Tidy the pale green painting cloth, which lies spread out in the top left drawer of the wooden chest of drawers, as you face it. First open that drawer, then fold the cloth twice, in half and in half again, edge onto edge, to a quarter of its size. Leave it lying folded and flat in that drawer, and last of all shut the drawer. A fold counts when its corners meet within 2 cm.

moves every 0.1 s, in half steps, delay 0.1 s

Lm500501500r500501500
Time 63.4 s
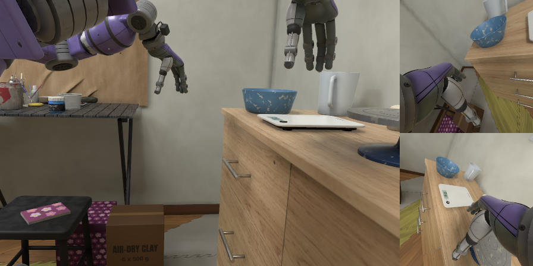C511 R543495393500600500560500580096t515488623i521606624m504606625r487607622e494434308 L477515491500600500440500420096t515512623i521394624m504394625r488393622e393491491

R496506505t500506501i500494501m500494500r500494500 L504508495503504497500t500494501i500506501m500506500r500506500
R485516513501500498500t500511501i500489501m500488500r500488500 L513520486507508494500t500489501i500511501m500512500r500512500
R476530524t500511501i500488501m500488500r500488500 L523534478511514490500t500488501i500512501m500512500r500512500
R468540532500500496500t500512500i500488500m500488500r500488500 L531548470516520485500t500487500i500512500m500512500r500512500
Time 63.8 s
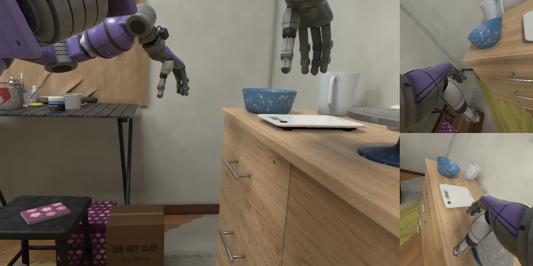C511 R541498394501600500560499580086t515496624i521597626m504598625r487598622e494434309 L479518489503600504437505423086t515504624i521403626m504402625r488402622e393492491

R462546535499502497500t500512500i500489500m500488500r500488500e510476535 L536554466519522482500t500488500i500511500m500512500r500512500
R458544538500504500500t500512500i500489500m500488500r500488500e523492532 L536556464520524481500t500488500i500511500m500512500r500512500
R461538537501508503500t500512500i500489500m500488500r500488500e529496533 L536554464518524480500t500487500i500511500m500512500r500512500
R464532536501512507500t500511500i500489500m500489500r500489500e528494539 L536552464517524477500t500489500i500512500m500512500r500512500
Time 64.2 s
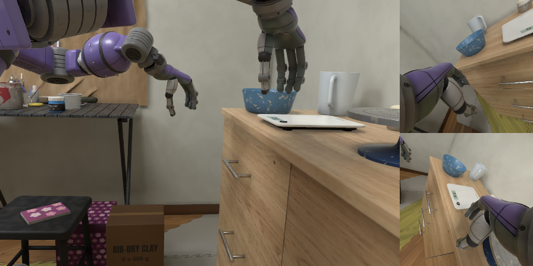C511 R533507402502600500562499578058t515510624i521583626m504583625r488583622e497429316 L487529482517597516427523436057t515489624i521417626m504417625r488417622e393501489

R464528536499516511500t500504500i500498500m500499500r500495500 L537552462515524476500t500490500i500507500m500505500r500505500
R462524535500520513500t501516498i500491499m500495499r500496500 L539550463513524475500t500498500i500506500m500505500r500505500
R464520532500522513500t500501500i500498500m500497500 L540548466513524475500t500498500m500503500r500503500e493542481
R466518531500522515500t500505499i500494499 L538548465513524477500t500498499i500503499m500502499
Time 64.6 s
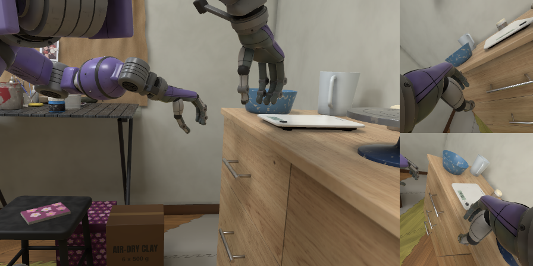C511 R525513410494600500571505570036t515523624i521573625m504576625r488575622e503428325 L497540474537590522423543454038t515480624i521427626m504426625r488426622e391511486

R465516533501522518500t499496500i500501500 L538548465511526476500t501488498i500507499m500504499
R465516533502522519500t500498500e521502540 L539548467510524474500t500499500i500501500m500501500
R464514530502522519500e526514534 L539548467508524473500t500494499i500504499m500503500
R467514529503524517500e525514531 L540548466508526473500t499504501i500499501m500499501r500501500
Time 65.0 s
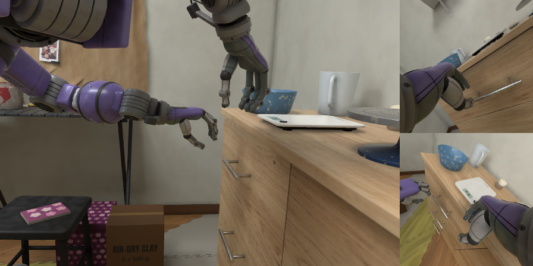C511 R517516416481598502581514557037t515521624i521572625m504573625r488574622e507427335 L506549467556580521425560472028t516474624i521432625m504429625r488428622e391521480

R468514527503522517500 L543548469507524475500t500501500r500503500
R470514526504518515500e514508531 L545550474505520476500t500496500i500502500m500501500
R478508519504514511500e518516517 L544546485503514484500t500500501i500500499
R489506510501508507500e518518504 L540544494502508492500t500496499i500503499
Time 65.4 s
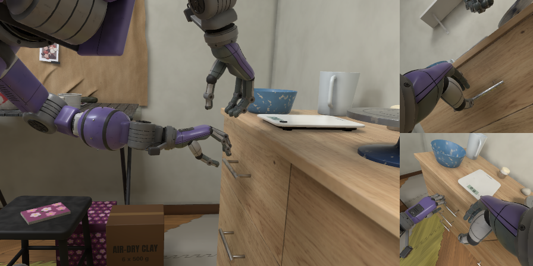C511 R510519422471595508587523545037t515521624i521573625m504573625r488574622e512429342 L516559460572568514433573487026t515473624i521433625m504430625r488431622e392533470

R496502505e511512501 L534530502t500502500i500498500m500501500
Re503506497 L524526505
R498500499502500501500 L516514503
hold
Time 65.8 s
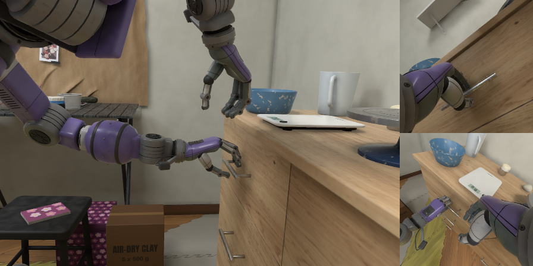C511 R509519423469595509587524543037t515521624i521573625m504573625r488574622e514432343 L522566460574567512434575489027t515474624i521432625m504431625r488431622e397540460

R500500500
Lt500501500i500499500r500501500
Lt500497500i500503500m500505500r500505500
hold
Lm500505500r500505500
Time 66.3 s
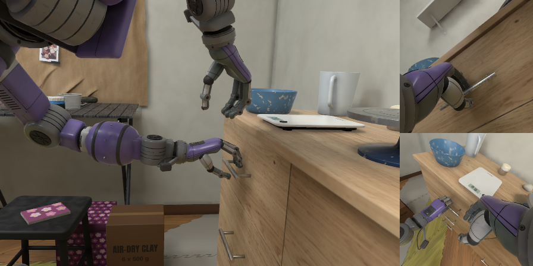C511 R509519423469595509587524543037t515521624i521573625m504573625r488574622e514432342 L523566460574566512434575489025t515473624i521433625m504434625r488434622e398540459

Lt500497500i500503500m500505500r500505500
Li500503500m500505500r500505500
Lt500497500i500503500m500505500r500505500
Li500503500m500505500r500505500
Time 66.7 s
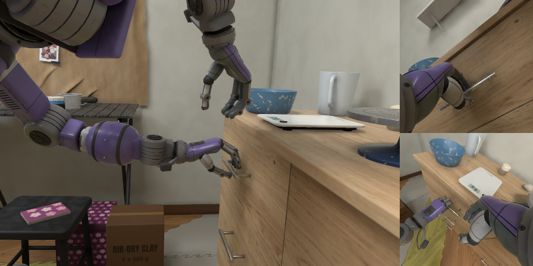C511 R509519423469595509587524543037t515521624i521573625m504573625r488574622e514432342 L523566460574566512434575489016t516470624i521437625m504440625r488440622e398540459

Lt499497500i500503500m500505500r500505500
Lt499497500i500504500m500505500r500505500
Lt500497500i500504500m500505500r500505500
Lt500497500i500504500m500504500
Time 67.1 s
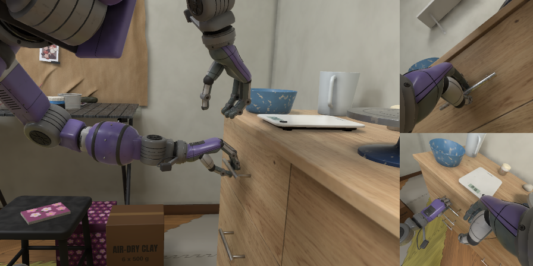C511 R509519423469595509587524543037t515521624i521573625m504573625r488574622e514432342 L523566460574566512434575489008t515466624i521441625m504446625r488445622e398540459

Lt500497500i500504500r500500499
Lt500497501i500504501
Lt500496500i500504500
Lt500495500i500505500
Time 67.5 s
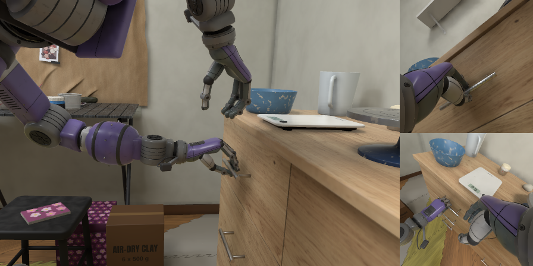C511 R509519423469595509587524543037t515521624i521573625m504573625r488574622e514432342 L523566460574566512434575489001t515463625i521445626m504449625r487446622e398540459

Lt500498500i500502500
Lt502485494i499509496m500504498r500502499
Lt504472487i499517492m500508496r501504498
Lt505464480i498521489m501510494r501505498
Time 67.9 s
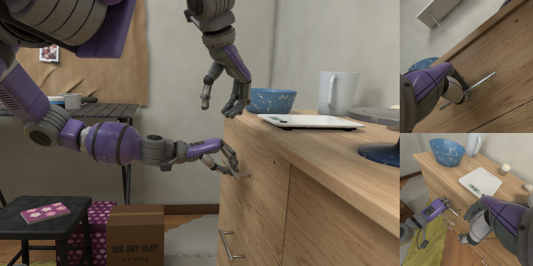C511 R509519423469595509587524543037t515521624i521573625m504573625r488574622e514432342 L523566460574567512434575489000t515460624i521448625m504451625r487446621e398540459

Lt504467482i497519490r501505498
Lm501507496
Li496519490m499507496
hold
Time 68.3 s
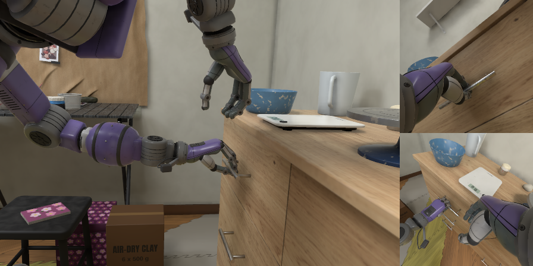C511 R509519423469595509587524543037t515521624i521573625m504573625r488574622e514432342 L523567460573567512434574489000t516457623i522450625m506453623r488447621e398541459

hold
L494492499i497520490m502507496
L477490498499500497500
L454486494
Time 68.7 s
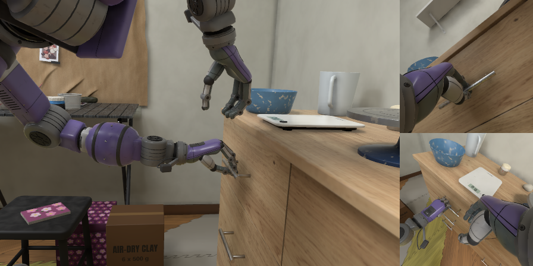C511 R509519423469595509587524543037t515521624i521573625m504573625r488574622e514432342 L523567460573567512434575489000t515457623i522449625m505453624r488447621e398541459

L425486490t504468482
L404488489e409498526
L398488488502500496500i498520490e405496520
L402488488r500503499e405496511
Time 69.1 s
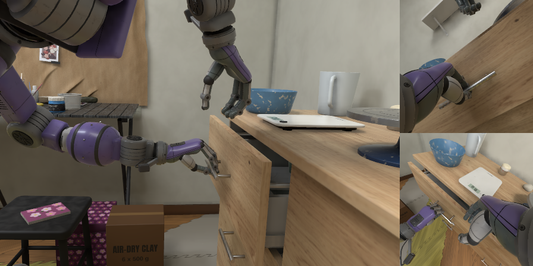C511 R509519423469595509587524543037t515521624i521573625m504573625r488574622e514432342 L507567458574566512435575489000t516458623i521449625m507453624r488447621e385542462

L402488488
L402490488
L401490490r500504498
L401490490e406480494
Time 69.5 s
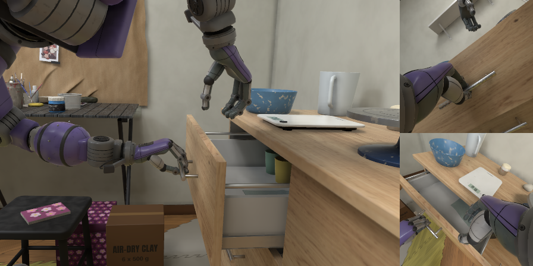C511 R509519423469595509587525543037t515521624i521573625m504573625r488574622e514432342 L487567455574566512435575489000t516458623i521449625m507453624r488447621e365541462

L403490491e407474491
L401490490e407468486
L401490490e410462485
L399492491e412452491
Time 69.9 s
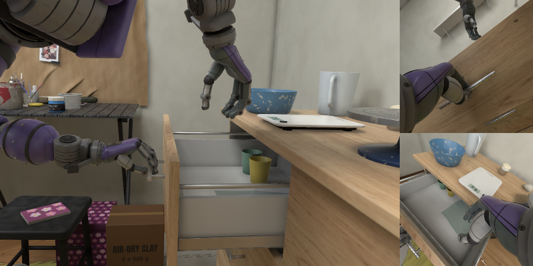C511 R509519423469595509587524543037t515521624i521573625m504573625r488574622e514432342 L467567452574566512435575490000t516458623i521449625m507453624r487448621e346537459

L400492492e419440498
L402492493
L402492493r501503499
L407492492
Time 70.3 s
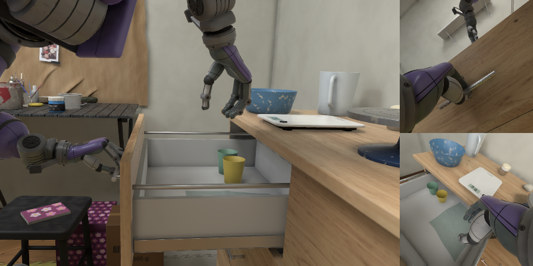C511 R509519423469595509587524543037t515521624i521573625m504573625r488574622e514432342 L446567450574566512435575490000t516458623i521449625m507453624r487448621e329526457

L421492495
L442492498
L467492500
Lt503467482
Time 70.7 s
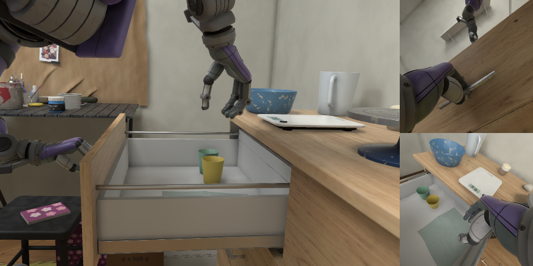C511 R509519423469595509587524543037t515521624i521573625m504573625r488574622e514432342 L432567448575566512435575490000t517458623i521449625m507453624r488448621e321514459

hold
hold
L500500500500500500500
hold
hold
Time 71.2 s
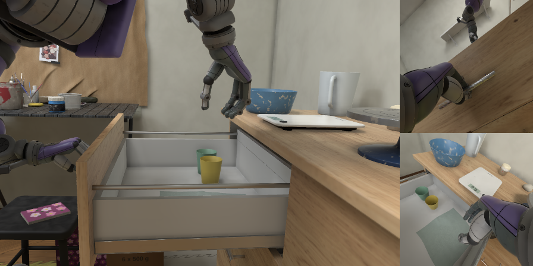C511 R509519423469595509587524543037t515521624i521573625m504573625r488574622e514432342 L431567447575565512435576490000t516458623i521449625m507454623r488448621e321513459

hold
Lt501479491i499512495m498505498r500502499
Lt500496499i500502499m500501500r500501500
Lt500501500i500499500m501499500r500499500
Lt500502500i500498500m501498500r500498500
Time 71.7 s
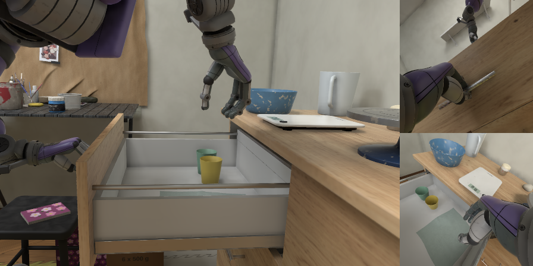C511 R509519423469595509587524543037t515521624i521573625m504573625r488574622e514432342 L431567447575565512435576490000t516459624i520448625m507453624r487448621e321513459

Lt500502499i500498500m501497500r500497500
Lt499502499i500497500m500497500r500497500
Lt499508500i500491500m500489501r500492500
Lt498510501i500488501m499486502r500491500
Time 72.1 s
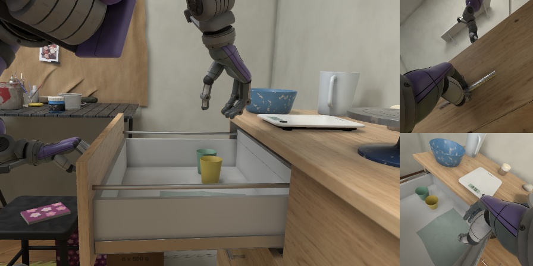C511 R509519423469595509587524543037t515521624i521573625m504573625r488574622e514432342 L431567447575565512435576490000t517462623i521446625m507450624r488445621e320513459

Lm498490501r500491500
Li500495500m498492501
Lm498496500
hold
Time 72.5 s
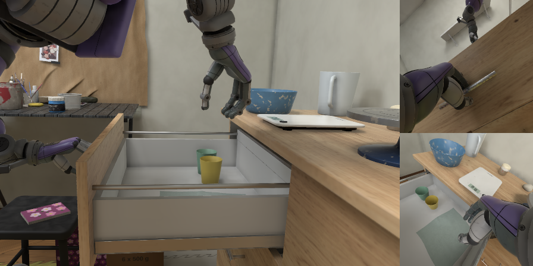C511 R509519423469595509587524543037t515521624i521573625m504573625r488574622e514432342 L431567447575566512435576490020t515471624i521435626m505437625r488435621e320513459

hold
hold
L482482501501500498500t500502500i500499500m500498500r500498500
L468464503t500508500i500493500m500493500r500492500
R503504499 L475456515497498497500i500492500m500492500
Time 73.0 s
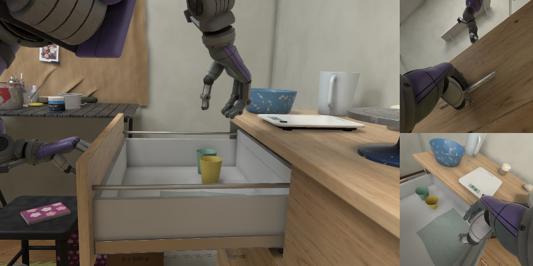C511 R509519423469595509587524543037t515521624i521573625m504573625r488574622e514432342 L430565447575565512436576490022t515471624i521434625m504435625r488434621e320511459

R508510497499498502500 L492450532496498494500i500494500
R512516497501496503500 L497436549493496492500
R513522495501496503500 L498418563492496490500
R514524493500496504500 L498410567492496488500
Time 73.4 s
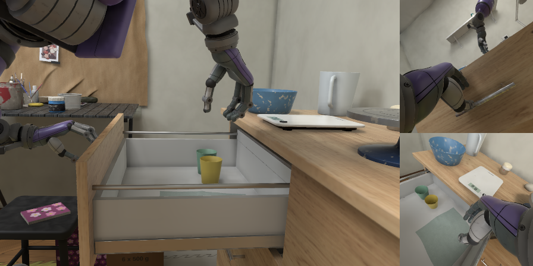C511 R510521423468594509586525544037t515521624i521573625m504573625r488574622e515434342 L426554454577563511439578486037t515479624i521427625m504427625r487427621e317499463

R514528493500494504500 L501412569492496488500
R513542491501496503500 L519414568492494490500
R509558489501496503500 L541420565492494494500
R506570487 L571448552493496501500
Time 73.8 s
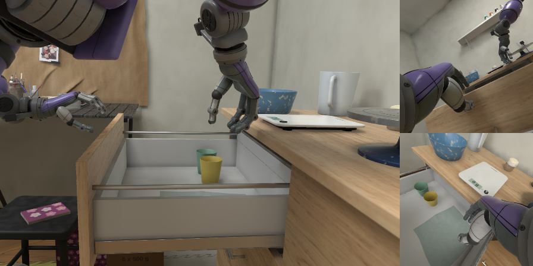C511 R513528421465593508584527547037t515521624i521573625m504573625r488574622e518439341 L428534468581557510446581479037t515479624i521427625m504427625r487427621e316484466

R502578486502498501500 L593472538494498508500
R497574488 L598492521496500509500e546600523
R494566489 L594504506498502510500e564584534
R494566489501502498500 L599512499499502513500e586566548
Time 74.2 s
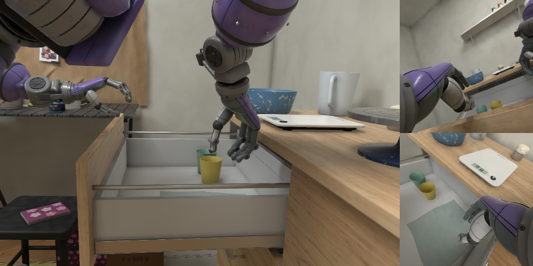C511 R513544419464593508582528549037t515521624i521573625m504573625r488574622e524449342 L445527477579561508443578474037t515479624i521427625m504427625r487427621e322497469

R493572486 L608518499498502514500e605544559
R491572485502504496500 L615528493498504519500e620524564
R489564486500508496500 L611538487498508523500e627506558
R487556485497510492500 L605550478498512528500e629494550
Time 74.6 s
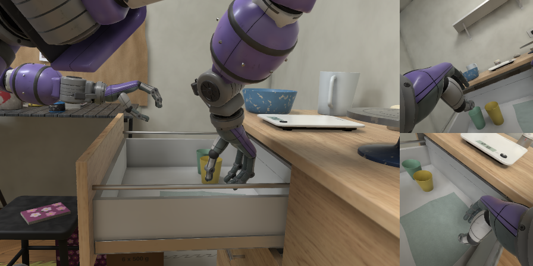C511 R512559416465593509584527548037t515521624i521573625m504573625r488574622e528460344 L467531478573568505435571473037t515479624i521427625m504427625r487427621e343507481

R487544485494512489500 L593562470499514530500e626484538
R484530486492516488500 L581570462500514533500
R483518488491518487500 L571574455501516536500
R483510490491518487500 L561574453501518536500
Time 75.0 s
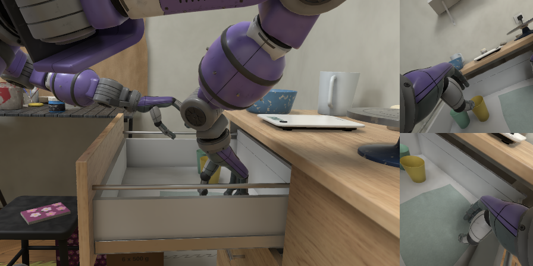C511 R509569413473596508590522539037t515521624i521573625m504573625r488574622e531468351 L487544472557582498419555479037t515479624i521427625m504427625r487427621e369504489

R484504493489518486500 L557576453501518536500
R485504493491518487500 L552576453501516536500e624458489
R487506494492516488500 L549574456504514535500e623454477
R490514493491520485500e498536548 L538568465502514534500e621448467
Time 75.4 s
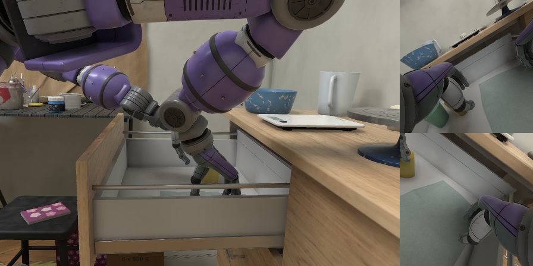C511 R506570411484599504596515525037t515521624i521573625m504573625r488574622e531471363 L499561462533594492406532491037t515479624i521427625m504427625r487427621e395497490

R492528494492524483500e495560548 L524558480503510532500e601450463
R491536496495526482500e492568547 L512548492502506529500e580460464
R494532499498520486500e490558535 L506534496501504522500e559470468
R496522498500512491500e493540521 L504520500500502513500e539478476
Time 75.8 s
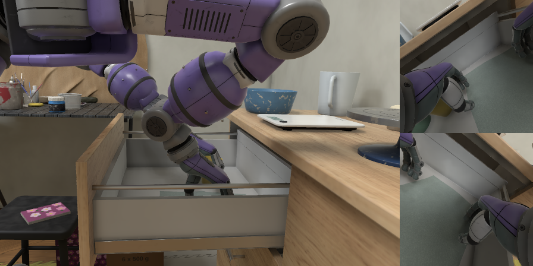C511 R505575409496600501600504508037t515521624i521573625m504573625r488574622e530482373 L504574457509599492400509499037t515479624i521427625m504427625r487427621e416488482

R498510499 L502508501e518488489
L500502500499500502500e503498497
L500498500
hold
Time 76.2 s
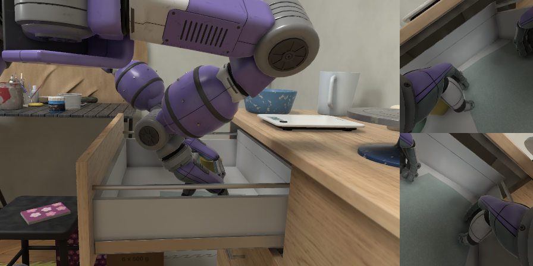C511 R504578409500600501600500502037t515521624i521573625m504573625r488574622e529486376 L504577457503600492400503500037t515479624i521427625m504427625r487427621e422485479

hold
R500502500 L500506496
R500504500501500498500 L500514491501500503500
R500506500 L501518489
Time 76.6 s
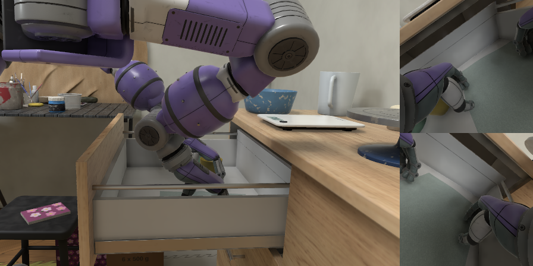C511 R504578409500600501600500502037t515521624i521573625m504573625r488574622e529486376 L504577456503600492400503500037t515479624i521427625m504427625r487427621e421485479

R502508501 L501514494
R500508500 L501510498
R500506500 L500508500
R500506500 L498510499
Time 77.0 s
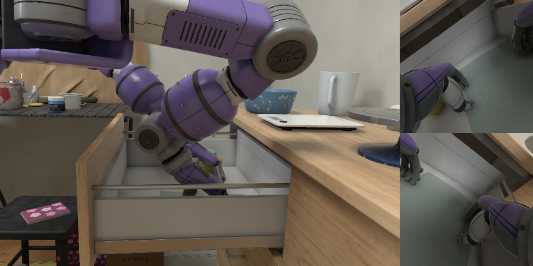C511 R504580409501600501600499502037t515521624i521573625m504573625r488574622e529488377 L504580455502600492400502500037t515479624i521427625m505427625r487427621e422488478

R500508500 Lm499499500
R500508500 Lm499499501
hold
Rt500500501 Lt501501501
Ri500501500
Rm500501501
Rt500499501 Lm500498501
R500508500499500502500 L499508502
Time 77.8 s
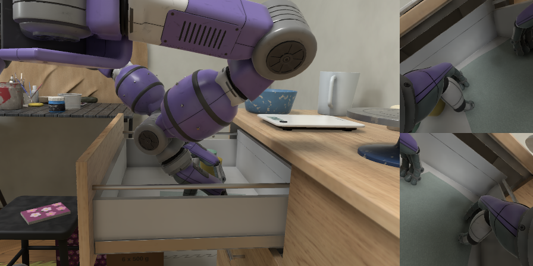C511 R504580409500600502600500502037t515521624i521573625m504573625r488574622e529488377 L504580455502600493400502500037t514479624i521427625m504427625r487427621e423488478

R500506500t500505500i500496500m500495500r500495500 L499508502499500502500t501495500i500505500m500505500r500504500
Rt500506500
Ri500496500m500495500r500495500 Lt500494500i500505500r500504500
Rt500507499i500496500m500495500r500495500 Lt500495500i500505500m500504500r500504500
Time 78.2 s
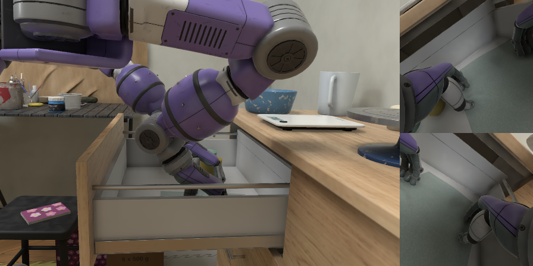C511 R504580409500600501600500502033t515522625i521571625m504570625r488570622e529488376 L504580455501600492400501500032t515478625i521430625m504430625r488429621e423487478

R503504499499502502500t501507499i500496500m500495500r500495500 L500506500t500494500i500505500m500504500r500504500
Rt501507499i500496500m500495500r500495500 Lt500494499i500505500m500504500r500504500
R500506500i500496500m500495500r500495500 Lt500493499i500505500m500504500r500504500
Rt500503500i500496500m500495500r500495500 L500506500500500500500i500505500m500504500r500504500
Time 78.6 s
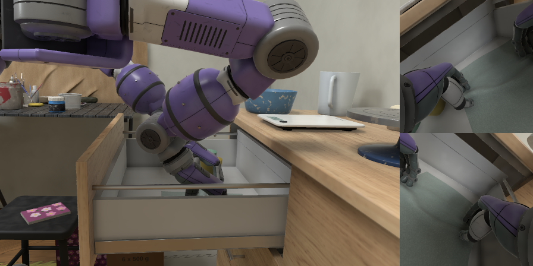C511 R505580409499600501600501502021t515529624i521566625m504564625r488564622e529487376 L504580455501600492400501500023t515474625i521436625m504435625r488434621e423487478

Rt500503500i500496500m500496500r500495500 Lt500496500i500505500m500504501r500504500
Rt500503500i500496500m500496500r500494500 Lt500497500i500505500m500504501r500504500
Rt500504500i500496500m500496500r500494500 L498506499t500497500i500505500m500504501r500504500
Ri500496500m500496500r500494500 L497508501t500496500i500505500m500504500r500504500
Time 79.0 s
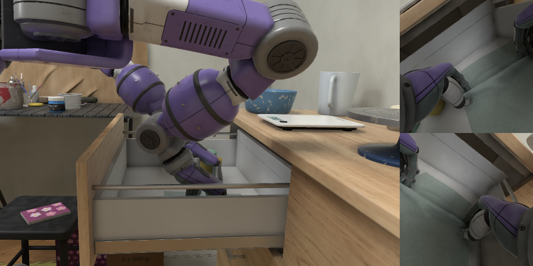C511 R504580410499600501600501502013t515532624i521561625m504558625r488558622e529487376 L504580455501600492400501500012t515468624i521442626m504441625r488439621e423487478

Rt500504500i500496500m500496500r500494500 Lt500496500i500506500m500504500r500504500
Rt500504500i500496500m500496500r500494500 Lt500496500i500506499m500504500r500504500
Rt500504500i500496500m500496500r500495500 Lt500495500i500506499m500504501r500504500
R501506498t500505500i500496500m500496500 Lt500495500i500505499m500504501r500505500
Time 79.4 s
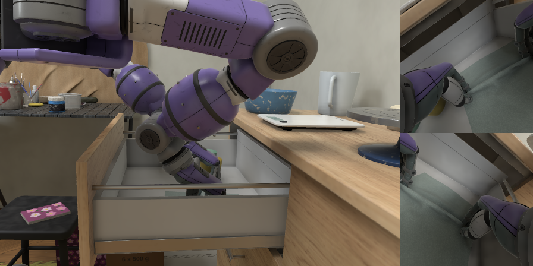C511 R504580410499600501600501502004t515536624i521556625m504553625r487550622e529487376 L504580455501600492400501500003t515465624i521449626m504446624r488444621e423487478

Rt500505500i500496500m500495500 L500506500t500494500m500504501r500505500
R501506498t500505500i500496500m500495500 Lt500493499m500504500r500505500
Rt500505500i500495500 Lt500492498i500504499m500501500r500505500
R501506498t500502499i500495499m500498500 Lt501484494i499509496m500503498
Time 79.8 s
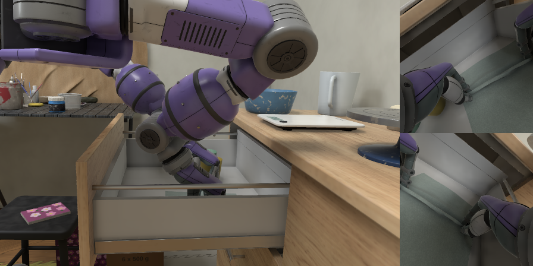C511 R504580410499600501600501502000t515538625i521553626m504548626r487547622e529487376 L504580455501600492400501500000t515464626i521450625m504451625r487450622e423487478

Rt500507498i500497499m500498499 Lt502477491i498513494m500505497
Rt501515495i499493497m501496498 Lt502476490i498514494
Rt502523492i499489496m501494497
Rt502525490i499488494m501493496 Lt503477491
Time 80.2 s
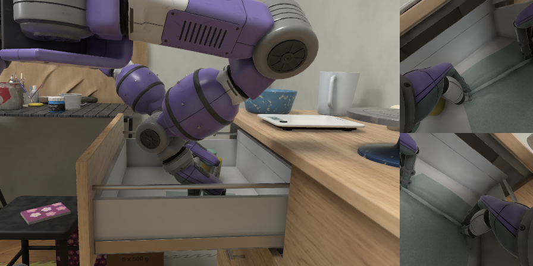C511 R504580410499600501600501502000t515538625i521551626m504548626r487547622e529487376 L504580455501600492400501500000t514462625i520450625m503452625r487453621e423487478

hold
L499508502
Ri498487495
L497508501
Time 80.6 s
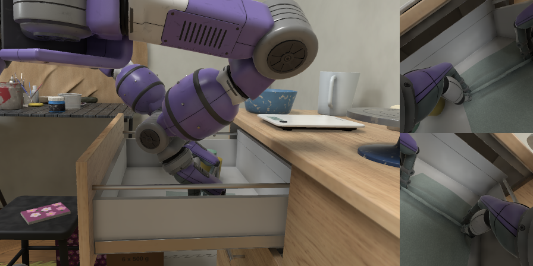C511 R504580409499600501600501502000t516540625i522552625m505548625r487547622e529487376 L504580455501600492400501500000t514462625i519450625m503452625r487453621e423487478

hold
hold
hold
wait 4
R504490500501498503500 L504492502499500497500e490508507
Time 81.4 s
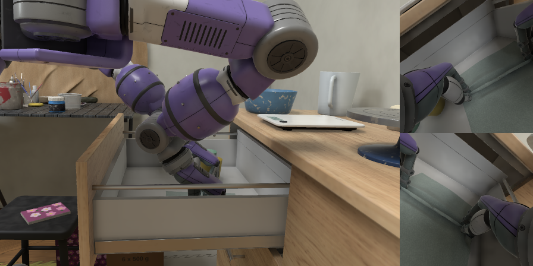C511 R504580409499600501600501502000t516540625i523551626m505548625r487547622e529487376 L504580455501600492400501500000t514462625i519450625m503452625r487453621e423487478

R513472501 L510476502499500493500e478512514
R521452503502500505500 L517454506498500486500e466516522
R526438505501500507500 L522438506498500481500e463512523
R534434507503498508500 L529434509497498479500e470506517
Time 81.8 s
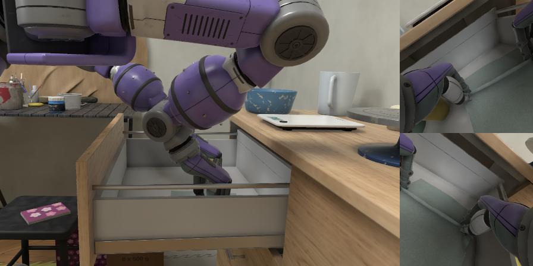C511 R507573410495600502600504502000t516540625i523551626m505548625r487547622e530482371 L507573455508599491400508500000t514462625i519450625m503452625r487453621e419489481

R538438509503496508500 L533438509496498476500e479504512
R544436509503498508500 L538438509495498473500
R542440508501498507500 L538442509495498473500
R534452507502498505500 L532452508497498479500
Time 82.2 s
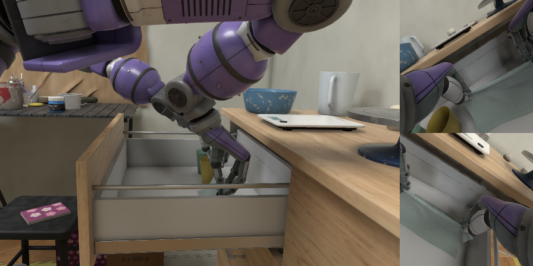C511 R516559412490599504599510504000t516540625i523551626m505548625r487547622e531472356 L515559457526596489403526498000t514462625i519450625m503452625r487453621e414491484

R524466505502498505500 L522468506498500486500
R514482502 L512482503
L504496500499500497500
R502500501
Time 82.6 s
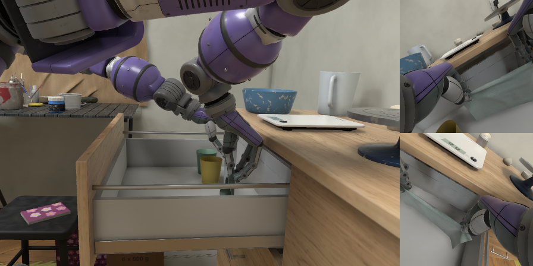C511 R520553413487599505599513506000t516540625i523551626m505548625r487547622e530468348 L519553458534593487406534497000t514462625i519450625m503452625r487453621e412492484

R500500500
hold
hold
hold
hold
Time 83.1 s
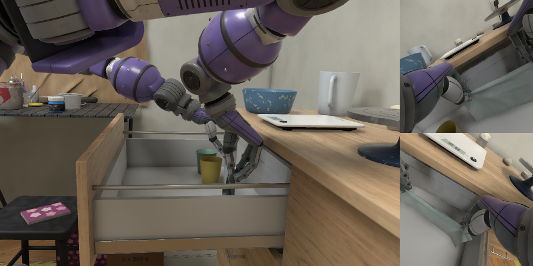C511 R520553413487599505599513506000t516540625i523551626m505548625r487547622e530468348 L519553458534593487406534497000t514462625i519450625m503452625r487453621e412493484

hold
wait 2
R491506500 L491504500
R479514502500502500500 L480510500501500503500
R467522500499502502500 L467520500503502508500
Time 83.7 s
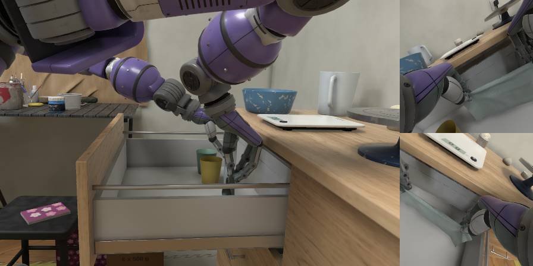C511 R519553413487599505599513506000t516540625i523551626m505548625r487547622e530468349 L518553458534593487406534497000t514462625i519450625m503452625r487453621e411493484

R460530501498500504500 L459530499504502511500
R455534502498500504500 L456534500503502512500
R452536500498502504500 L453536501503502512500
R450536499498502505500 L452534500503502512500
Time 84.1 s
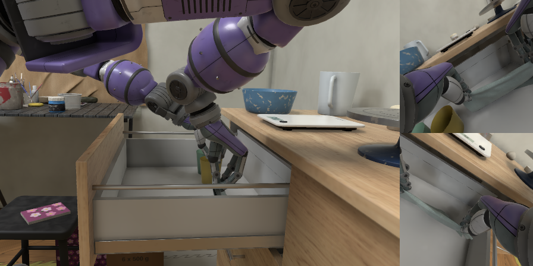C511 R511559413485599504599515505000t516540625i523551626m505548625r487547622e531471357 L510559458527596489404527499000t514462625i519450625m503452625r487453621e407494486

R452536500 L452536498503504512500
R452534500500500504500 L454534499505504513500
R449536501499500506500 L452534500504502515500e489490506
R451534502 L452534500504502515500e487492505
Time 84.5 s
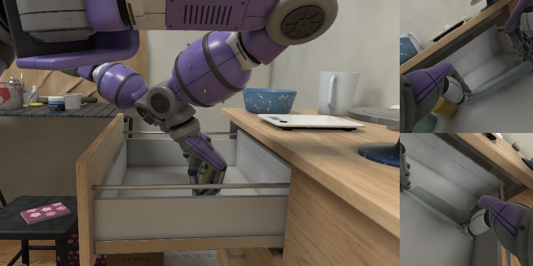C511 R500567413482598503598518504000t516540625i523551626m505548625r487547622e531476368 L499567458518598491402519502000t514462625i519450625m503452625r487453621e403494488

R449536501498502504500 L450536499503502512500e487498505
R452534500498502505500 L452536498503502512500e487500505
R456532500 L456530500503502512500
R462526500500500504500e492540518 L463524499504502511500
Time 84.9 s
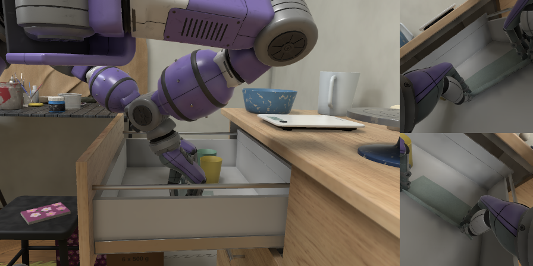C511 R489574413479598502598521502000t516540625i523551626m505548625r487547622e529483379 L489575458509599494400509503000t514462625i519450625m503452625r487453621e400494489

R471520500e493546501 L471520500503502508500
R487510499499500502500e498526495 L487512500
R496502500e499510497
L500500500
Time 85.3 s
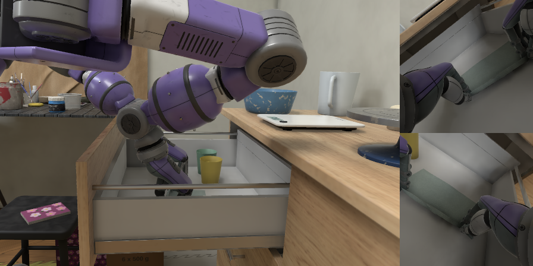C511 R483579413477597501597523502000t516540625i523551626m505548625r487547622e527491381 L483579457503600495400503504000t514462625i519450625m503452625r487453621e398494489

hold
hold
R496500498t501523491i497488495m500493497 L496500500501500503500
R494498499t500513495i498496498m499501499r499506501 L493500501501500507500t503486495i501506498m501498500r499493501
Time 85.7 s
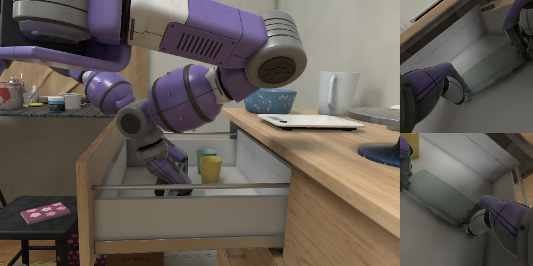C511 R483578413477597501597523502000t516540625i523551626m505548626r487547622e527491381 L482579458503600495400503504000t514462625i519450625m503452625r487453621e398494489

R491496500t499494499i498511500m499515500r499516501 L491500500500500509500t502504499i502490501m500485501r499482502
R489498499t499481499i499520500m500520500r500524500 L491498500501500507500t501516500i502480501m500480501r500473502
R489498499t500478500i499519500m501522500r500521500 L490498498499500506500t501520500i501477499m501483500r500482499
R489498499t500484500i499514499r501510499 L490500498498500508500t500515500m501487500r501490498
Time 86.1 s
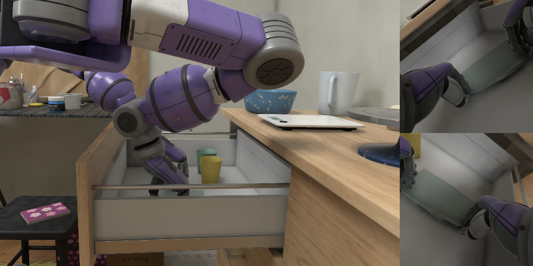C511 R481578413477597501597523502018t515531624i522565626m504563625r487566623e527492382 L480578458498600496400498504018t515470624i521437626m503436626r487432624e400491490

R491498500t500494500i499505499m500507500r501504499 L491498500500500509500i500493499r501497498
R491498500 L491496500501500507500t500501500i500499500
R488496501 L491496500501500507500r500499500
R488494501 L491494500500500509500
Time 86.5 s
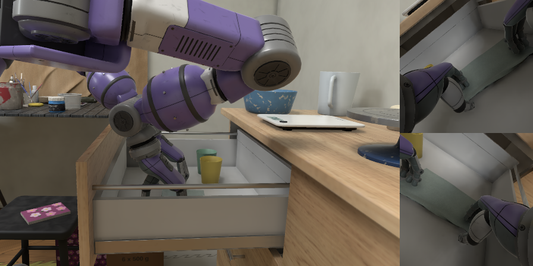C511 R479577413477597501597523502038t515520624i521573625m504573625r488573622e526492384 L478578457492600496400492504038t515480624i521426625m504427626r488427621e401488489

R493484501 L494484499
R496474500 L494472499500502504500
R498468499 L496466500
R498468499 L500468500e502468501
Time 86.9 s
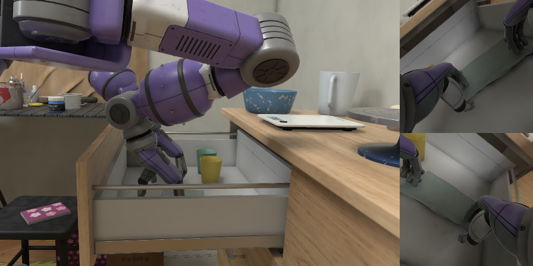C511 R477573413477597501597523502038t515520624i521573625m504573625r488573622e526491385 L476574457488599496401488505038t515480624i521427625m504427626r487426621e402483490

R500480500 L501480498
L500494500
R500500500
hold
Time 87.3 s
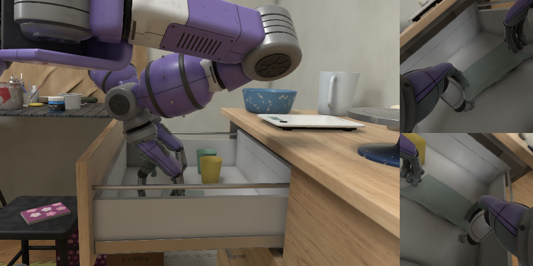C511 R477570413477597501597523502038t515520624i521573625m504573625r488573622e526489385 L476570457487599496401488505038t515480624i521427625m504427626r487426621e402479490

R502500501
R509500509501492498500 L502500496500506500500
R521500516499484497500 L502500492501514498500
R534500527500474496500 L503498488501522498500
R542500533500468496500 L502498486499528497500e508492497
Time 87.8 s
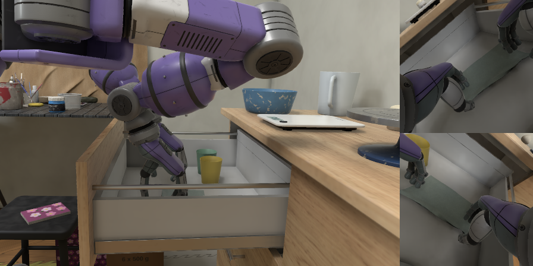C511 R479570414478597500597522508038t515520624i521573625m504573625r488573622e527487384 L476570457488599497401488510038t515480624i521427625m504427626r487426621e403479490

R545498536500466496500 L503500484499530497500e505500498
R544498538502464496500 L501500483499532497500e503508499
R545500536502464495500 L501500483501532498500e503512499
R544500533502464495500 L503500484500532496500
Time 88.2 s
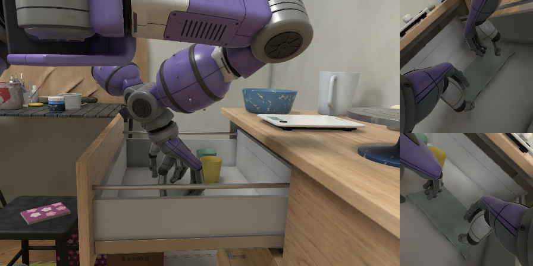C511 R489570422481598495593519532038t515520624i521573625m504573625r488573622e528480380 L477570453489599500406490532038t515480624i521427625m504427626r487426621e404478489

R540500532502464495500 L504500482500532496500
R537498530502464495500 L504500482499532497500
R532500526502464495500 L503500479499534497500
R527500523503464497500 L503500479499534497500
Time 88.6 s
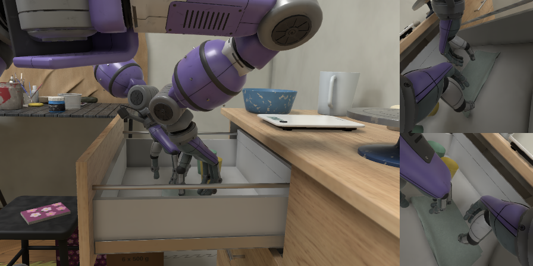C511 R498570429487599492581515556038t515520624i521573625m504573625r488573622e529476376 L478570450492600502415492553038t515480624i521427625m504427626r487426621e405481489

R524500520503464497500 L503500479499534497500
R520502514504464495500 L504500477497534497500
R513502510506464496500 L505502476497534497500e510526492
R506502507505464498500 L505502476499534497500e518520489
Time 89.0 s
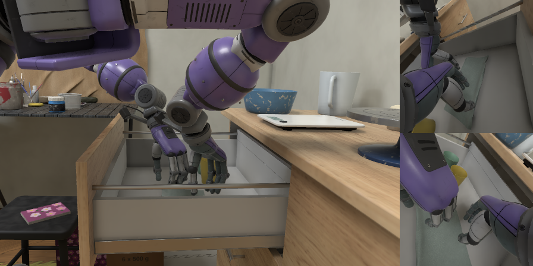C511 R503570433493599491563512577038t515520624i521573625m504573625r488573622e530473372 L479570445494600502431495572038t515480624i521427625m504427626r487426621e406487488

R503500503505464498500 L505502474499534497500
R499502497505464498500 L505502474499536497500
R495502496505466498500 L505502474499536497500
R492504494505466498500 L506504472496536498500
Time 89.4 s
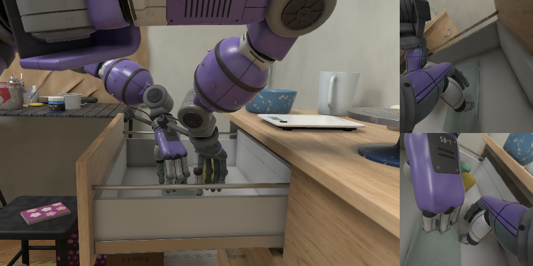C511 R504570434497600493540507591038t515520624i521573625m504573625r488573622e531472368 L480570440497600502452497588038t515480624i521427625m504427626r487426621e410492485

R492506494507464499500 L506508472496536498500
R494510495507464499500 L505510474499534497500e531516479
R495518496504464500500 L506518478499534497500e531516477
R495524496504468500500 L503524484498530499500
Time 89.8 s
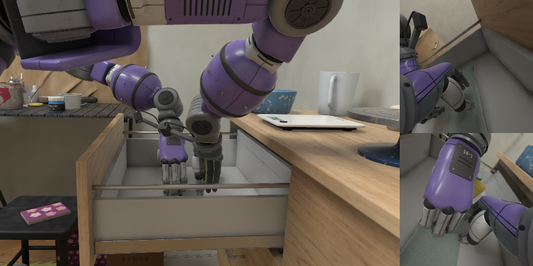C511 R502572433499600498515503599038t515520624i521573625m504573625r488573622e531473364 L481572434499600501477499597038t515480624i521427625m504427626r487426621e415497481

R496528498504476500500 L502528492497522501500
R499526497502486501500 L501526498500514500500
R500516500 L500516500
hold
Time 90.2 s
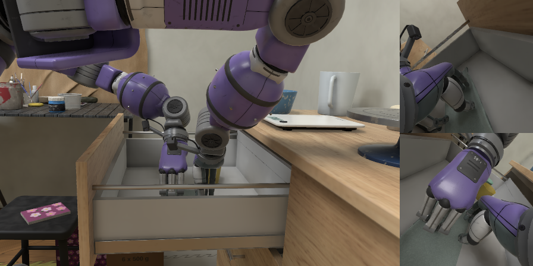C511 R502577432500600500496500600038t515520624i521573625m504573625r488573622e531476363 L482577431500600500494500600038t515480624i521427625m504427626r487426621e420502477

R500500500
hold
L500502500
R500504500 L500504500
R500506500 L500506500
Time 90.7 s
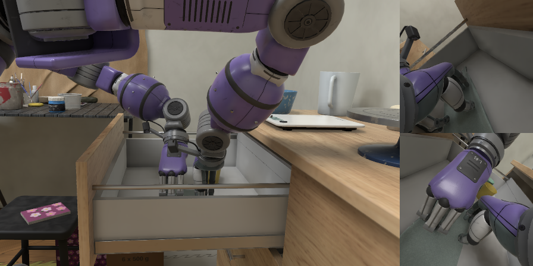C511 R502578432500600500496500600038t515520624i521573625m504573625r488573622e531476364 L482578432500600500495500600038t515480624i521427625m504427626r487426621e420502476

R500508500 L500508500
R500508500 L500508500
R500508500 L500508500
R500508500 L500508500
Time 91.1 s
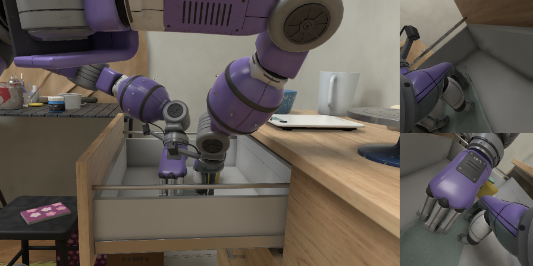C511 R502579432499600500496500600038t515520624i521573625m504573625r488573622e531478364 L482580432500600500495500600038t515480624i521427625m504427626r487426621e420503476

R500508500 L500510500
R501508498
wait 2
Rt500505500i500496500m500496500r500495500 Lt500495500i500504500m500505500r500505500
L499508502
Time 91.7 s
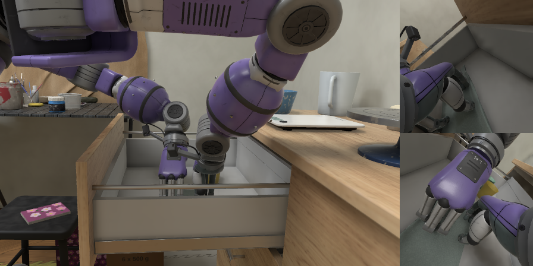C511 R502580432500600500496500600038t515520624i521573625m504573625r488573622e531478364 L482580431500600500495500600038t515480624i521427625m504427625r487426621e420504476

Rm500496500r500495500 L499506502t500495500i500504500r500505500
R500506500t500505500i500496500m500496500r500495500 Lt500495500i500504500m500505500r500505500
Rt500505500m500496500r500495500 Lt500495500i500504500r500505500
R501504498t500505500i500497501m500496501r500495500 Lt500495500i500504500m500505500r500505500
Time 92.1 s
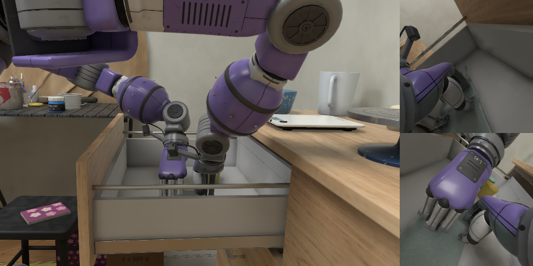C511 R502580432500600499496501600031t515522624i521569625m504568625r488567622e531478364 L482580431500600500495500600029t515476624i521431625m504432625r487432621e420504476

Rt500505500i500496501m500496501r500495500 Lt500495500i500504500m500505500r500505500
Rt500505500i500496500m500496500r500495500 Lt500495500i500504500m500505500r500505500
R501506498t500505500i500493500m500495500r500495500 Lt500495500i500504500m500505500r500505500
Rt500505500i500494500m500495500r500495500 L498506499t500494500i500504500m500505500r500505500
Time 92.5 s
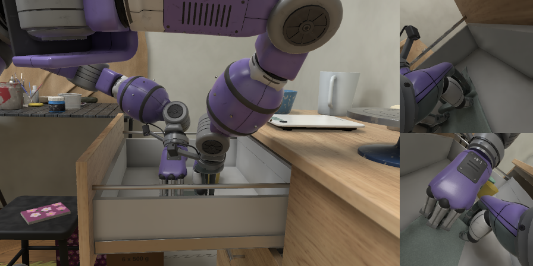C511 R502580432500600500496500600021t515528624i521564626m504563625r488561622e531478364 L482580431500600500495500600019t515471625i521436625m504438625r487439622e420504476

Rt500505500i500494500m500495500r500495500 Lt500494500i500504500m500505500r500505500
Rt500505500i500493500m500495500r500495500 Lt500494499i500504500m500505500r500505500
Rt500505500i501494500m500495500r500495500 Lt500493499i500504500m500505500r500505500
Rt500506500i501493500m500495500r500495500 Lt501494499i500504500m500505500r500505500
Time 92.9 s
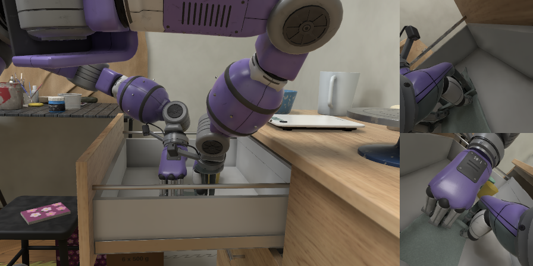C511 R502580432499600500496500600009t515533625i520557626m504557625r488555622e531478364 L482580431500600501495499600009t514467625i521441625m504444625r487445622e420504476

Rt500506500i500493499m500495500r500495500 Lt500495500i500504500m500505500r500505500
Rt500506500i500494499m500495500r500495500 Lt500496500i500504500m500505500r500505500
Rt500504499m500495500 Lt500495500i500504500m500505500
Rt500508498i499495498m500498499 Li500505500m500500499
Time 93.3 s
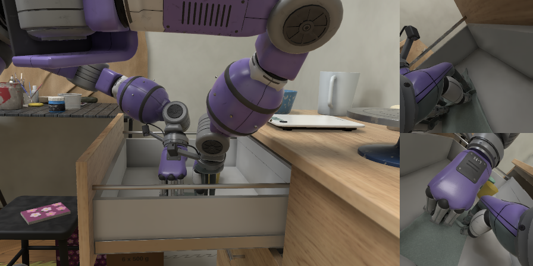C511 R502580432499600500496500600000t515536626i521551626m504552626r488549622e531478364 L482580431500600500495500600000t515462625i521446625m504449626r487451622e420504476

Rt501516495i498490497m501496498 Lt500498499i500506499
R503506499497500501500t502524491i498486494m501494496 Li500507498
Rt502525490i498485493 Lt501489497i499505498m500505499
Lt502481494i498509496m500507498
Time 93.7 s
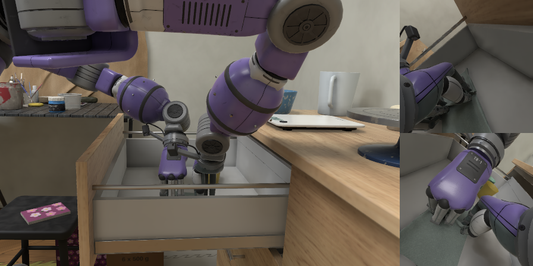C511 R502580432499600499496501600000t515537625i521551626m504551626r488547622e531478364 L482580431500600500495500600000t514463625i522449626m504448625r487452622e420504476

Ri500484494 L499506502t503475491i498512495m500508497
Lm501508496
R502506501
R500506500
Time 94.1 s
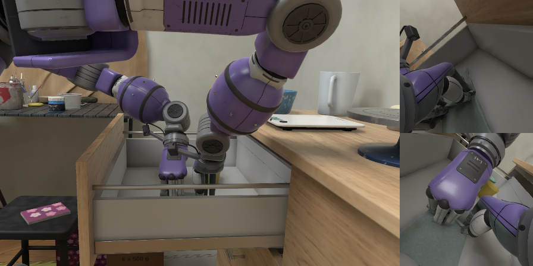C511 R502580432499600499496501600000t515538625i517552626m504550625r488547622e531478365 L482580431500600500495500600000t514461625i521448626m503449626r487452622e420504476

hold
R501506498
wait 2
R502490492 L498492495
R500472485498500499500 L498476486499500502500
R500452476498500499500 L500452476497500501500
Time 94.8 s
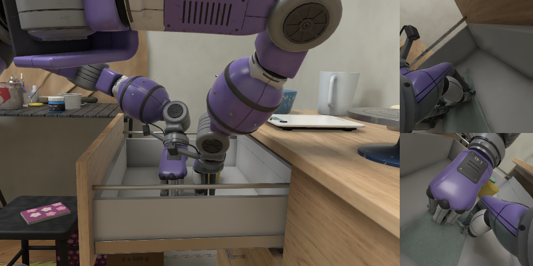C511 R502579432499600498496502600000t515538625i518552626m504550625r488547622e531477364 L482579431500600500495500600000t514461625i521447626m504449626r487452622e420503476

R500438467496500500500 L500438467496500500500
R501434459496500500500 L499434460496500500500e507462508
R501436454496500500500 L498438455496500500500
R500438452494500499500 L499438449496500500500
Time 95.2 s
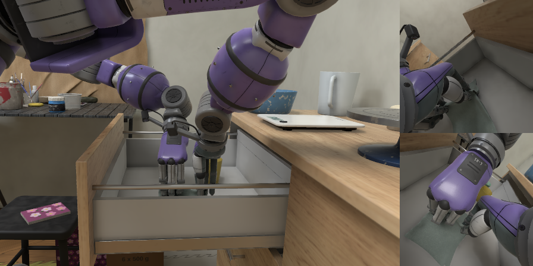C511 R502567425499600497496503600000t515538625i518552626m504550625r488547622e530465357 L482567424500600498495502600000t514461625i521447626m504449626r487452622e421498478

R500442452494500499500 L500444452496500500500
R499452458 L500452461496500500500
R501464470496500500500 L500466471
R500482485 L500482485497500501500
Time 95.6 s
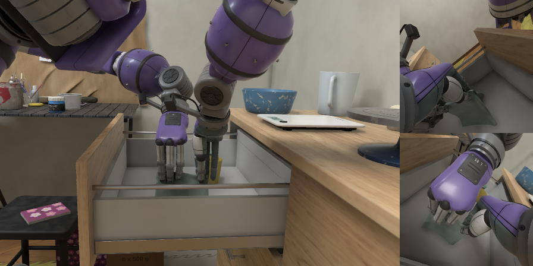C511 R501555415499600494496506600000t515538625i518552626m504550625r488547622e526452347 L482555414500600495495505600000t514461625i521447626m504449626r487452622e423492477

L500494496
hold
hold
hold
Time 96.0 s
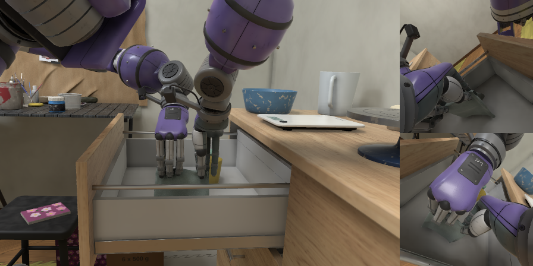C511 R501553413499600493496507600000t515538625i518552626m504550625r488547622e524448347 L482553412500600494495506600000t514461625i521447626m504449626r487452622e424491477

R500500500
hold
hold
hold
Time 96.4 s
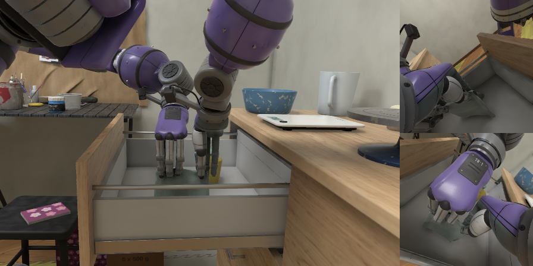C511 R501553413500600492496508600000t515538625i518552626m504550625r488547622e524448347 L482553412500600494495506600000t514461625i521447626m504449626r487452622e424491477

hold
hold
hold
hold
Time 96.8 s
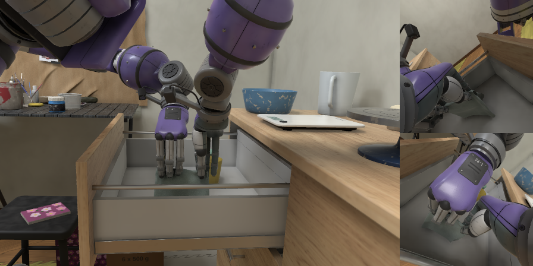C511 R501553413500600492496508600000t515538625i518552626m504550625r488547622e524448347 L482553412500600494495506600000t514461625i521447626m504449626r487452622e424491477

hold
hold
hold
hold
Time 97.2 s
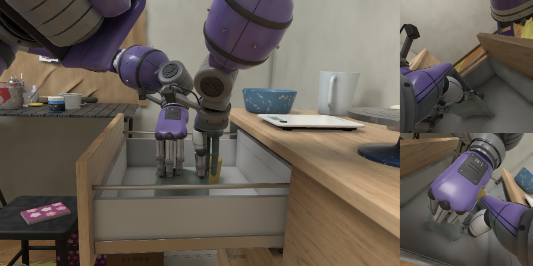C511 R501553413500600492496508600000t515538625i518552626m504550625r488547622e524448347 L482553412500600494495506600000t514461625i521447626m504449626r487452622e424491477

hold
hold
hold
hold
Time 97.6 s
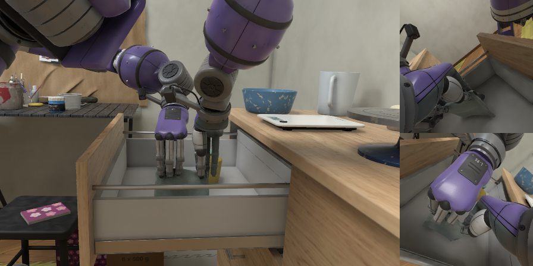C511 R501553413500600492496508600000t515538625i518552626m504550625r488547622e524448347 L482553412500600494495506600000t514461625i521447626m504449626r487452622e424491477

hold
R502504501496500500500 L499504502494500499500
R501508503491500500500 L500508504486500498500e484522506
R499512506486500502500 L498512508476500495500e474540508
R500514509483498503500 L499516511469500495500e469554506
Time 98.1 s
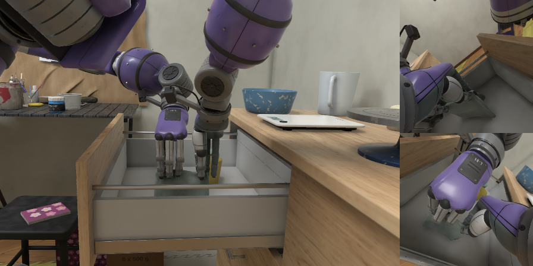C511 R501554413499599489496511599000t515538625i518552626m504550625r488547622e524446351 L482554412500599489495511599000t514461625i521447626m504449626r487452622e422494478

R501518516481498502500 L498520519469500495500
R503518528482500501500 L500518529473500496500
R501516542487500500500e482492588 L501518542481500498500
R500514553494500499500e490510566 L500516553
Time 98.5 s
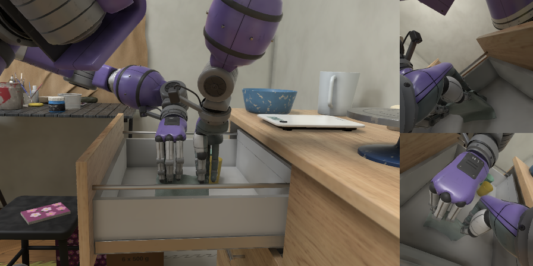C511 R502557416498597476495524597000t515538625i518552626m504550625r488547622e521441369 L482557415504595468496532595000t514461625i521447626m504449626r487452622e416505478

R501518555e502528543 L501518555500500500500
R501522555500500500500e514542526 L502522554504500500500
R500526553502500501500e519550515 L501528551508500502500
R502530549504500500500e523560506 L500530548510500502500
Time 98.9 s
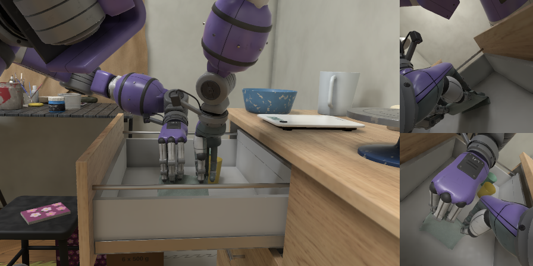C511 R501561428498596473495527596000t515538625i518552626m504550625r488547622e521446380 L482561427505594465497535594000t514460625i521447626m504449626r487453622e413507479

R502532545506500501500e524566500 L502532545511500501500
R502534545509500500500e525572494 L502534543512500499500
R500538544509500500500e524578491 L501538542513500501500i499514494
R501538542511500501500e517578492 L501538542514500502500
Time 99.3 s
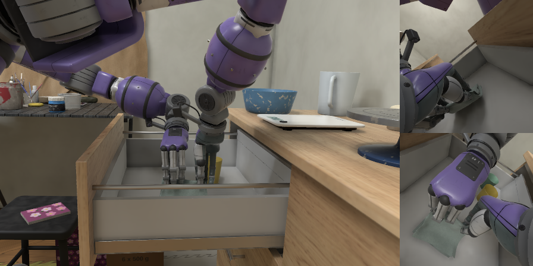C511 R501568438498597476495524597000t515538625i518552626m504550625r488547622e525459382 L482568437504596472496528596000t514460625i521447626m504449626r487453622e414508478

R501536540511502501500e513572491 L501536542515500500500
R502532538511502501500e508564497 L500532539515498500500
R502526534511500501500e503550503 L500526533513498500500
R501520527509500500500 L499520526511500501500
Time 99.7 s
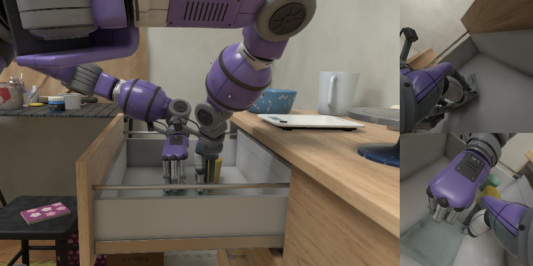C511 R501576447497598483495517598000t515538625i518552626m504550625r488547622e528474382 L482576446504598483496518598000t515460625i522447626m504449626r487453622e415508477

R501506516 L501506516
R500504504
hold
hold
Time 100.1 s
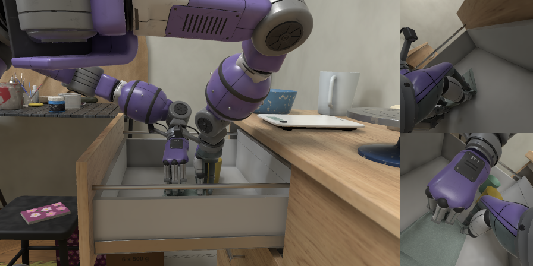C511 R502578451497599486495513599000t515538625i518552626m504550625r488547622e528478382 L482578450503599487496513599000t515460625i522447626m504449626r487453622e416508477

L501502503i498513494m500508496
L500502504t502486494i498506497m500502498r500495500
L499500506t501503498i499494499m500490499r500489500
L500500509t500515500i500487499m500481501r499480500
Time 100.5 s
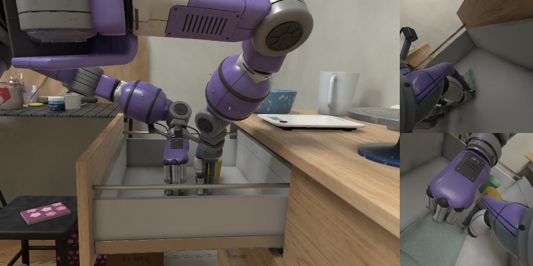C511 R502578451497599487495513599000t515538625i518552626m504550625r488547622e528478382 L482579451503599487496513599000t515459624i521446626m504448626r487450622e416508477

L499500511t500518500i500485499m500484499r500486500
L500500509t500514501i500488500m500490500r501491499
L500500509t500505500i500495500r501495500
L500500509m500499500
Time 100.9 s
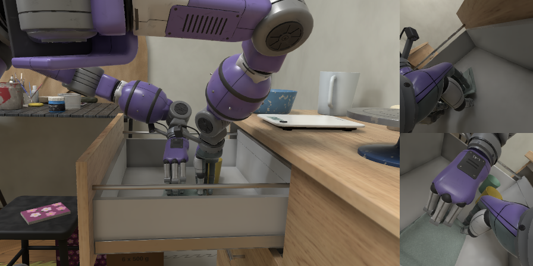C511 R502578451497599487495513599000t515538625i518552626m504550625r488547622e528478382 L482579453503599487496513599030t515476624i521431625m504431625r488434621e416508477

L500496509
L500492509r500499500
L499484506
L501478503e498482505
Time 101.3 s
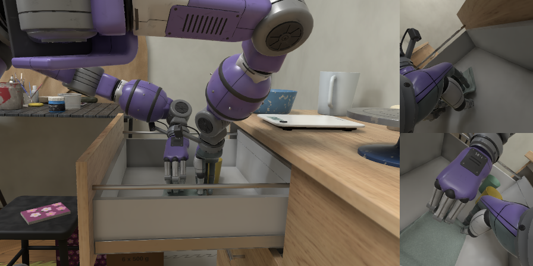C511 R502578451497599487495513599000t515538625i518552626m504550625r488547622e528478382 L482577455503599487496513599030t515476624i521430625m504430625r488430622e416508477

L502474501
L500476500
L498486499
hold
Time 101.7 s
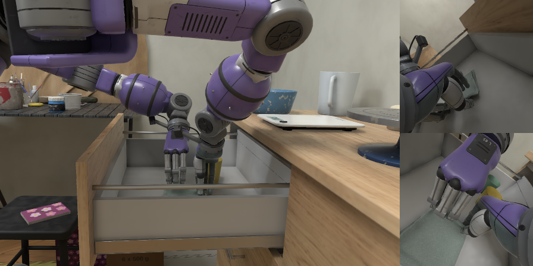C511 R502578451497599487495513599000t515538625i518552626m504550625r488547622e528478382 L482572455503599487496513599030t515476624i521430625m504430625r488430622e415505479

L500498500
hold
Rt502523491
Rt501515494i502492497m500501499r499506500
Rt500499498i503506500m500511500r499513500
Rt500488499i502515500m500515500r499521500
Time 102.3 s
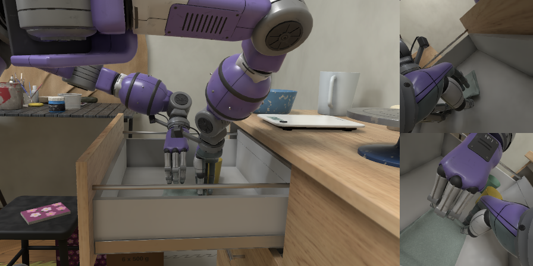C511 R502578451497599487495513599000t516538625i519552626m504551625r487550622e528478382 L482572455503599487496513599030t515476624i521430625m504430625r488430622e415504479

Rt499484500i501517500m500515500r500517500
R499500502i501514500m500511501r501511500
Rt500494500i500506499
R500500500t500499500i500501499
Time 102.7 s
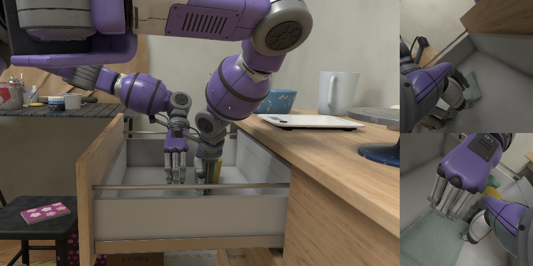C511 R501578451497599487495513599030t515524624i521569626m504568625r487569622e528478382 L482572455503599487496513599030t515476624i521430625m504430625r488430622e415504479

hold
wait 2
R499500502
R501500503
R500500504
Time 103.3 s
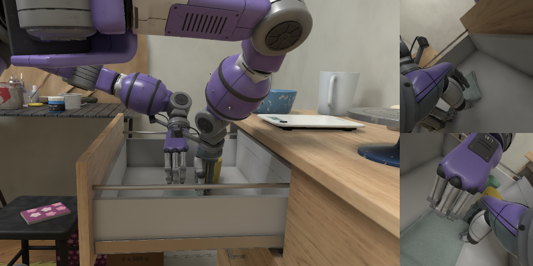C511 R501578451497599487495513599031t515524624i521570625m504570626r488570622e528478383 L482572455503599487496513599030t515476624i521430625m504430625r488430622e415504479

R500500504
R500500504
R500500504
R500498504
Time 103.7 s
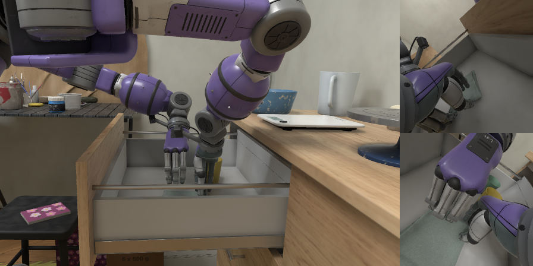C511 R501578452497599487495513599031t515524624i521570625m504570626r488570622e527478383 L482572455503599487496513599030t515476624i521430625m504430625r488430622e415504479

R500492504
R501482503
R501474503e503490488
R501468503e505490485
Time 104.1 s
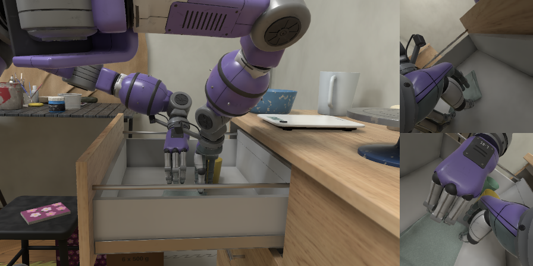C511 R502576453497599487495513599031t515524624i521570625m504570626r488570622e527476384 L482572455503599487496513599030t515476624i521430625m504430625r488430622e415504479

R499468502e504486486
R497478501
hold
R501500498
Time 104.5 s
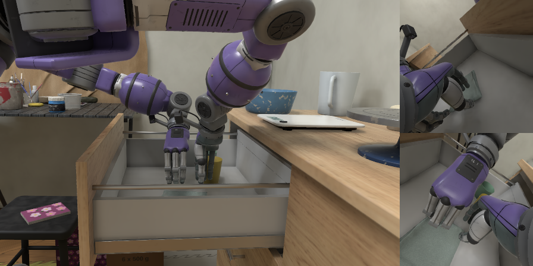C511 R501570453497599487495513599031t515524624i521570625m504570626r488570622e528474381 L482572455503599487496513599030t515476624i521430625m504430625r488430622e415504479

hold
R500498500 L499498502t500497500i500502500m500503500r500503500
R499490493 L492486503496494500500t500495500i500504500m500505500r500505500
R500478485499504502500 L484472506491486500500r500505500
R500462476497506501500 L473458510487478500500t500496500i500504500m500505500r500505500
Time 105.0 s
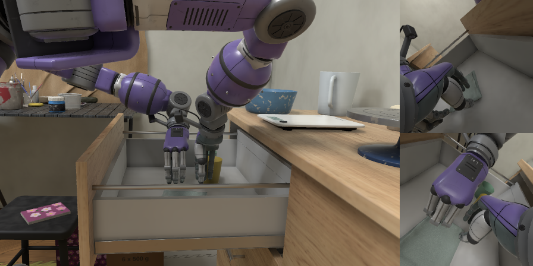C511 R501570453497599487495513599031t515524624i521570625m504570626r488570622e528473381 L482571455503599486494514599026t515473624i521432625m504433625r488433622e414504480

R499452469497506501500 L466446513482474501500t500496500i500504500m500505500r500505500e428484537
R498446466497508501500 L462438516480470500500i500504500m500505500r500505500e420482536
R498448466497508503500 L463440514479470497500t500496500i500504500m500505500r500505500e416486530
R500450467497508503500 L461442513480470495500t500496500i500504500m500505500r500505500
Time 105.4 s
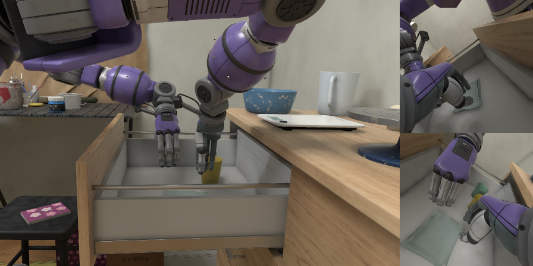C511 R501560447496599486501515599031t515524624i521570625m504570626r488570622e529467373 L475560457507597476476525594015t515469624i521437625m504439625r488439622e399501487

R500452467497508501500 L459446512480470495500t500496500i500504500m500505500r500505500
R498452466497508501500 L458446509480468495500t500496500i500504500m500505500r500506500
R497454468497508503500 L457450507478470494500t500496500i500504500m500505500r500505500
R498456471497508503500 L458454505480470491500t500496500i500504500m500505500
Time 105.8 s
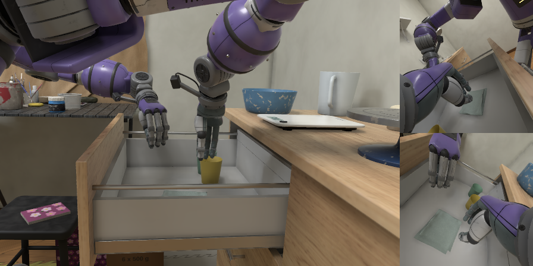C511 R501549439494599484506516599031t515524624i521570625m504570626r488570622e530461363 L467547459518592465457539581006t515464624i521442625m504445625r488445622e380499491

R497458472497506501500 L457458502483470490500t500496500i500505500m500503500e410492494
R497460472497506501500 L453460501483470490500t500496500i500505500e407488488
R497462472497508501500 L452464498483470490500t500498499i500501499m500501499r500501500
R496464474497508503500 L454468494483470488500t500492497i499504498m500503499
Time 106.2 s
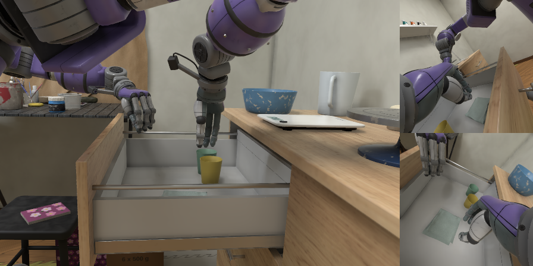C511 R501540433491598483511517598031t515524624i521570625m504570626r488570622e529458354 L458538460533585459443552564000t515460624i521447626m504449625r488449622e359498490

R498466475497506503500 L455470493484470486500t501484494i499508497m500504498
R498468475499506502500 L453474492485470484500i499509497m500504498e409502458
R497472479499506502500 L455480488487470485500t501495499i500504499m500501500e416504453
R498476481497506501500 L460488486489472486500t501499500i500502499m501500500e427500453
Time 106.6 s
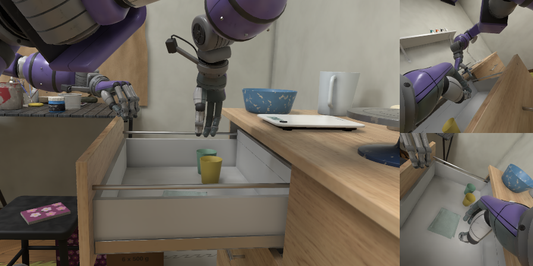C511 R500533427489598483516519597031t515524624i521570625m504570626r488570622e527457345 L449531458550577460437564544000t515456623i521447625m504451625r488449622e340497483

R499478484497504501500 L466492487490474484500e439500455
R499482488e498508481 L474498486491478487500e452512456
R497488492500502500500e500508487 L481502485494482489500m500501499e462522458
R499494493 L484506486495486491500e466530458
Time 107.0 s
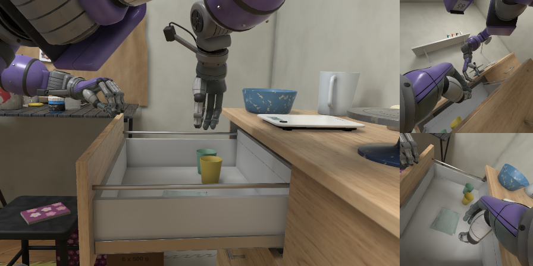C511 R499528424488598483519520596031t515524624i521570625m504570626r488570622e527457340 L442528455565568466437573526000t515457624i521447625m505450625r488449622e326497473

R501492494500502500500 L484504486495486491500e470532455
R501492494499502502500 L484506486496486489500e468536450
R499490493 L482514481497480488500m500501500e465546431
R498492495498502499500 L479520475496476485500e465558409
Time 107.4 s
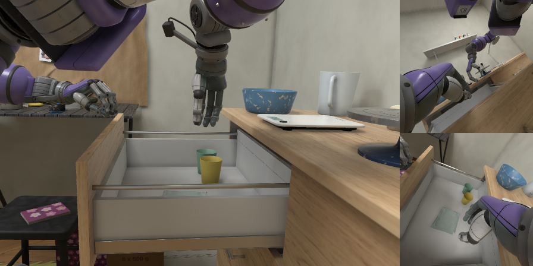C511 R499526422487598483521520596031t515524624i521570625m504570626r488570622e526458338 L439529452573562471440578518000t515457624i521447625m504450625r488449622e319504463

R500494496 L477530468498474481500e466572381
R499496497500502500500 L479538464498472479500e478580356
L483544459500470480500e494580330
L485548456500470480500e514570311
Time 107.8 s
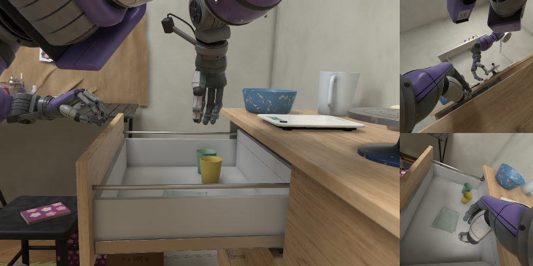C511 R499525422487598482522520595031t515524624i521570625m504570626r488570622e526458337 L435534447585551485449586505000t515457624i521447625m504450625r488449622e313519439

L485548456503472479500e538552306
L487548457505472480500e558534315
L492534470501480487500e549516373
L499512488
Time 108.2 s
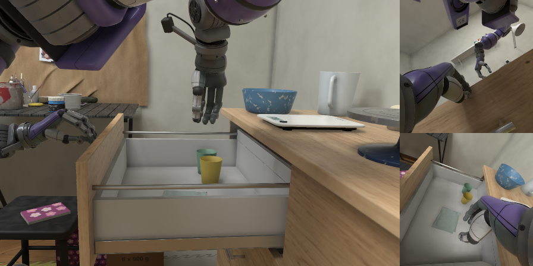C511 R499525422487598482522520595031t515524624i521570625m504570626r488570622e526458337 L432544438593537507463593498000t515457624i521447625m504450625r488449622e320530397

hold
R500500500
hold
L516500503
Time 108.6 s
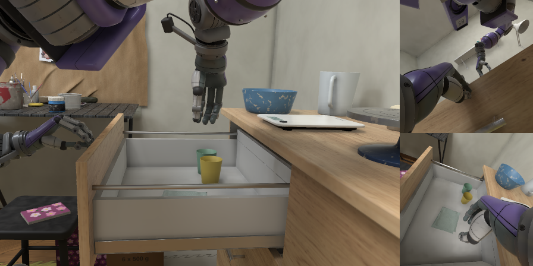C511 R499525421487598482522520595031t515524624i521570625m504570626r488570622e526458337 L432545437593536509465593496000t515457624i521447625m504450625r488449622e323531391

L535500505501502498500
L545498507
L548498506
L568500509
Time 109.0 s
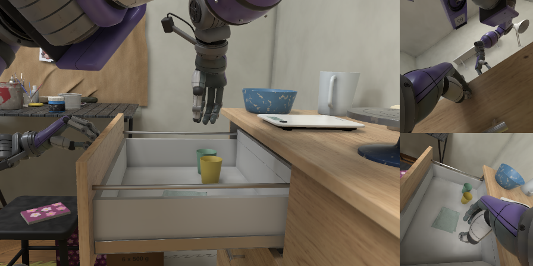C511 R499525421487598482522520595031t515524624i521570625m504570626r488570622e526458337 L437545438593535509465594497000t515458624i521449625m504450625r488449622e326535394

L595500513e555556552
L611502513e570560563
L608500514t500497498i500499500
L606498513
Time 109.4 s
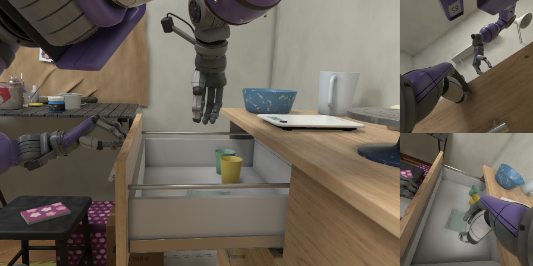C511 R499525421487598482522520595031t515524624i521570625m504570626r488570622e526458337 L455545440593535509465594497000t515459624i521449625m504451625r488449622e337546404

L606498513
L606500513
L604500512e592524544
L608500514e597518542
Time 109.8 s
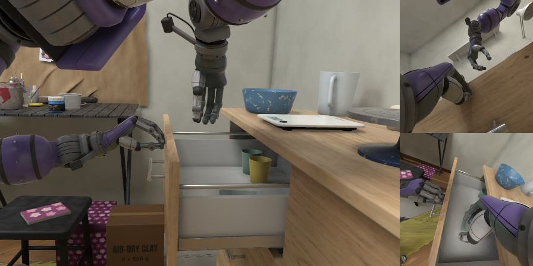C511 R499525421487598482522520595031t515524624i521570625m504570626r488570622e526458337 L478545443593535509465594497000t515459623i521449624m504451625r488449622e356554415

L608500514e601510533
L606500513e604502523
L604500512i501499501e603496514
L602498512e602490513
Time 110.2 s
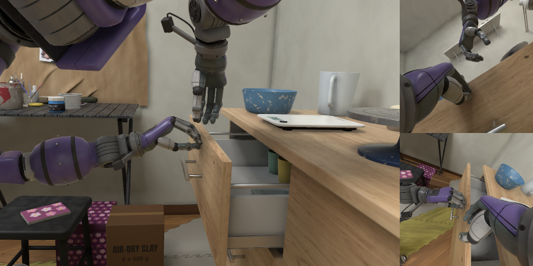C511 R499524421487598482522520595031t515524624i521570625m504570626r488570622e526458337 L501545446593535509465594497000t515459623i521449624m504451625r488449622e377557422

L597498509t500497499e593482518
L578500507e573482518
L555500505e551484513
L534500507e533488511
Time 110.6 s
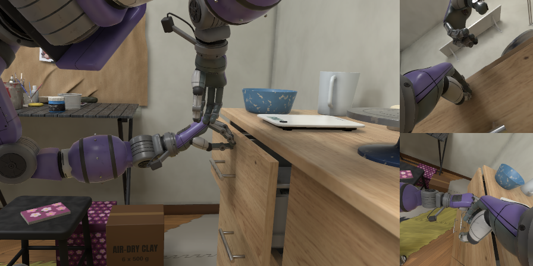C511 R499525421487598482522520595031t515524624i521570625m504570626r488570622e526458337 L521545449593535509465594497000t515459623i522449625m504451625r488449622e397554425

L524500505e523490508
L514502504
L506500501
Li499501500
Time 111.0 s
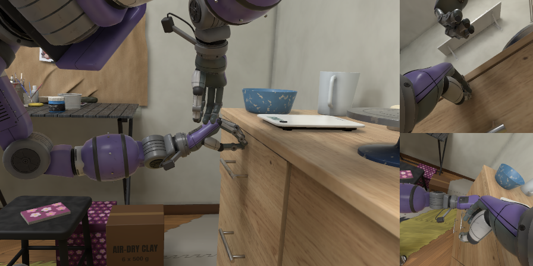C511 R499525421487598482522520595031t515524624i521570625m504570626r488570622e526458337 L527545450593535509465594497000t515459623i522448625m504451625r488449622e403552427

hold
Lt500497500
hold
L491500500t500498500m500499500r500499500
L470498497t500505500i500495500m500493500r500493500e467510509
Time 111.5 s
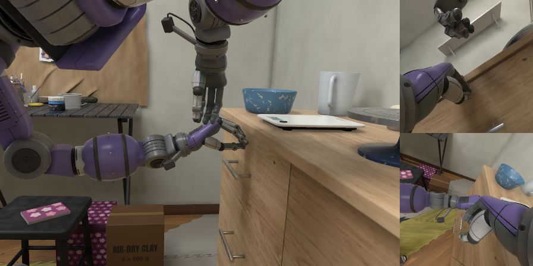C511 R499525421487598482522520595031t515524624i521570625m504570626r488570622e526458337 L527545450593535509465594497000t515458624i521447625m504451625r488449622e403552427

L446494493t500513501i500487501m500486501r500489500e442516511
L419490489t500517500i500485500m500483500r500486500e418520506
L412490486t500513500i500488500m500487500r500491499e411516503
L426492488r500491500e425510501
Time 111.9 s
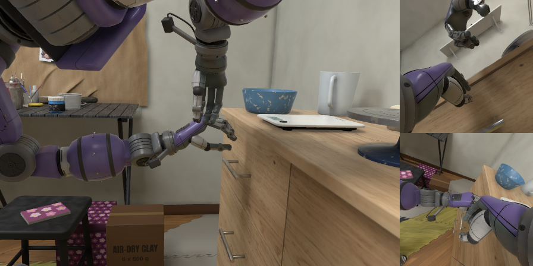C511 R499525421487598482522520595031t515524624i521570625m504570626r488570622e526458337 L516544448593535509465594497016t515469625i521437626m504438626r488439622e391555428

L451494493e450504499
L477498498e477502498
Le494500499
hold
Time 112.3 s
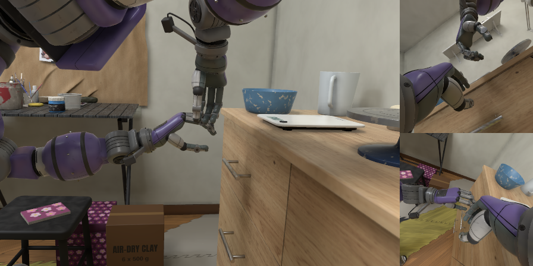C511 R499525421487598483522520595031t515524624i521570625m504570626r488570622e526458337 L504543446593535509465594497029t515475624i521431626m504431625r488431622e379556429

hold
hold
hold
hold
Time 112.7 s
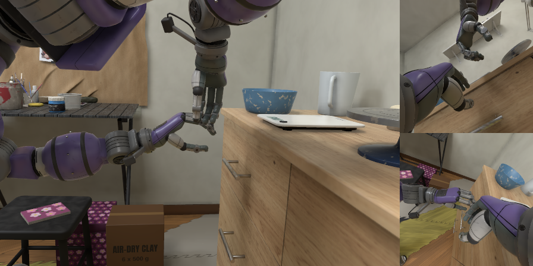C511 R499525421487598482522520595031t515524624i521570625m504570626r488570622e526458337 L504543446593535509465594497030t515476624i521431626m504431625r488430622e379556429

hold
hold
hold
hold
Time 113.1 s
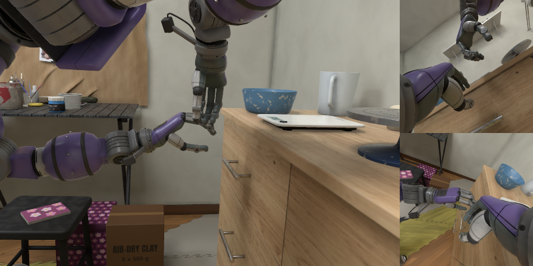C511 R499525421487598482522520595031t515524624i521570625m504570626r488570622e526458337 L504543446593535509465594497030t515476624i521431626m504431625r488430622e379556429

hold
hold
hold
hold
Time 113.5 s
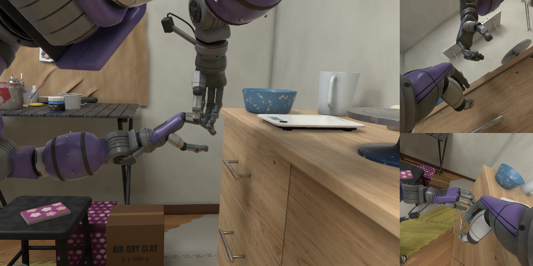C511 R499525421487598482522520595031t515524624i521570625m504570626r488570622e526458337 L504543446593535509465594497030t515476624i521431626m504431625r488430622e379556429

done
